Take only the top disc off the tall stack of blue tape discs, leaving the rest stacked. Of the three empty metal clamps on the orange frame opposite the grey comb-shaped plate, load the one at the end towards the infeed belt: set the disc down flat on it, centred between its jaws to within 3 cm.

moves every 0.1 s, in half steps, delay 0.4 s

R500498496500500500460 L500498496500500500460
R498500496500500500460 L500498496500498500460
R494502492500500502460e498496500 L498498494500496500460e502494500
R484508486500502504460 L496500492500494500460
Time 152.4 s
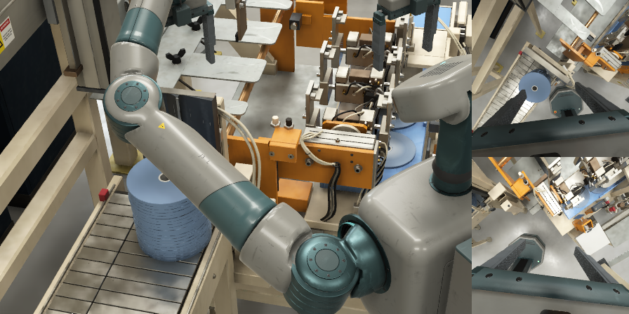C540 R581746626500600499587500550128e656715619 L459731602500600500587500550128e446700526

R476512481500504508465 L490500488500494500468e498488490
R463520471498504510500 L486500486500492500500
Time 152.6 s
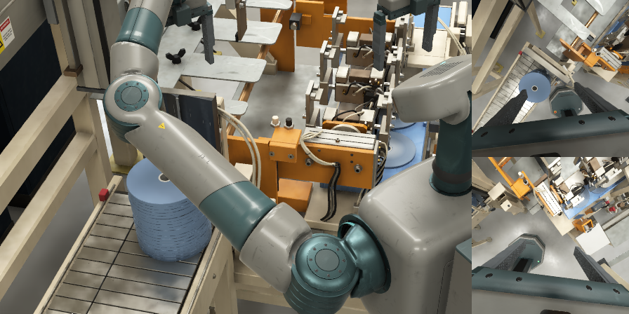C540 R581746626500600499587500550095e656715619 L459731602500600500586500550092e446700526

R453528463498506514500 L482500484502490500500e494486482
R441534457498506518500e490518506 L478502482502490500500
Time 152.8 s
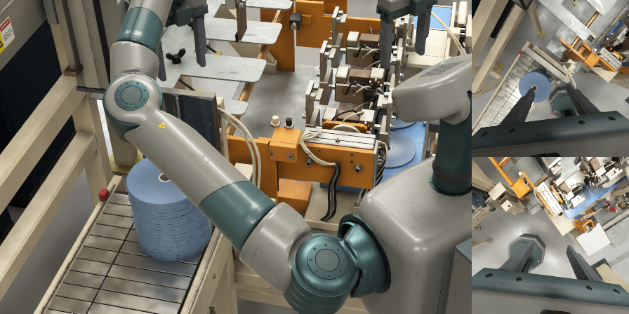C540 R579746625499600499587501549051e656715619 L459731602500600500585500552051e446699526

R431538451496508520500 L474502479500488500500e488488478
R423542446496508524500 L472504477500488500500e488486476
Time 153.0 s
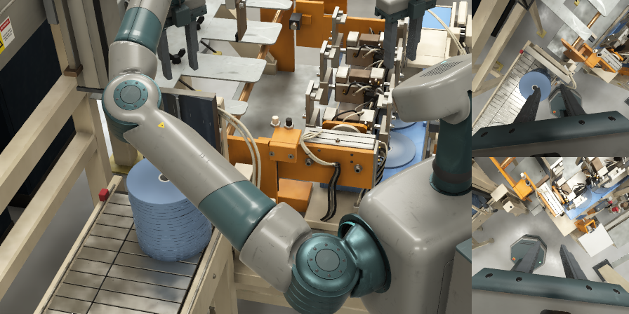C540 R577748624497600499587503548051e656716619 L458731601499600500585501553051e445698524

R415548440497510526500 L470506477500486500500e487482474
R409550436497510530500 L465510475500486500500e487482470
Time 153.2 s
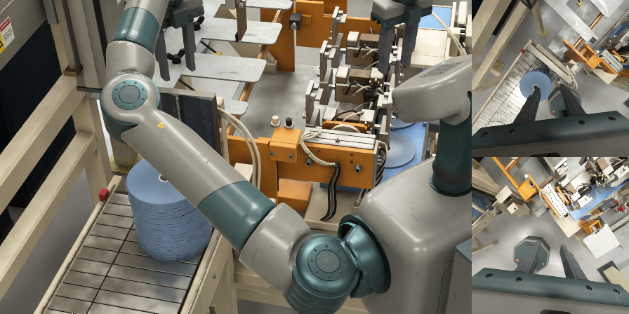C540 R573751621493600499588507547051e656717619 L456731600499600500583501556051e444697522

R403548432495512532500 L463512473500484500500e487482466
R396548428495512536500 L461512471500484500500e487482466
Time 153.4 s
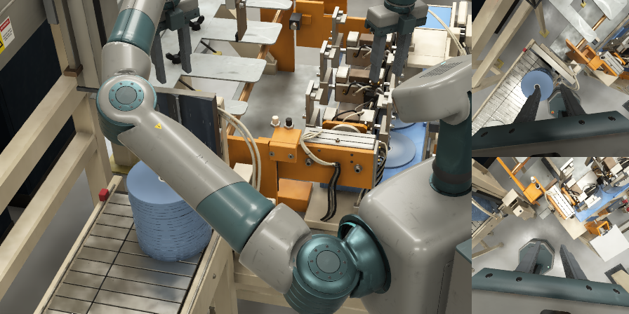C540 R565755616485599498589514544051e654718620 L453732598499600500581501559051e443696520

R394550426495514536500 L459516473500484500500e487482466
R392550428495514538500 L461518475502484500500
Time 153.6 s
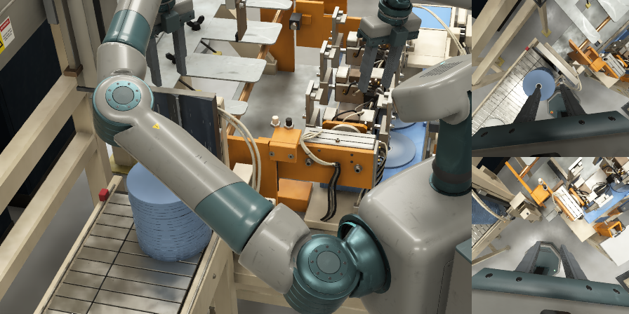C540 R559758612479598498589519542051e653721621 L451732597499600500579501562051e442694517

R388550428493514540500 L459524475500484500500
R387546430493514542500 L459526475500484500500
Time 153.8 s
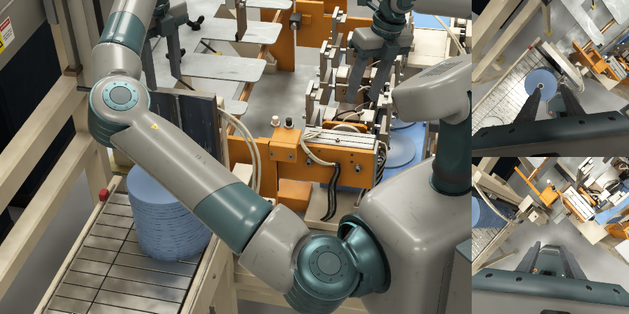C540 R551763607470595498588528539051e651724622 L448734595499600500576501565051e440692514

R387542432493514544500 L459530475500482500500
R391536432495516544500 L460532477500482500500
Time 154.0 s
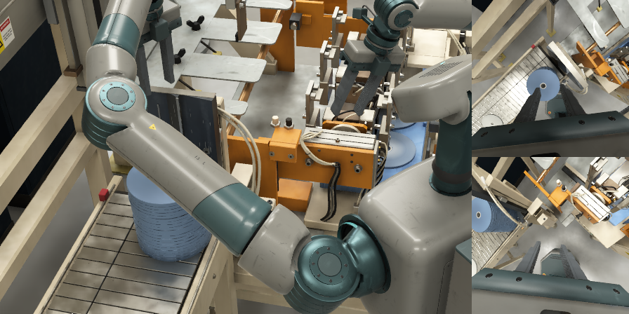C540 R542767601461592498586537535051e648728623 L445735593499600500573501569051e439691511

R395532434495516544500 L462534477500482500500
R399526436495516546500 L462538479500482500500e484518482
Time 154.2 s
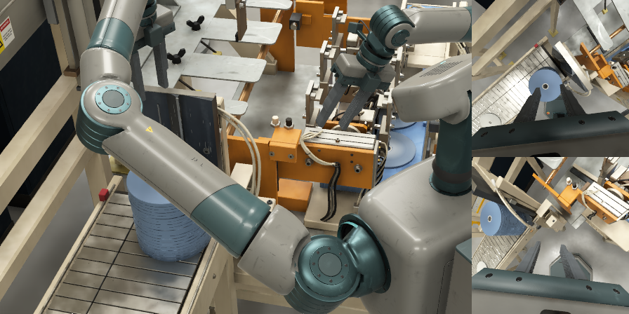C540 R531772594448586499582550529051e644733624 L440738591499600500569501573051e437692509

R401524440493516546500 L464540481500482500500
R407520446493516546500e434616483 L466544483500482500500
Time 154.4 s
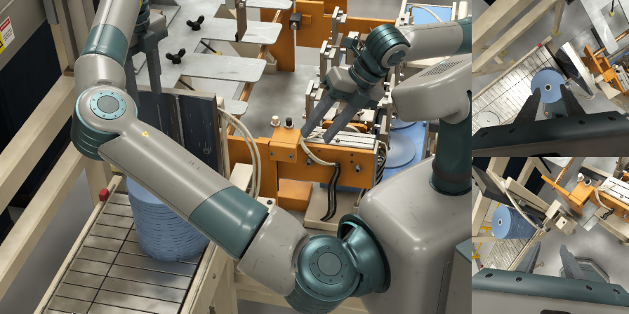C540 R522775589439579500577559525051e639739625 L437741589499600500565501576051e435693507

R413516450495516544500 L468546483500482500500
R423512454495516544500 L470548485500482500500
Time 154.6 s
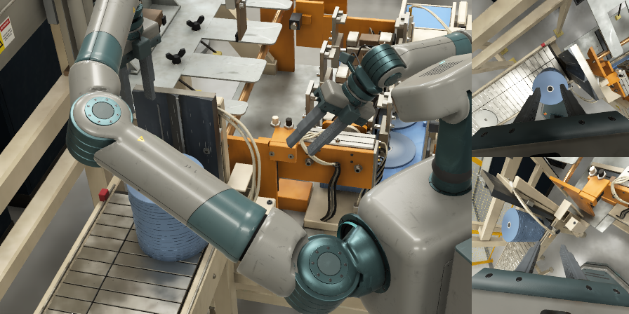C540 R515777586432573502572566522051e633746625 L435743588499600500562501578051e433695505

R431508457495516544500 L472548487502482500500
R439504463495516542500 L474550489502484500500
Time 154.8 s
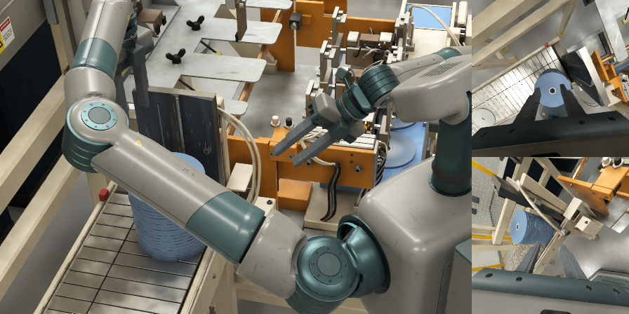C540 R507779581423564503564575517051e628755624 L431747587500600500558500582051e432696503

R449502467495516542500e467628443 L476552490500484500500
R455502471495516540500 L478552492500484500500
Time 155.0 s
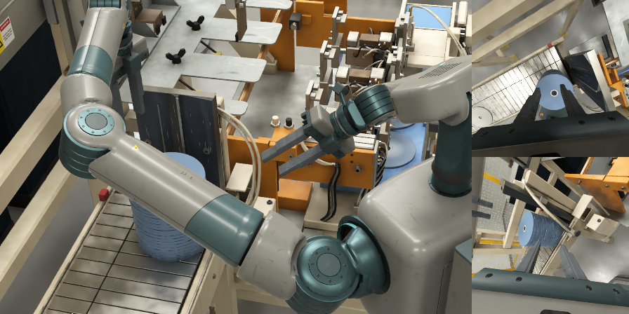C540 R501780577417555506555582514051e622765622 L429751585500600500554501584051e430698501

R463502473495516538500 L480550494500484502500
R472502477497514536500 L482550494500484502500
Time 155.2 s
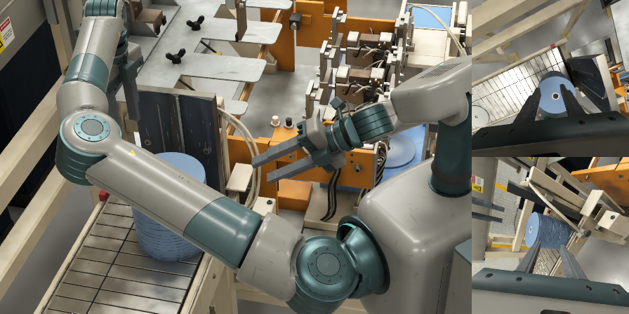C540 R494781574410542510543590509051e618776618 L426756584500600500548500587051e429701500

R478500478497514532500 L484548496500486502500
R482500482497512530500 L486544498500486500500
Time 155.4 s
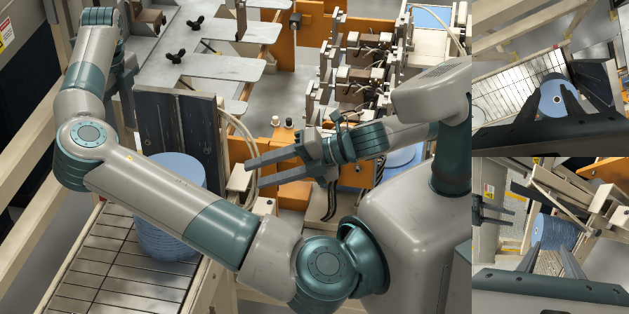C540 R490781571406533513534594506051e616786614 L424760584500600500544500590051e428703499

R486500484497512528500e503576436 L490540500500486500500
R490500488497510526500 L490538500500488500500
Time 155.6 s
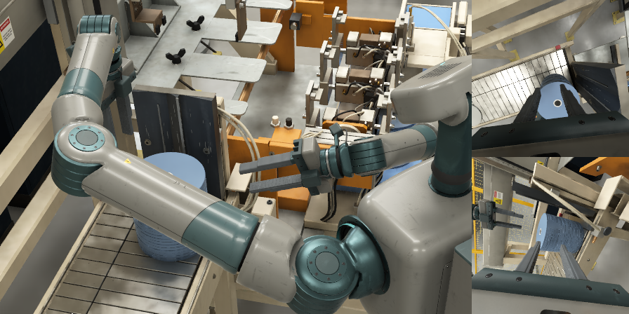C540 R488782570405526516527596504051e614795608 L422764584499600500541500591051e427705499

R492500490498508522500 L492532500502488500500
R496500492498506518500 L494528500502490500500
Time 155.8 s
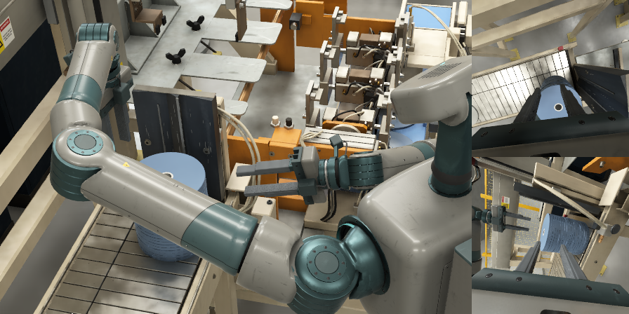C540 R486782568403518519519598503051e613803602 L421768584499600500538500593051e426707499

R498500492498506516500 L496524500500490500500
R500498494498504512500 L498516500500490500500
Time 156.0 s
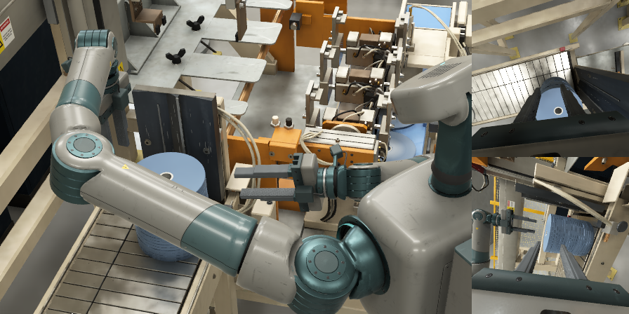C540 R485782567403509522510600501051e614809597 L420772584500600500533501594051e426708499

R502498496500504508500 L502510500500492502500
L502504500
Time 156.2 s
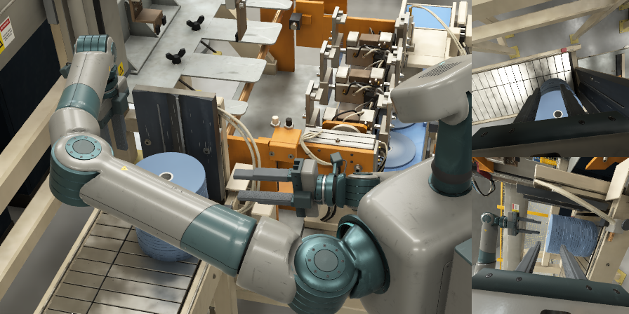C540 R484782567403505524505600500051e614813593 L419774584500600500531500595051e425710499

hold
R502500498500500502500 L502500498500498500500
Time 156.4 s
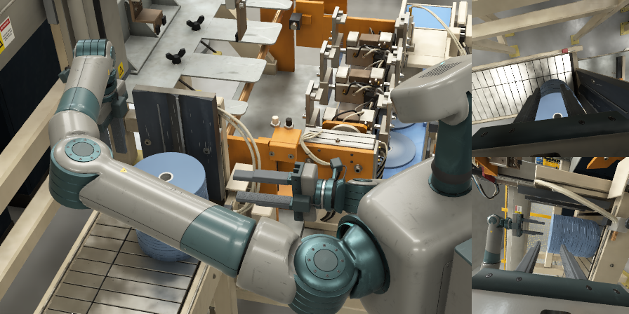C540 R484782566403502525502600500051e615816590 L418776584500600500529500596051e425711499

hold
hold
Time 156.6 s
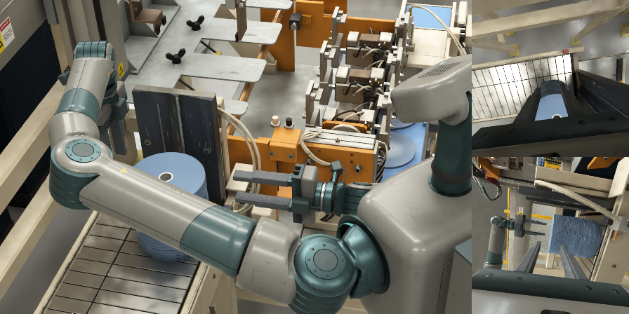C540 R484782566403501526501600500051e615817589 L418776584499600500527500596051e425711499

hold
hold
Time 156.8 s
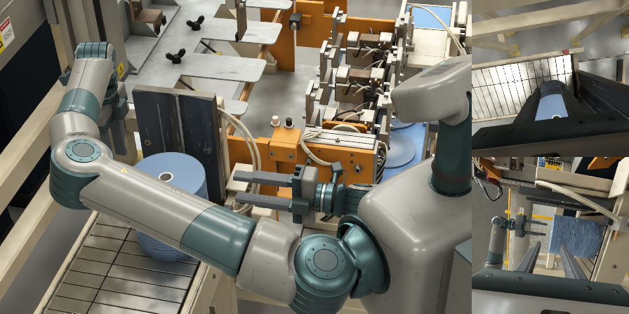C540 R484782566403500526500600500051e615817588 L418777584499600500526500596051e425711499

hold
R504496498 L506496498
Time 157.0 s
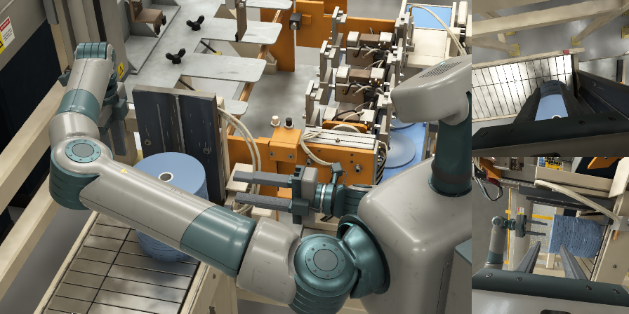C540 R484782566403500526500600500051e615818588 L418777584499600500526500597051e425711499

R506494498 L506494498
hold
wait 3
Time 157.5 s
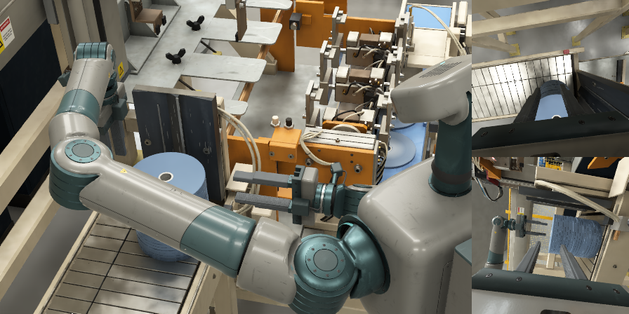C540 R484782566403500526500600500051e615818588 L418777584499600500526500597051e425711499

L504500500
R500500500 L504502500
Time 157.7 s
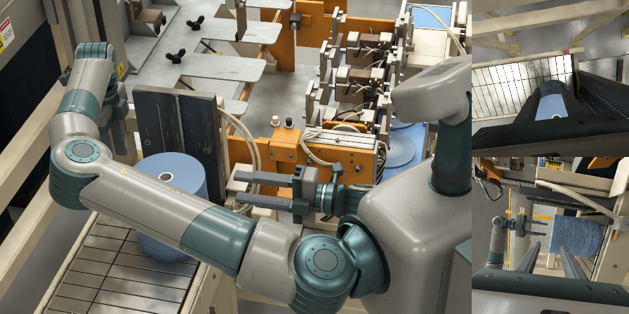C540 R484782566403500526500600500051e615818588 L419776584499600500526500597051e425711499

R498500500 L504508500
R494500502 L504512500
R492500502 L506516500
R490500502 L506518500
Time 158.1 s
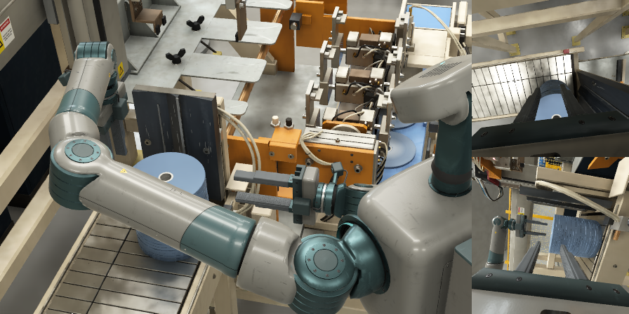C540 R484782566403500526500600500051e615818588 L419776584499600500526500597051e425711499

R488500502 L506520500e502506506
R486500504 L504520500
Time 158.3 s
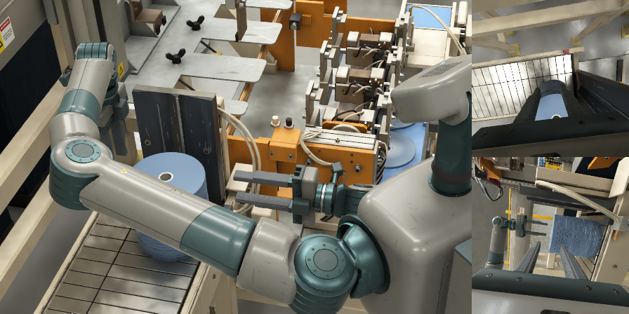C540 R484782566403500526500600500051e615818588 L419777584499600500526500597051e425711499

R484500504 L504518500
R484502506 L506514500
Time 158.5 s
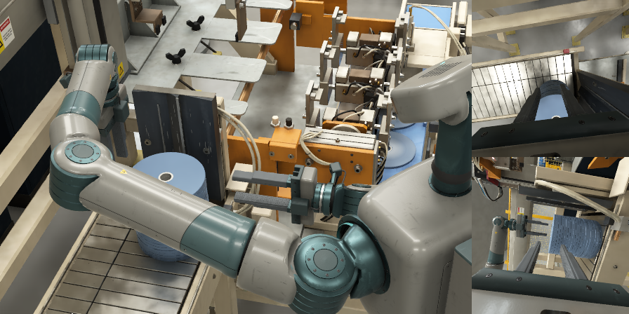C540 R483782566403500526500600500051e614818588 L419779584499600500526500597051e424712499

R482500504 L504512500
R482500506 L504508500
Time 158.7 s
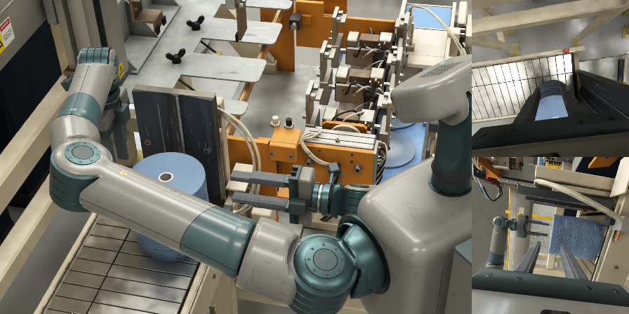C540 R481782567403500526500600500051e613818588 L419781584499600500526500597051e424713499

R482500506e484490504
R482500506 L506500498
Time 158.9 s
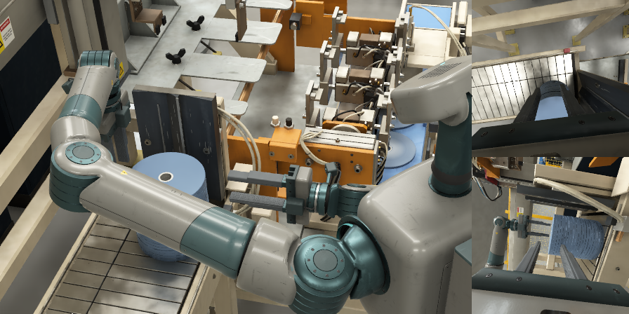C540 R479783567403500526500600500051e612818588 L419783584499600500526500597051e424713499

R482500504 L510498498
R482502504 L512498498
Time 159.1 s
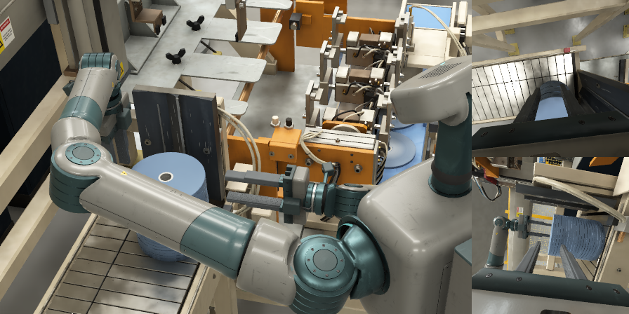C540 R478783568403500526500600500051e611818588 L420784584499600500526500597051e424713499

R484500504 L514498498
R484500504 L516496496
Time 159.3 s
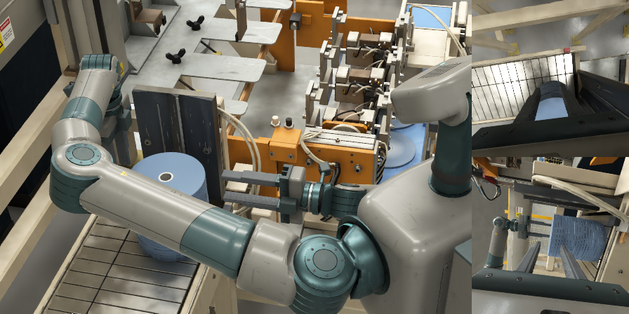C540 R476783568403500526500600500051e610817588 L420784584499600500526500597051e424714499

R486500504 L518496496
R486500504 L518496494
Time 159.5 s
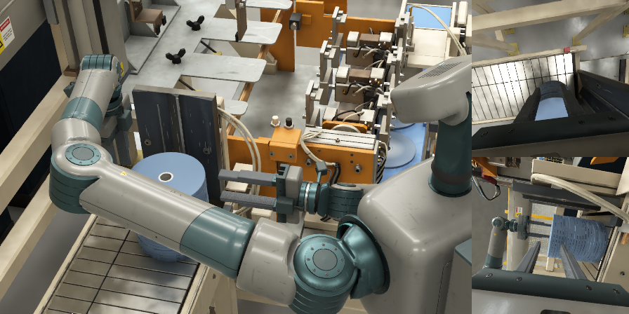C540 R474783569403500526500600500051e608817588 L420784584499600500526500597051e424713499

R488500504 L520496494
R490498502 L518498496
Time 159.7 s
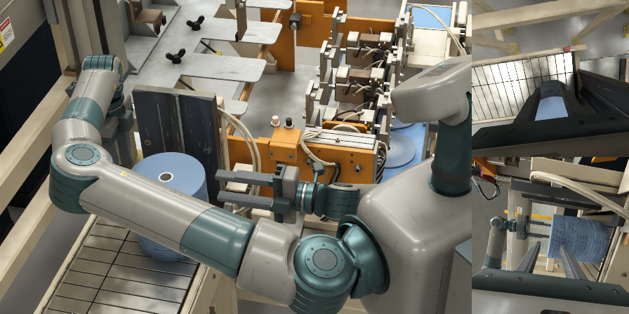C540 R473783569403500526500600500051e607817588 L421784584499600500526500597051e424713499

R492498502 L518498496
R494496502 L516498496
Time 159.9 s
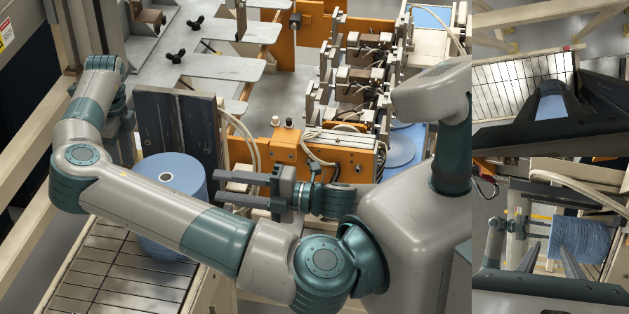C540 R472784570403500526500600500051e606816588 L422784584499600500526500597051e424713498

L514498496
R498498500
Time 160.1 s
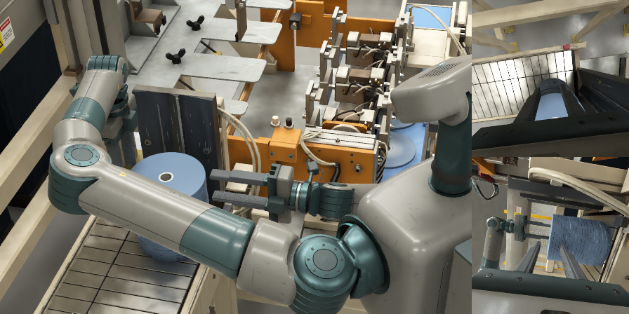C540 R470784570403500526500600500051e606816588 L423784583499600500526500597051e424713498

Re496494506 L508498498
hold
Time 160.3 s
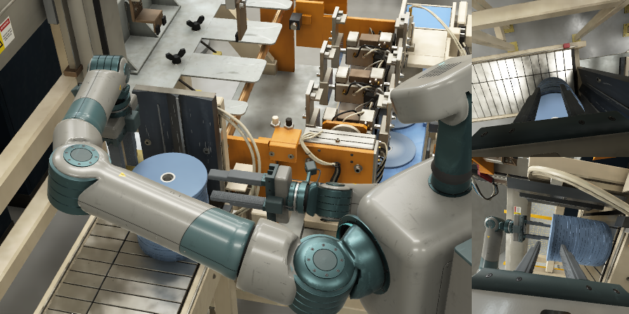C540 R469784570403500526500600500051e605816588 L425784583499600500526500597051e424713498

hold
hold
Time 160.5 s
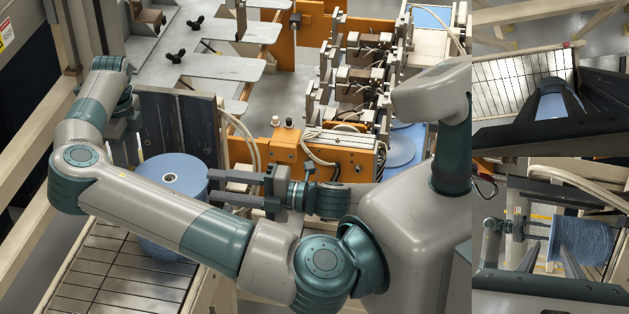C540 R469784571403500526500600500051e605816588 L425784583499600500526500597051e424713497

hold
hold
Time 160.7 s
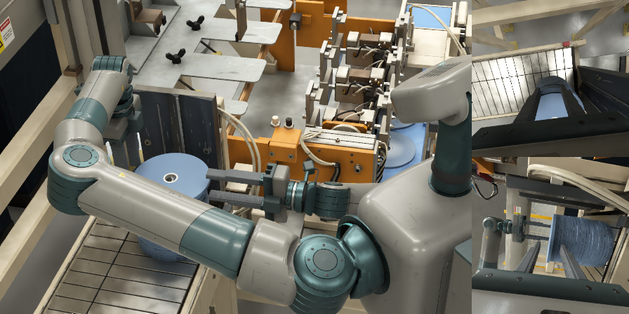C540 R469784570403500526500600500051e604816588 L426784583499600500526500597051e424713497

L506496498
L510496498
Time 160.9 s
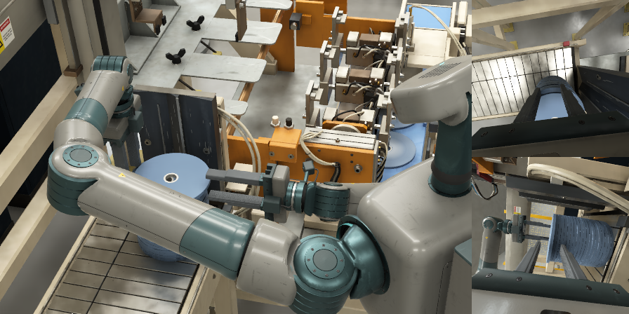C540 R469784571403500526500600500051e604816588 L426784583499600500526500597051e424713497

L512496496
L516496496
L518496494
L520498494
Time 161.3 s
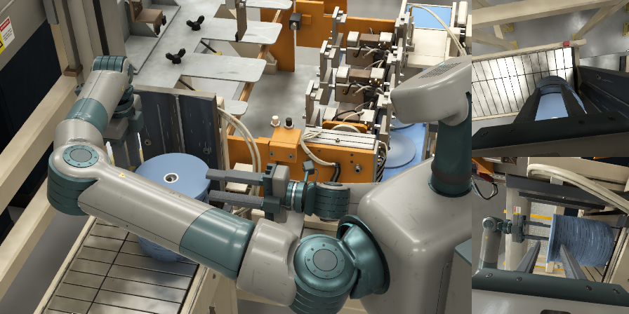C540 R469784570403500526500600500051e604816589 L426784583499600500526500597051e424713497

L522498494
L524498494
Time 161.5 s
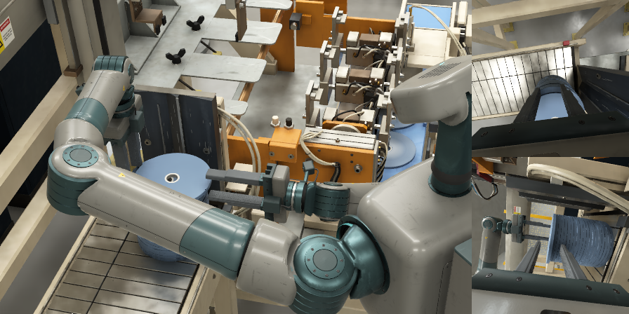C540 R469784571403500526500600500051e604816589 L427784582499600500526500597051e424713497

L524498494
L522498494
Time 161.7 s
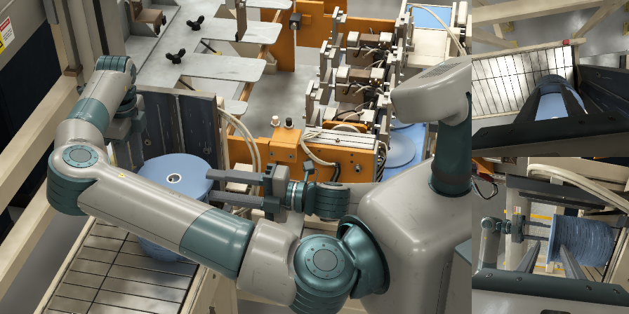C540 R469784570403500526500600500051e604816589 L428784582499600500526500597051e424713497

L520498496
L518498496
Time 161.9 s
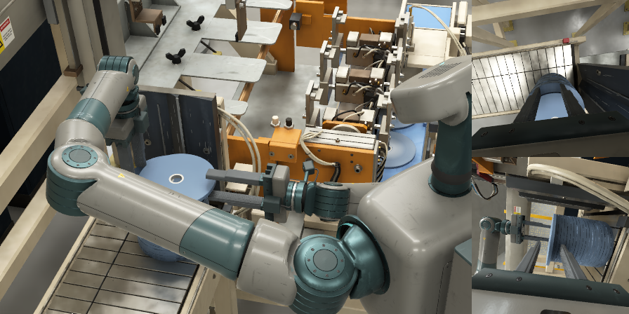C540 R469784570403500526500600500051e604816589 L430784582499600500526500597051e423712496

L518498496
L516498496
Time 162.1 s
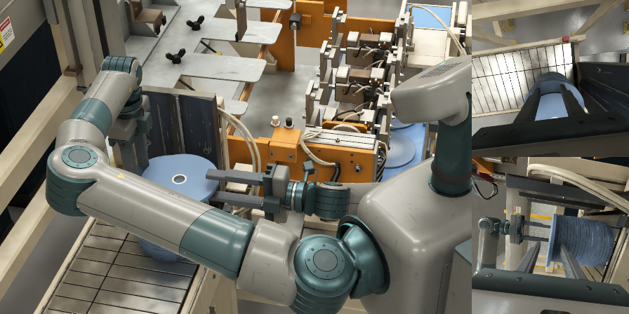C540 R469784571403500526500600500051e604816589 L431784581499600500526500597051e423712496

hold
L508498498
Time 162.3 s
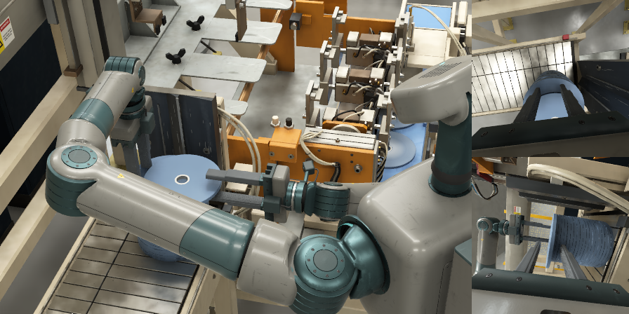C540 R469784570403500526500600500051e604816589 L433784581499600500526500597051e423712496

hold
hold
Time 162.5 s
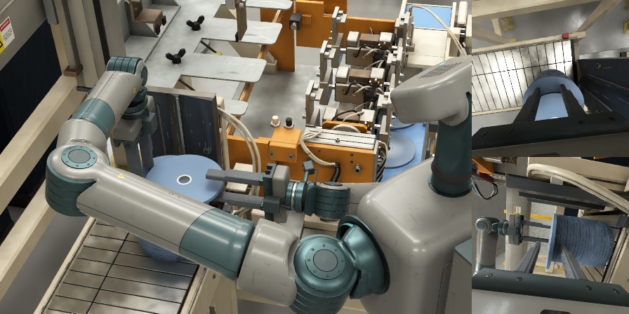C540 R469784571403500526500600500051e604816589 L434784581499600500526500597051e423712496

hold
hold
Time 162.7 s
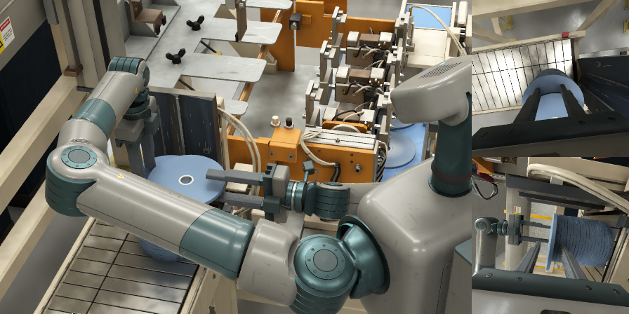C540 R469784570403500526500600500051e604816589 L434784580499600500526500597051e423712496

R504498500500500500460 L502494500
R504498500500500500460 L502488498
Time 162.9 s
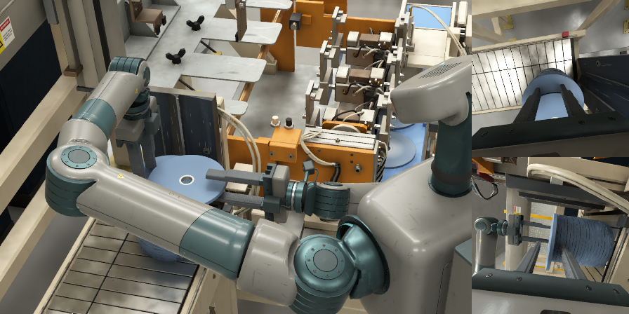C540 R469784570403500526500600500051e604816589 L435784580499600500526500597051e423712496

R504498500500500500460 L500478498
R502496498500500500482 L496470498
R502496498 L492460496
L488452492
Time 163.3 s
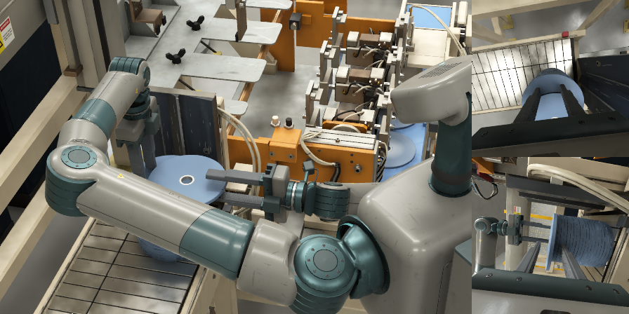C540 R469784571403500526500600500019e605816589 L435784580499600500526500597051e423712496

L484446484e502476488
L482442476
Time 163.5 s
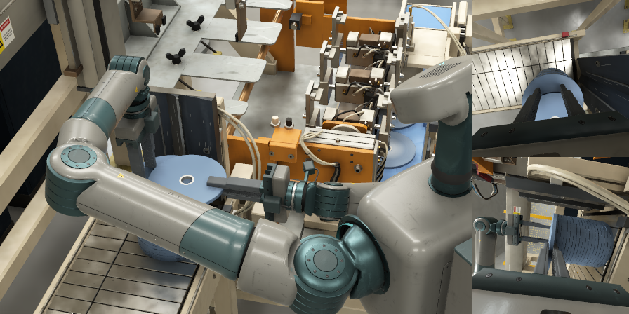C540 R469784571403500526500600500009e605816589 L434782580499600500526500597051e424711496

L481438466
L481436456
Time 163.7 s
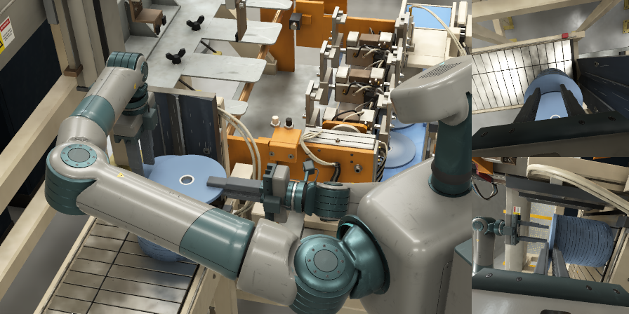C540 R469784571403500526500600500009e604815589 L433779580499600500526500597051e424710495

L479436444
L477438432
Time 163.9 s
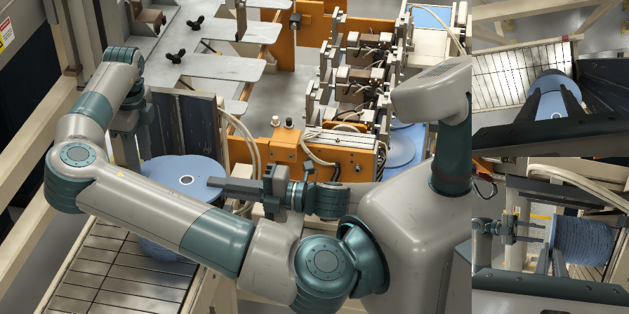C540 R469784571403501526501600500009e604815589 L432775579499600500526500597051e424708493

L476440420
L476442408
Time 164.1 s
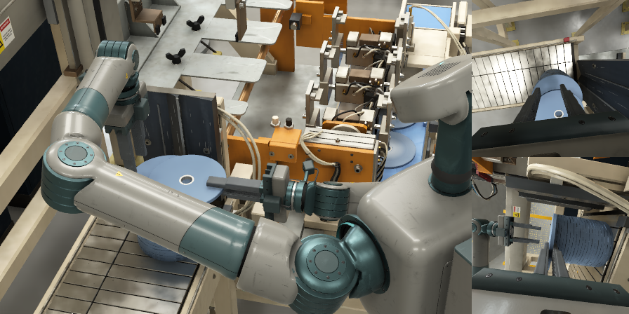C540 R469784570403501526501600500009e604815588 L430770576499600500526500597051e423706490

L476448400e488492414
L476454394
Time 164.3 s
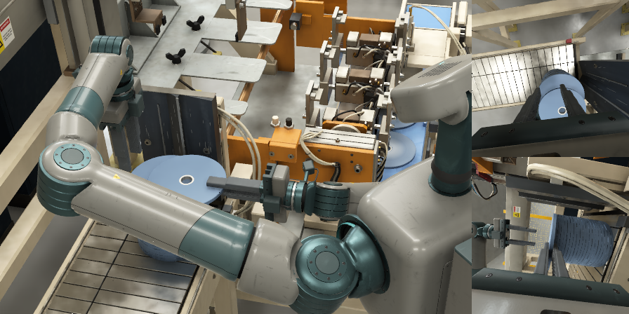C540 R469784570403500526500600500009e604815588 L428765572499600500526500597051e422704485

L476462392
L478468394
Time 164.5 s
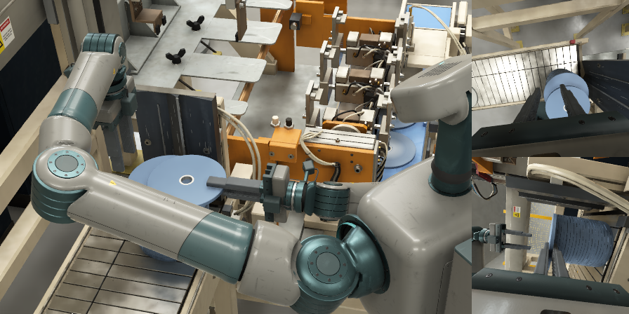C540 R469784570403500526500600500009e604815588 L425759564499600500526500597051e421703479

L480476398
L482482402
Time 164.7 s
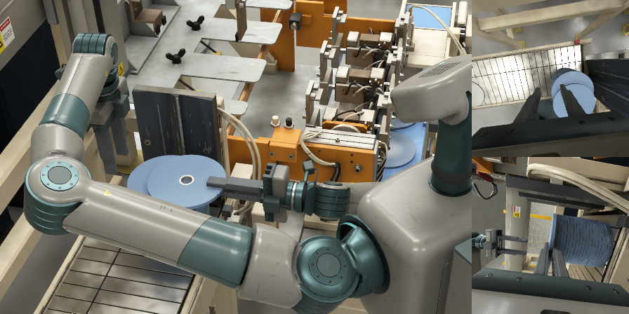C540 R469784570403500526500600500009e604815589 L423756555499600500526500597051e420703471

L484488414
L489492428
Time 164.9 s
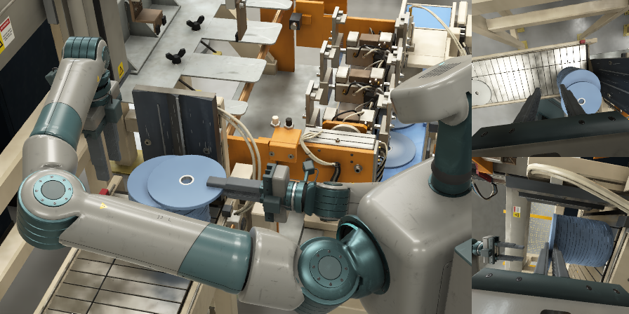C540 R469784570403501526501600500009e604815589 L421754549499600501526500597051e419704463

L493496446
L497498462
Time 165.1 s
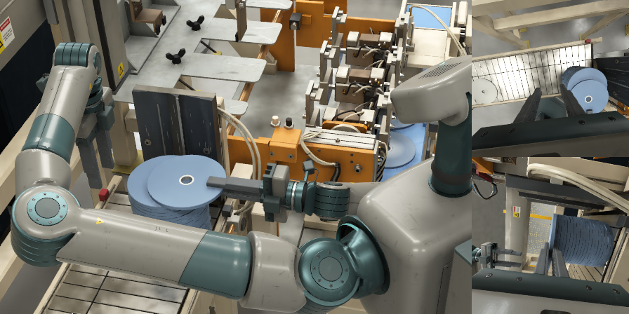C540 R469784570403501526501600500009e604815589 L419752541499600501526500597051e418706456

L500498478
hold
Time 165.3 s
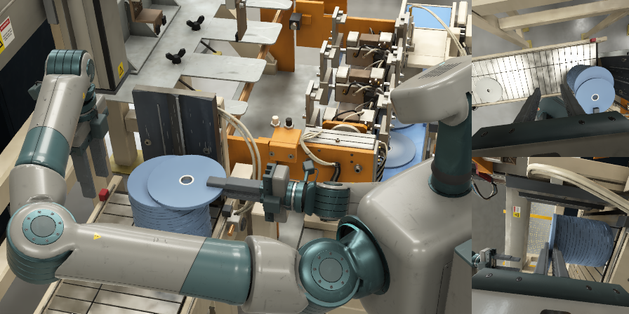C540 R469784570403501526501600500009e604815589 L417751532499600500526500597051e418708450

hold
hold
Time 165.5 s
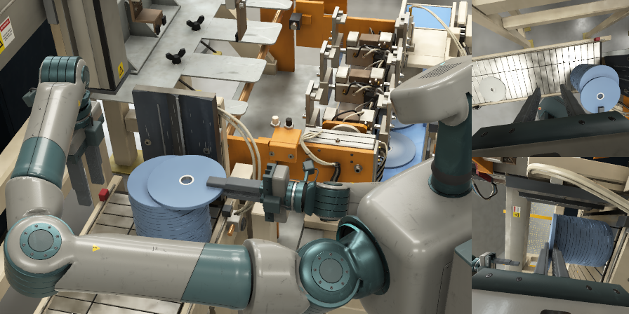C540 R469784570403501526501600500009e604815589 L417751529499600500526500597051e418709447

R504492500
R504488500
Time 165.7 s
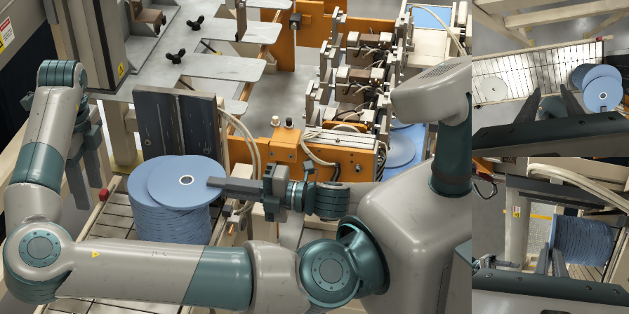C540 R469784570403501526501600500009e605815589 L417751528499600500526500597051e418709446

R504478498
R504468498
R502460498
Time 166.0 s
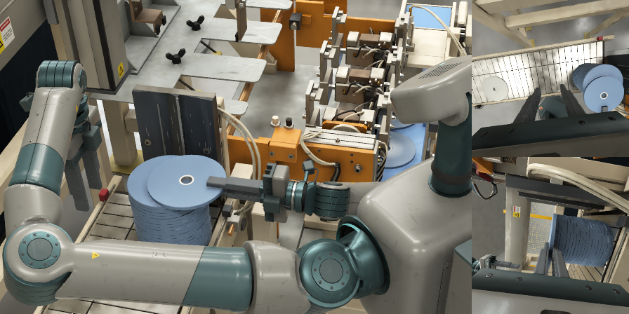C540 R469784570403500525500600500009e604815589 L416751527499600500526500597051e418709446

R502456500e480480516
R502458500 Le502494500
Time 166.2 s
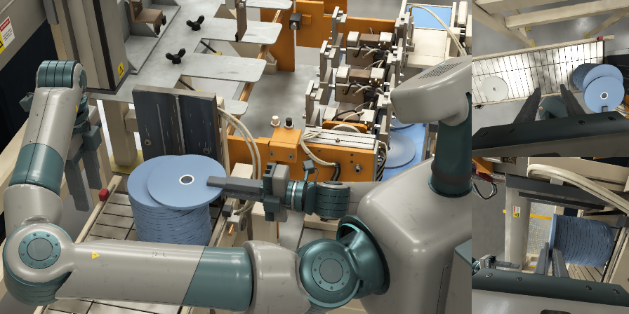C540 R469783571403501526501600500009e604815589 L416751527499600500526500597051e418709446

R504460500
R504468498
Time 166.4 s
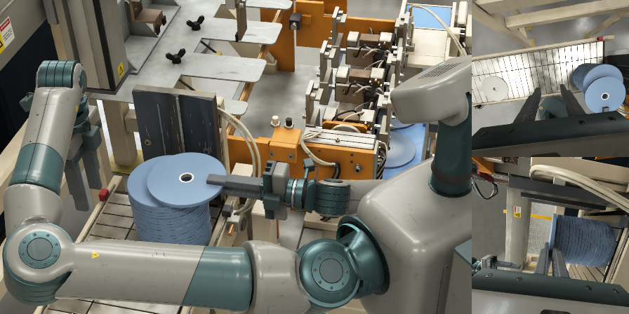C540 R469781570403501526501600500009e603814590 L416751527499600500526500597051e418709446

R504474498500500504500
R502484498
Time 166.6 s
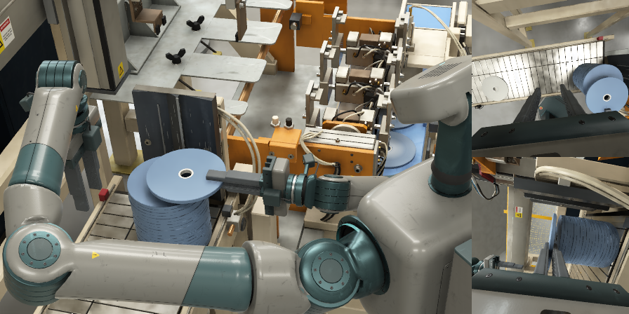C540 R469777571403501526501600500009e601812592 L416751527499600500526500597051e418709446

hold
hold
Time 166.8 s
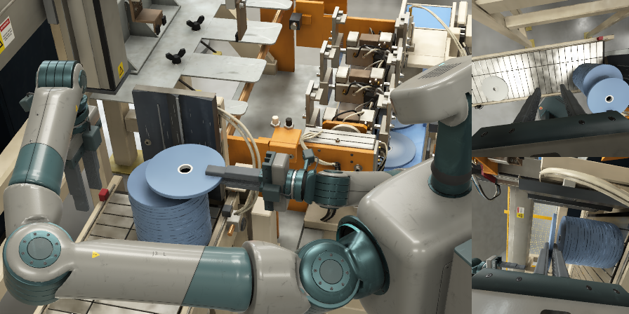C540 R469775571403501526501600500009e600810593 L416751527499600500526500597051e418709446

hold
R504490498
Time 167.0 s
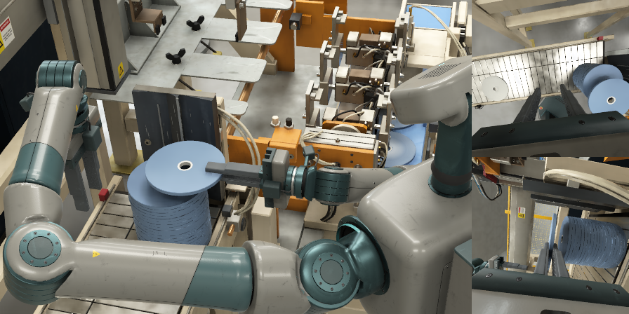C540 R469773570403500526500600500009e599810593 L416751527499600500526500597051e418708446

R504482496500502500500e488486508
R502466492
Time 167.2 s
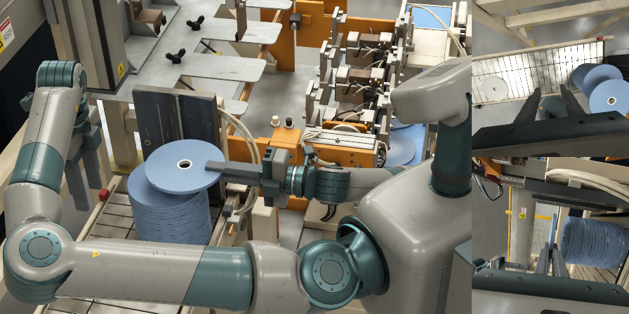C540 R469772570403500526500600500009e599810593 L416751527499600500526500597051e418708446

R502452488500504500500
R500430482502506502500
R500410478502510502500e422464500
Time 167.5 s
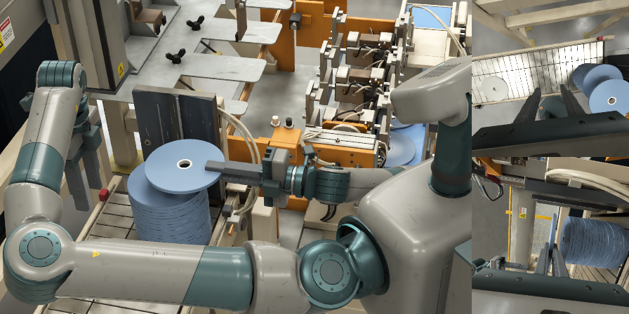C540 R469772570403500526500600500009e599810593 L416751527499600500526500597051e418708446

R501392474500514502500
R505382470500518502500e384442486
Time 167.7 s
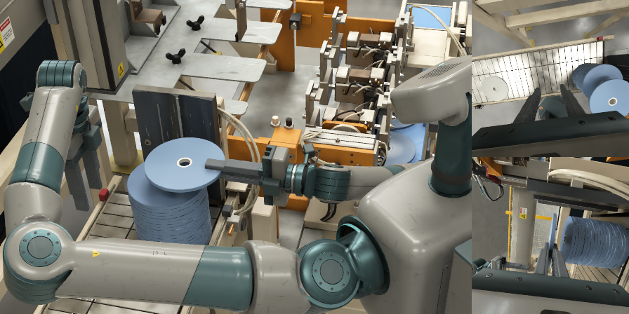C540 R469770570404501526500600499009e596808594 L416751527499600500526500597051e418708446

R515380468500526502500
R525388471500532502500e367436457
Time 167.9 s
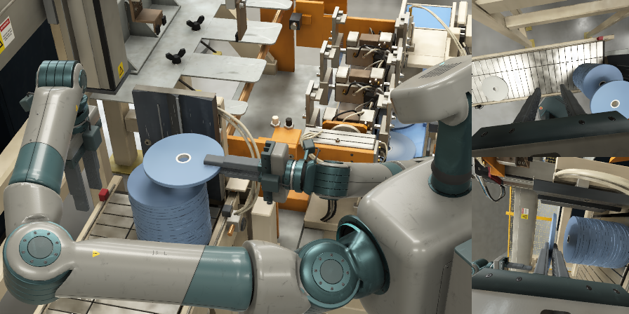C540 R469762568404500529500600500009e590806593 L416751527499600500526500597051e418708446

R538410481500538502500
R546434497500542502500
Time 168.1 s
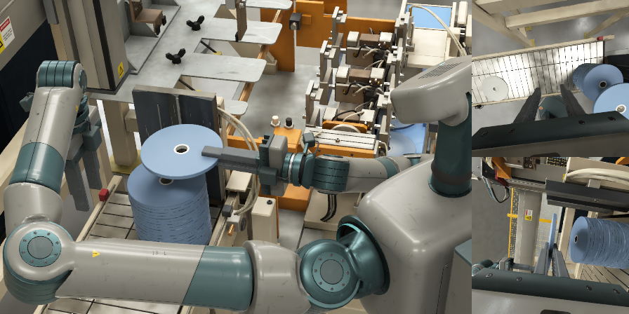C540 R468756567405501532501600500009e581801593 L416751527499600500526500597051e418708446

R556458515502544502500
R565474529502546502500e451486459
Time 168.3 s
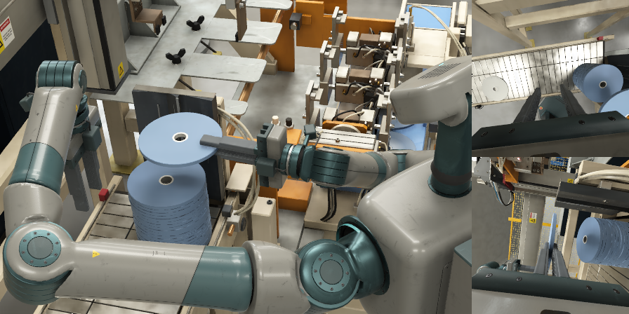C540 R470744564409501541501600500009e570796589 L416751527499600500526500597051e418708446

R573486543500546502500e471514453
R579494554500546502500e485538444
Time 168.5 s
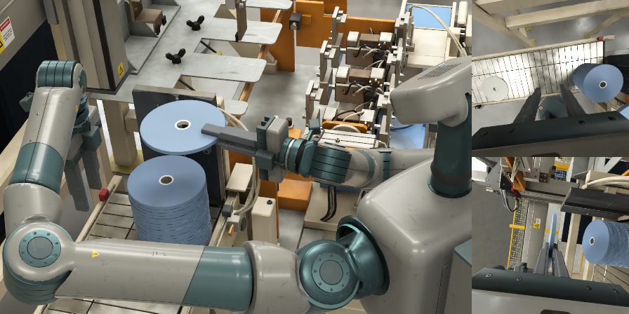C540 R472739563413501549500600500009e561792585 L416751527499600500526500597051e418709446

R583502570500546502500e501562438
R588508582500546502500e515576434
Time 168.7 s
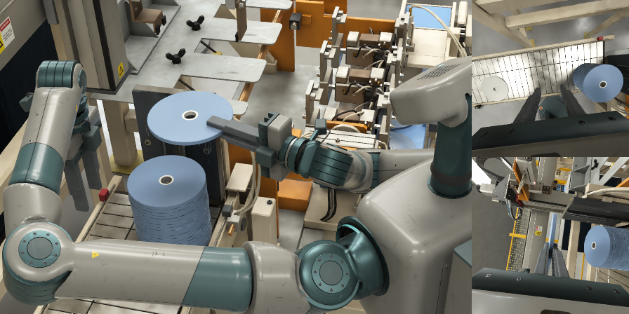C540 R477736565421500562500600500009e557790582 L416751527499600500526500597051e418708446

R594516594500546502500e529588429
R596520600502544500500e539588433
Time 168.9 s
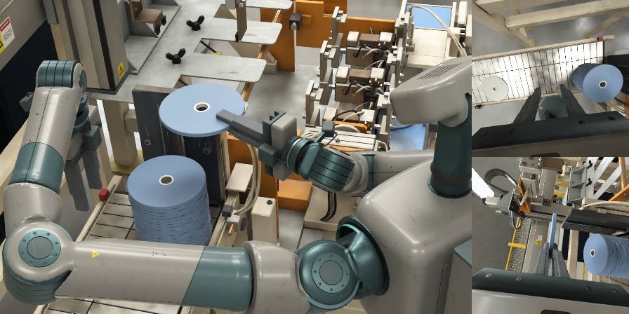C540 R482735568427500569500600500009e555792578 L416751527499600500526500597051e418708446

R594526604502542500500e547584441
R592530606502538500500e553572461
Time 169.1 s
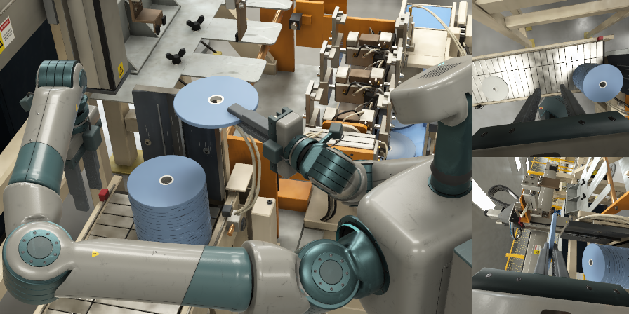C540 R488735573437500577500600500009e555798573 L416751527499600500526500597051e418708446

R588534606502536500500
R586536604502532500500
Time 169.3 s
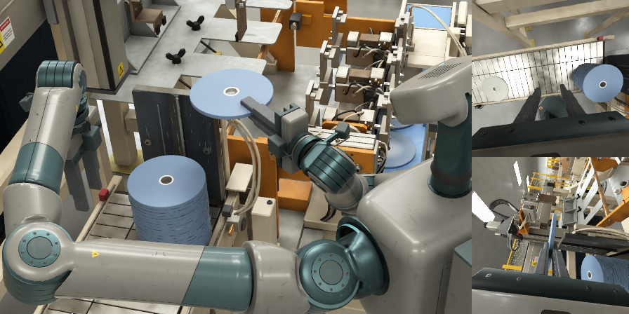C540 R495736581447501585499600499009e557805567 L416751527499600500526500597051e418708446

R582538604502530500500e566546501
R580540604502528500500
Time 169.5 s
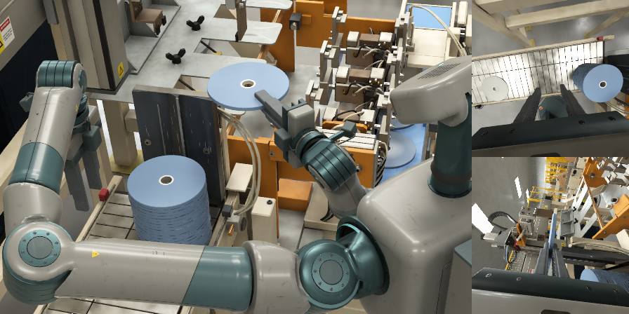C540 R504739592459501591499600499009e561811563 L417751527499600500526500597051e418708446

R578544602502526500500
R578548602502524500500
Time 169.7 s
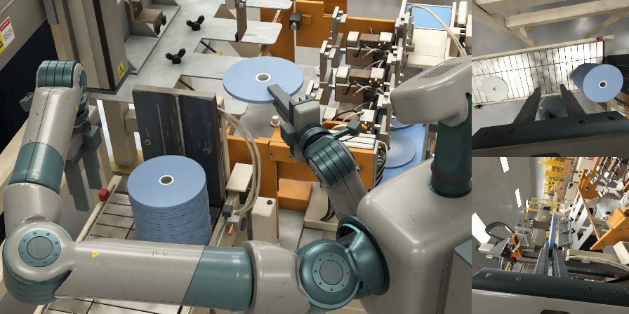C540 R509741598465501594499600499009e566815563 L416751527499600500526500597051e418708446

R578550602502522500500e587530530
R578552602502520500500
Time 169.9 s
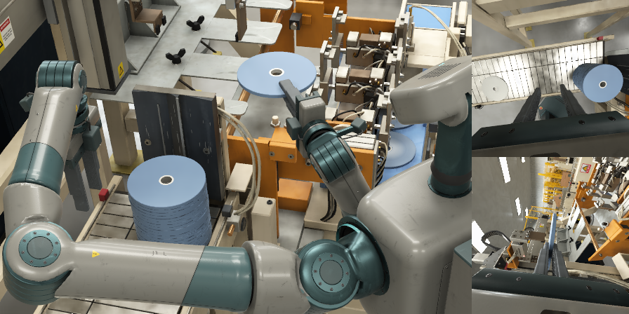C540 R516745607473501596499600499009e571818563 L416751528499600500526500597051e418708446

R576552600502520500500e587520532
R572552599500518500500
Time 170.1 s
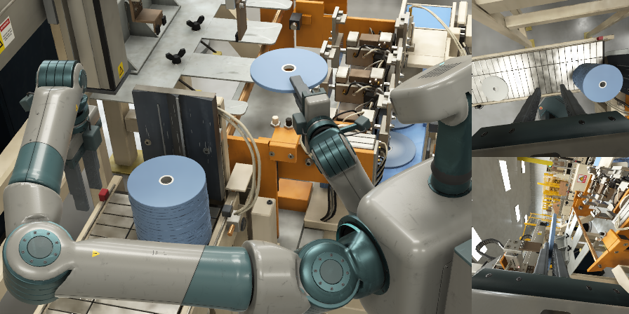C540 R523749617482500598499600500009e578821565 L416751527499600500526500597051e418708446

R570552597500518500500e581512526
R568556597500516500500
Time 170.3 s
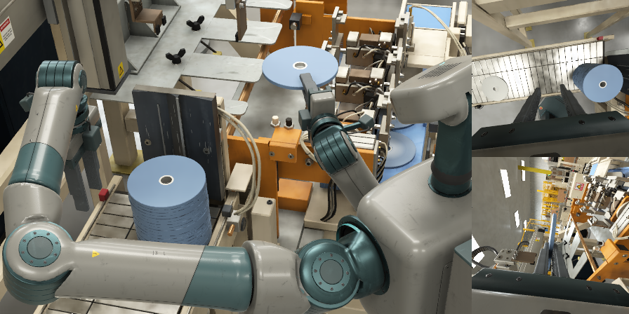C540 R528753624486500599500600500009e585824567 L416751527499600500526500597051e418708446

R566558597502514500500
R562560595502512500500e574508520
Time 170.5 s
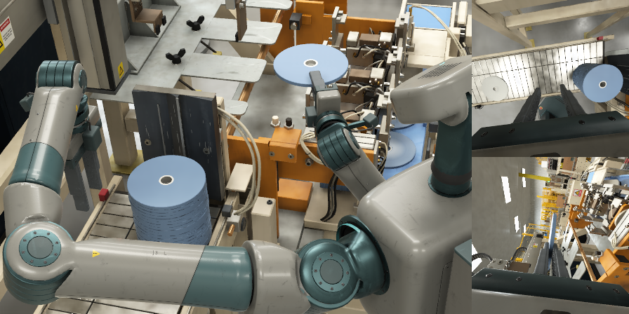C540 R534757632492500600500600500009e592825569 L417751528499600500526500597051e418708446

R558564593500512500500
R556568589500510500500
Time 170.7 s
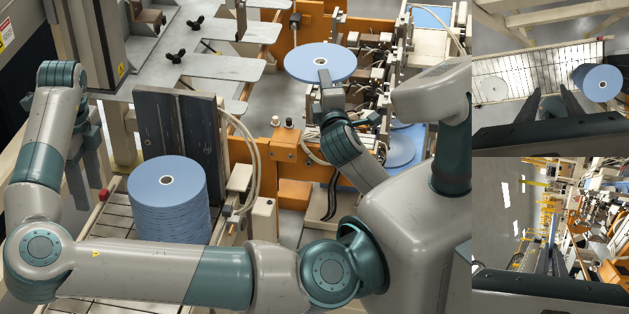C540 R539762640497501600500600499009e598826571 L416751527499600500526500597051e418708446

R552574583500508500500e564506507
R548580575502506500500
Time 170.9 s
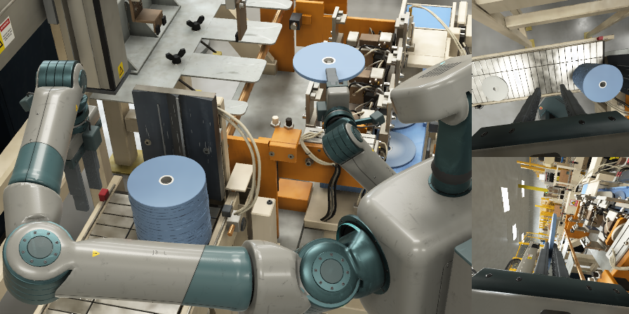C540 R545768650501500600500600500009e604827572 L417751527499600500526500597051e418708446

R539582563
R531580553500504500500e544506495
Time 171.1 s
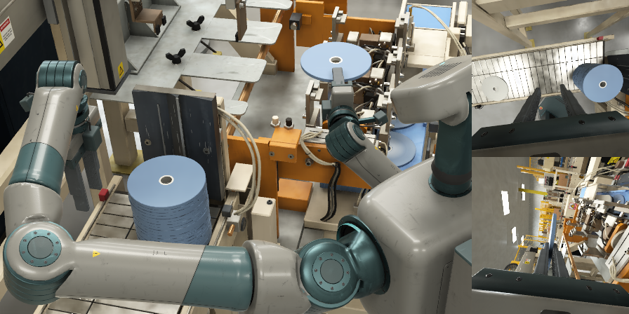C540 R549772656504500600500600500009e609828574 L417751527499600500526500597051e418709446

R523574540
R517568530
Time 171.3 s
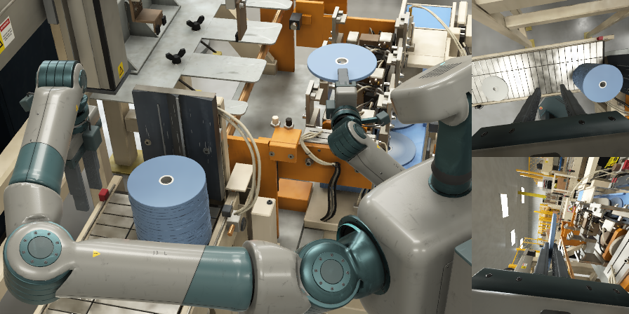C540 R553778663506500600500600500009e615828574 L416751527499600500526500597051e418708446

R512558520
R508548512
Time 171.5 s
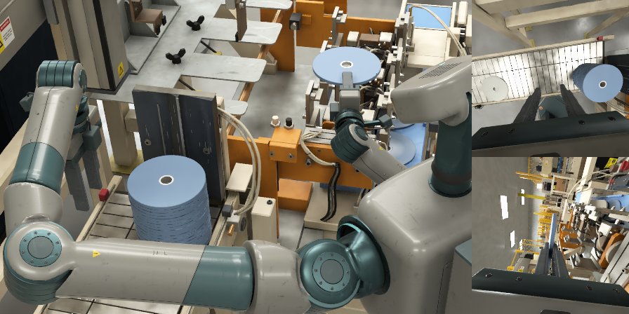C540 R556785668507500600500600500009e619829573 L417751527499600500526500597051e418708446

R506536506e510504494
R504522502
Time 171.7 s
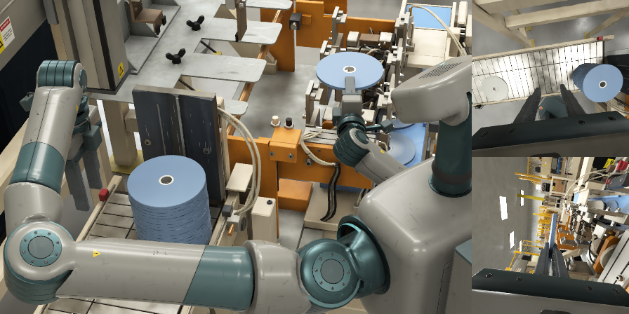C540 R557793672509501600500600499009e621830572 L416751527499600500526500597051e418708446

R502512500502500500500
hold
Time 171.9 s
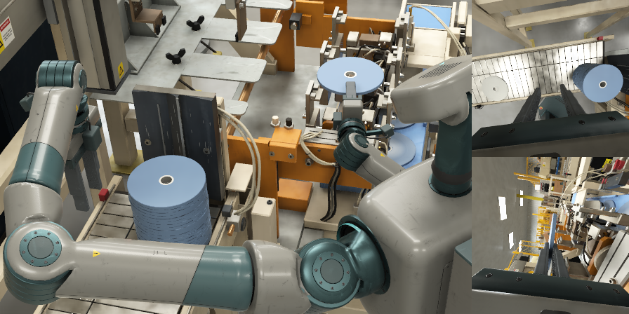C540 R558796673509501600500600499009e622830571 L416751527499600500526500597051e418708446

hold
hold
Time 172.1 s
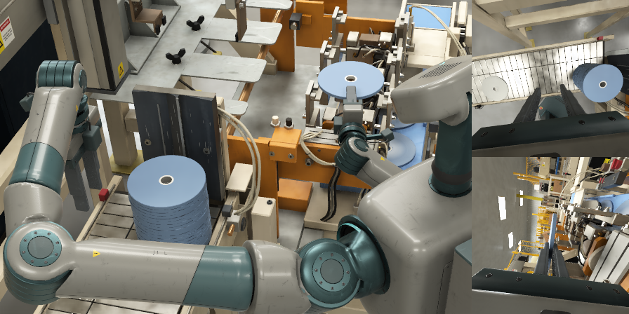C540 R558799674509501600500600499009e623831571 L416751527499600500526500597051e418708446

hold
R504498498
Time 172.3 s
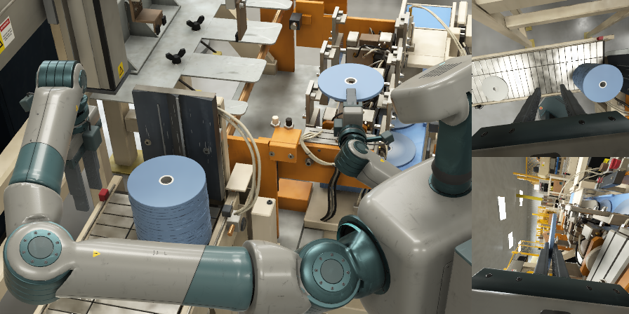C540 R558801674508501600500600499009e623831570 L416751527499600500526500597051e418708446

R504502500
R504506500
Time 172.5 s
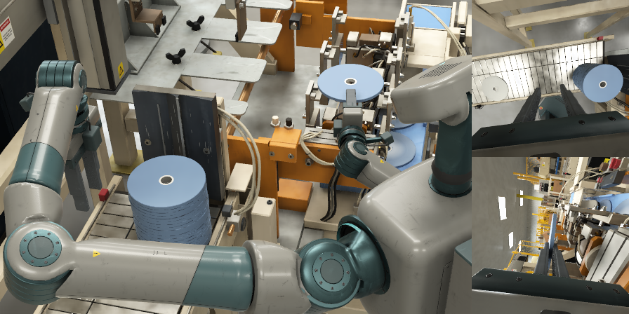C540 R558801674508500600500600500009e623831570 L416751527499600500526500597051e418708446

R502510502
R502514500
R504516500
R502518500
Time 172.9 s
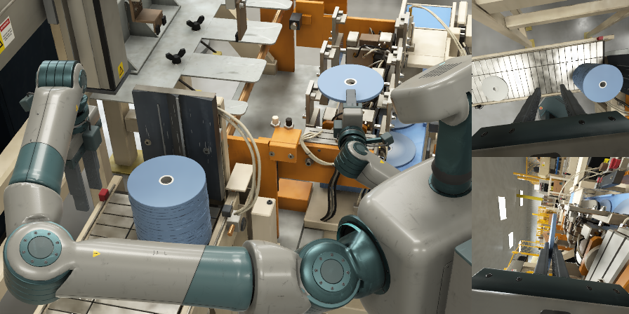C540 R558802674509500600500600500009e623831570 L416751527499600500526500597051e418708446

R502520502
R502520502
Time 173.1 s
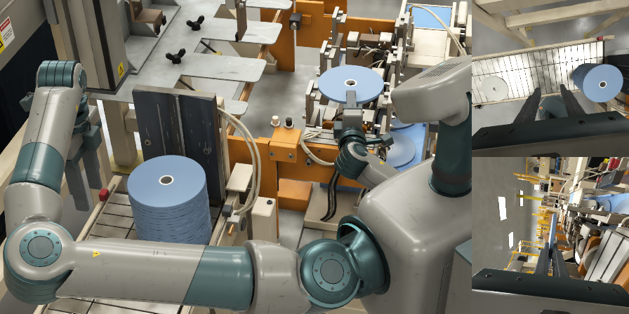C540 R558803674509500600500600500009e624831570 L416751527499600500526500597051e418708446

R502522500
R502520500e504500500
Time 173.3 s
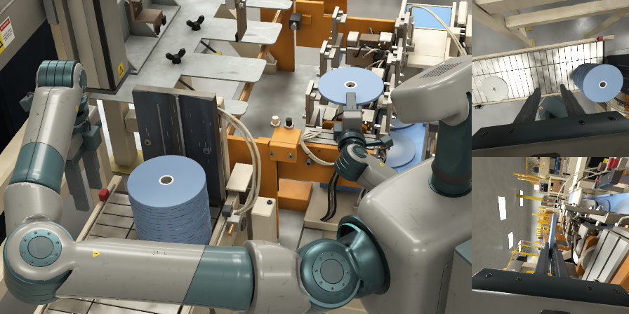C540 R558805674509500600500600500009e624831569 L416751527499600500526500597051e418708446

R502518500
R504516500
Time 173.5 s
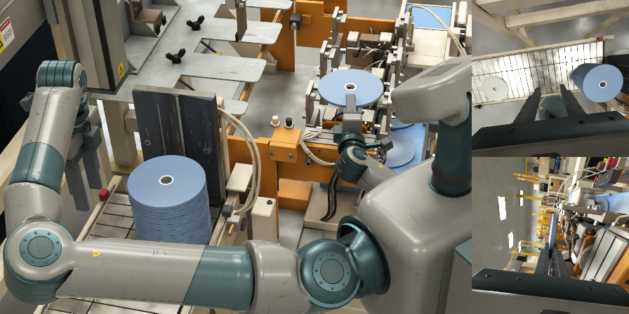C540 R558806674509500600500600500009e624832568 L416751527499600500526500597051e418708446

R504514500
R504510500
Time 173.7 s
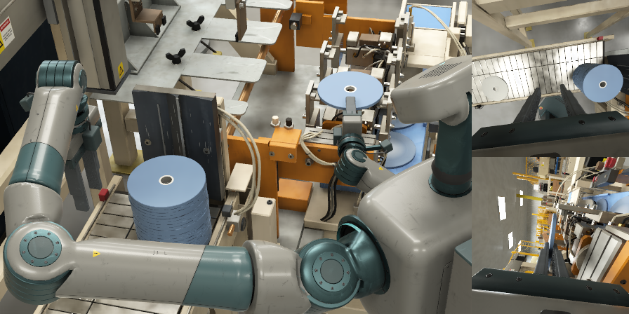C540 R558808674509500600500600500009e624832568 L416751527499600500526500597051e418708446

R502508500
R502506498
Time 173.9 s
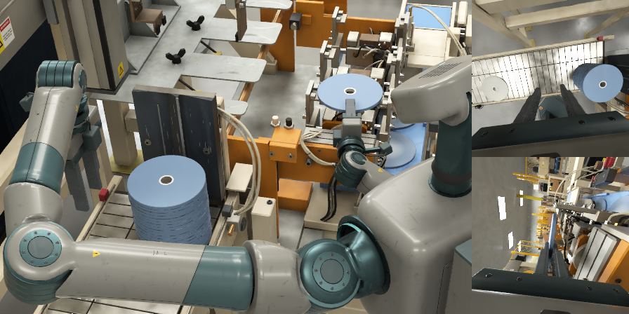C540 R558810675509500600500600500009e625832568 L416751527499600500526500597051e418708446

hold
hold
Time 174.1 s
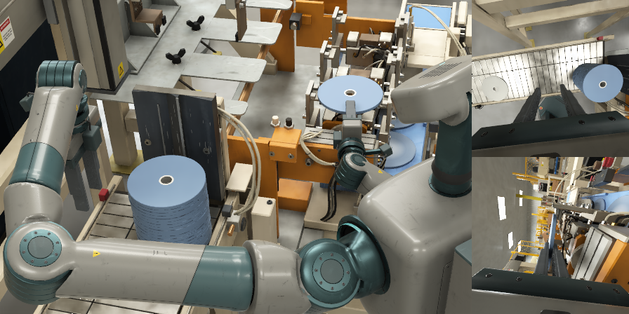C540 R558811675509500600500600500009e625832568 L416751527499600500526500597051e418708446

R504502498498500500533
hold
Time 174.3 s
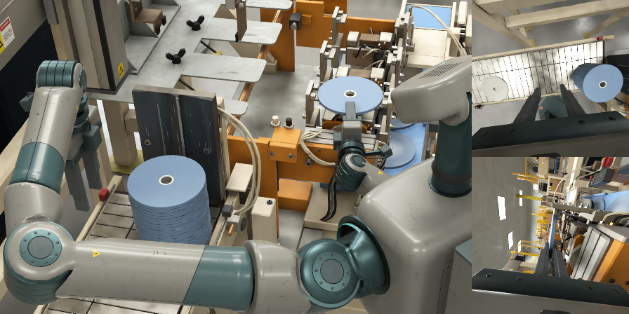C540 R558811675509500600500600500009e625832567 L416751527499600500526500597051e418708446

hold
hold
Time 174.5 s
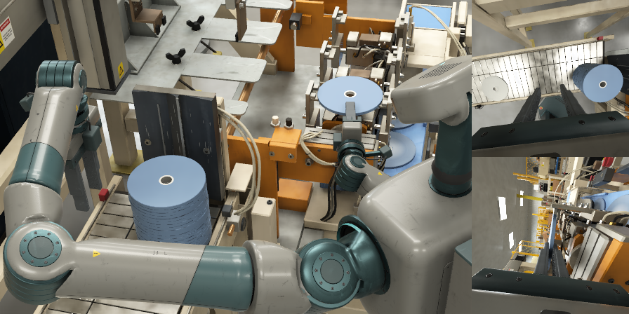C540 R558811675509499600500600501009e625832567 L417751527499600500526500597051e418708446

R502498500
hold
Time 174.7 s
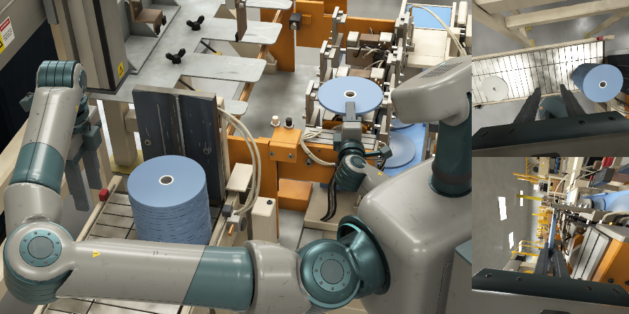C540 R558812674509500600500600500042e625832567 L416751527499600500526500597051e418708446

hold
hold
hold
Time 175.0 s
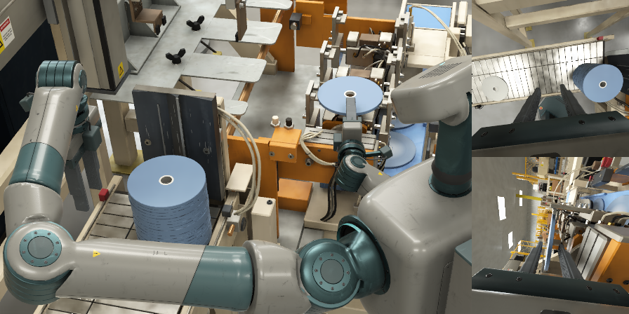C540 R558812675509500600500600500042e625832567 L416751527499600500526500597051e418708446

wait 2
R502498494
R502498486
R499498472
R497496458
R497496446e500512476
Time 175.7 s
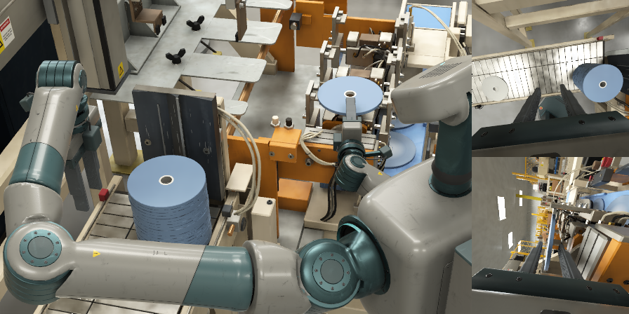C540 R558812674509500600500600500042e625832567 L416751527499600500526500597051e418708446

R497498438
R497496432
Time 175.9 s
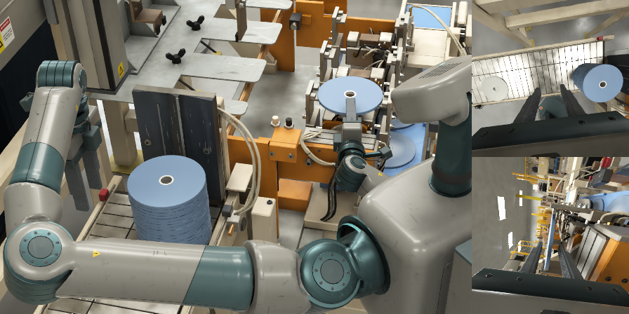C540 R558812673509500600500600500042e625833566 L416751527499600500526500597051e418708446

R499494430
R499486430
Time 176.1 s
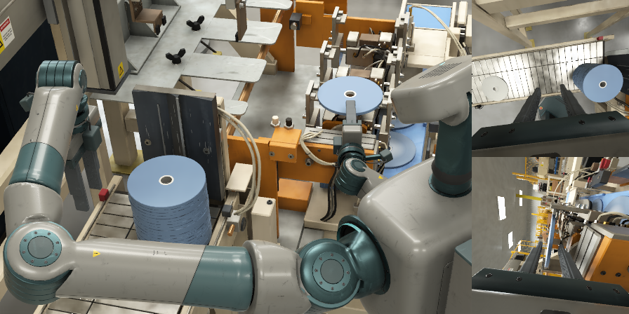C540 R558812669508500600500600500042e625834564 L416751527499600500526500597051e418708446

R499482432e497512468
R499474436
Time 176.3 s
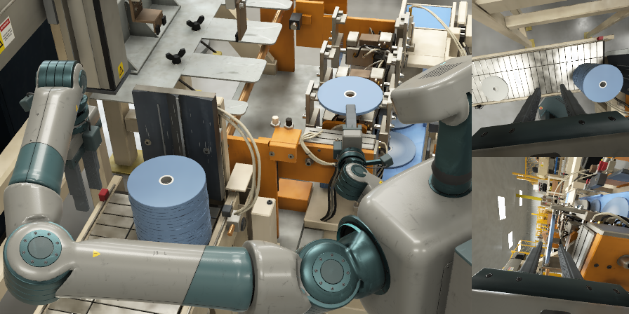C540 R557812663508501600500600499042e625835561 L416751527499600500526500597051e418709446

R499470442
R499460450
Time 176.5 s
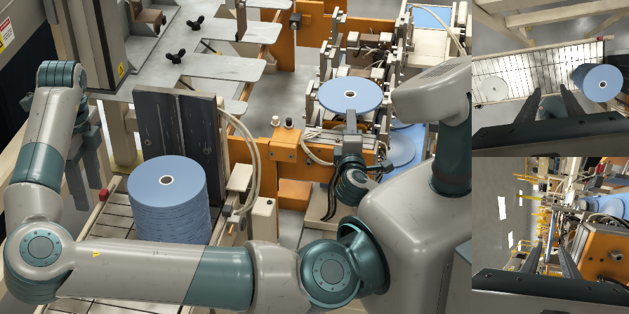C540 R557811658508501600500600499042e625837558 L416751527499600500526500597051e418708446

R497454456
R499448464e480500498
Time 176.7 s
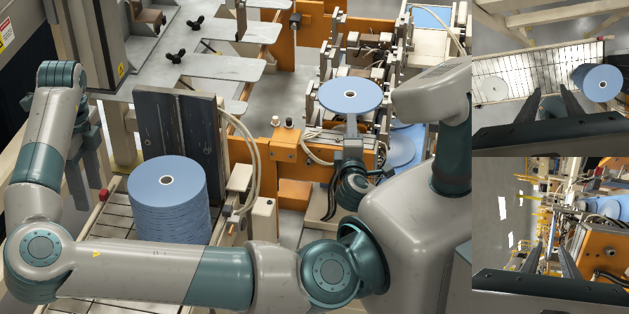C540 R556809652508501600500600499042e625838555 L416751527499600500526500597051e418708446

R499444468
R499440474
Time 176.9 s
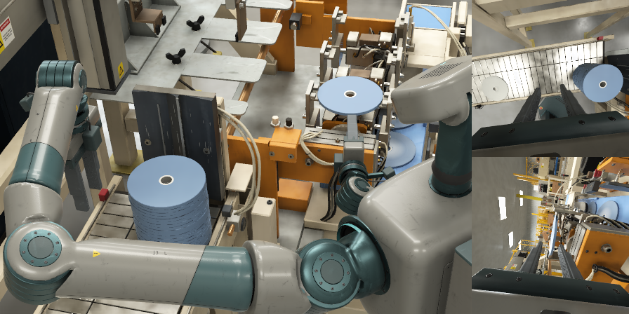C540 R556806647508501600500600499042e624838553 L417751527499600500526500597051e418708446

R500440478
R502442484e472494515
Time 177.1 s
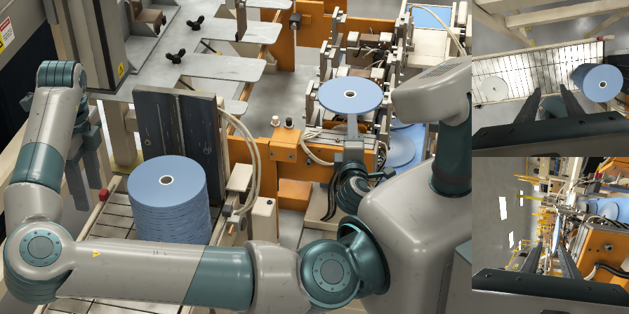C540 R556801644508501600500600499042e623839552 L416751527499600500526500597051e418708446

R502446486
R502456490
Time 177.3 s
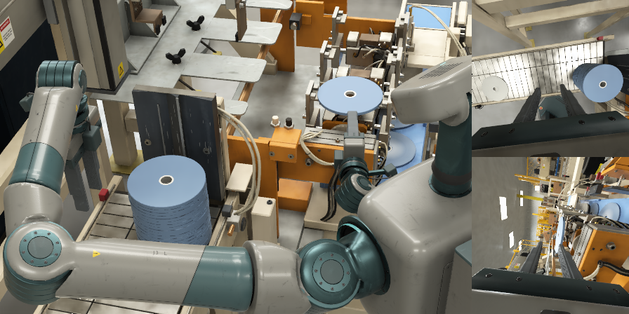C540 R555798642508501600500600499042e621838553 L416751527499600500526500597051e418708446

R502466492
hold
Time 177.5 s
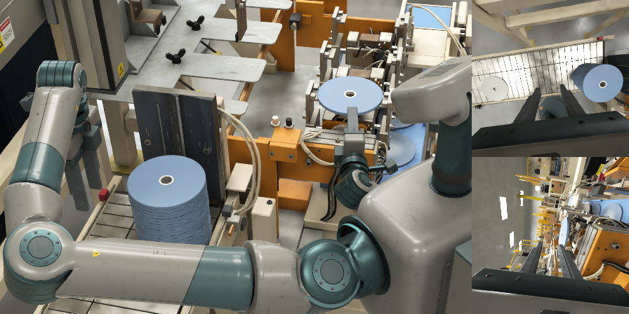C540 R555792641508501600500600499042e619838553 L416751527499600500526500597051e418708446

hold
R504496498
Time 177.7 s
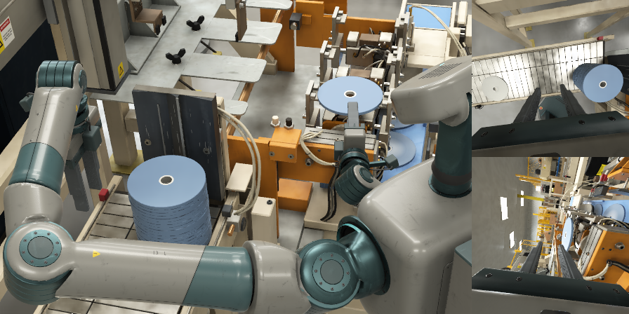C540 R555789640508501600500600499042e617838554 L416751527499600500526500597051e418708446

hold
hold
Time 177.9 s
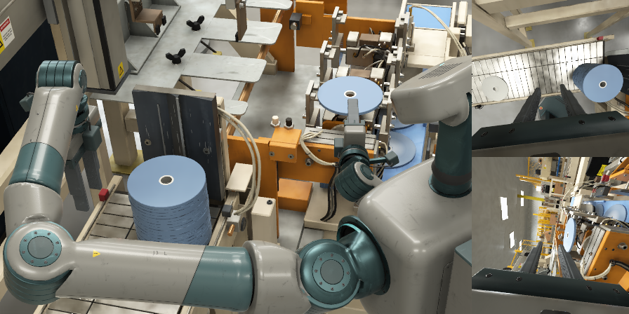C540 R555787640508501600500600499042e615837555 L416751527499600500526500597051e418708446

hold
hold
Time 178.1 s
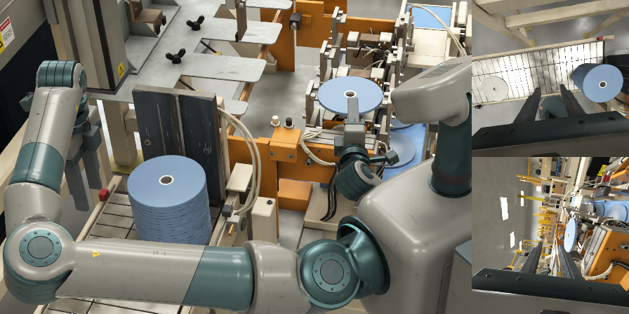C540 R555787640509500600500600500042e615837555 L416751527499600500526500597051e418708446

hold
hold
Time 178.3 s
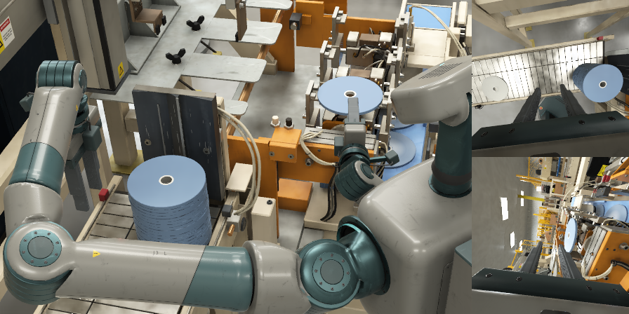C540 R555787640509500600500600500042e615837555 L417751527499600500526500597051e418708446

hold
hold
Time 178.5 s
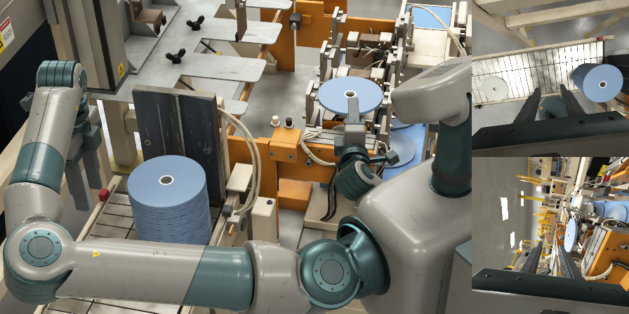C540 R555787639509500600500600500042e615837555 L416751527499600500526500597051e418708446

hold
hold
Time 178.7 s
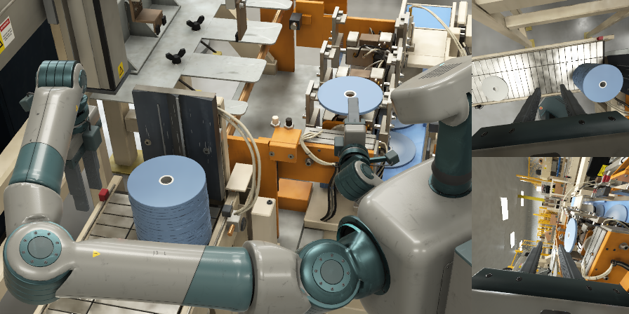C540 R555787639509500600500600500042e615837555 L416751527499600500526500597051e418708446

done
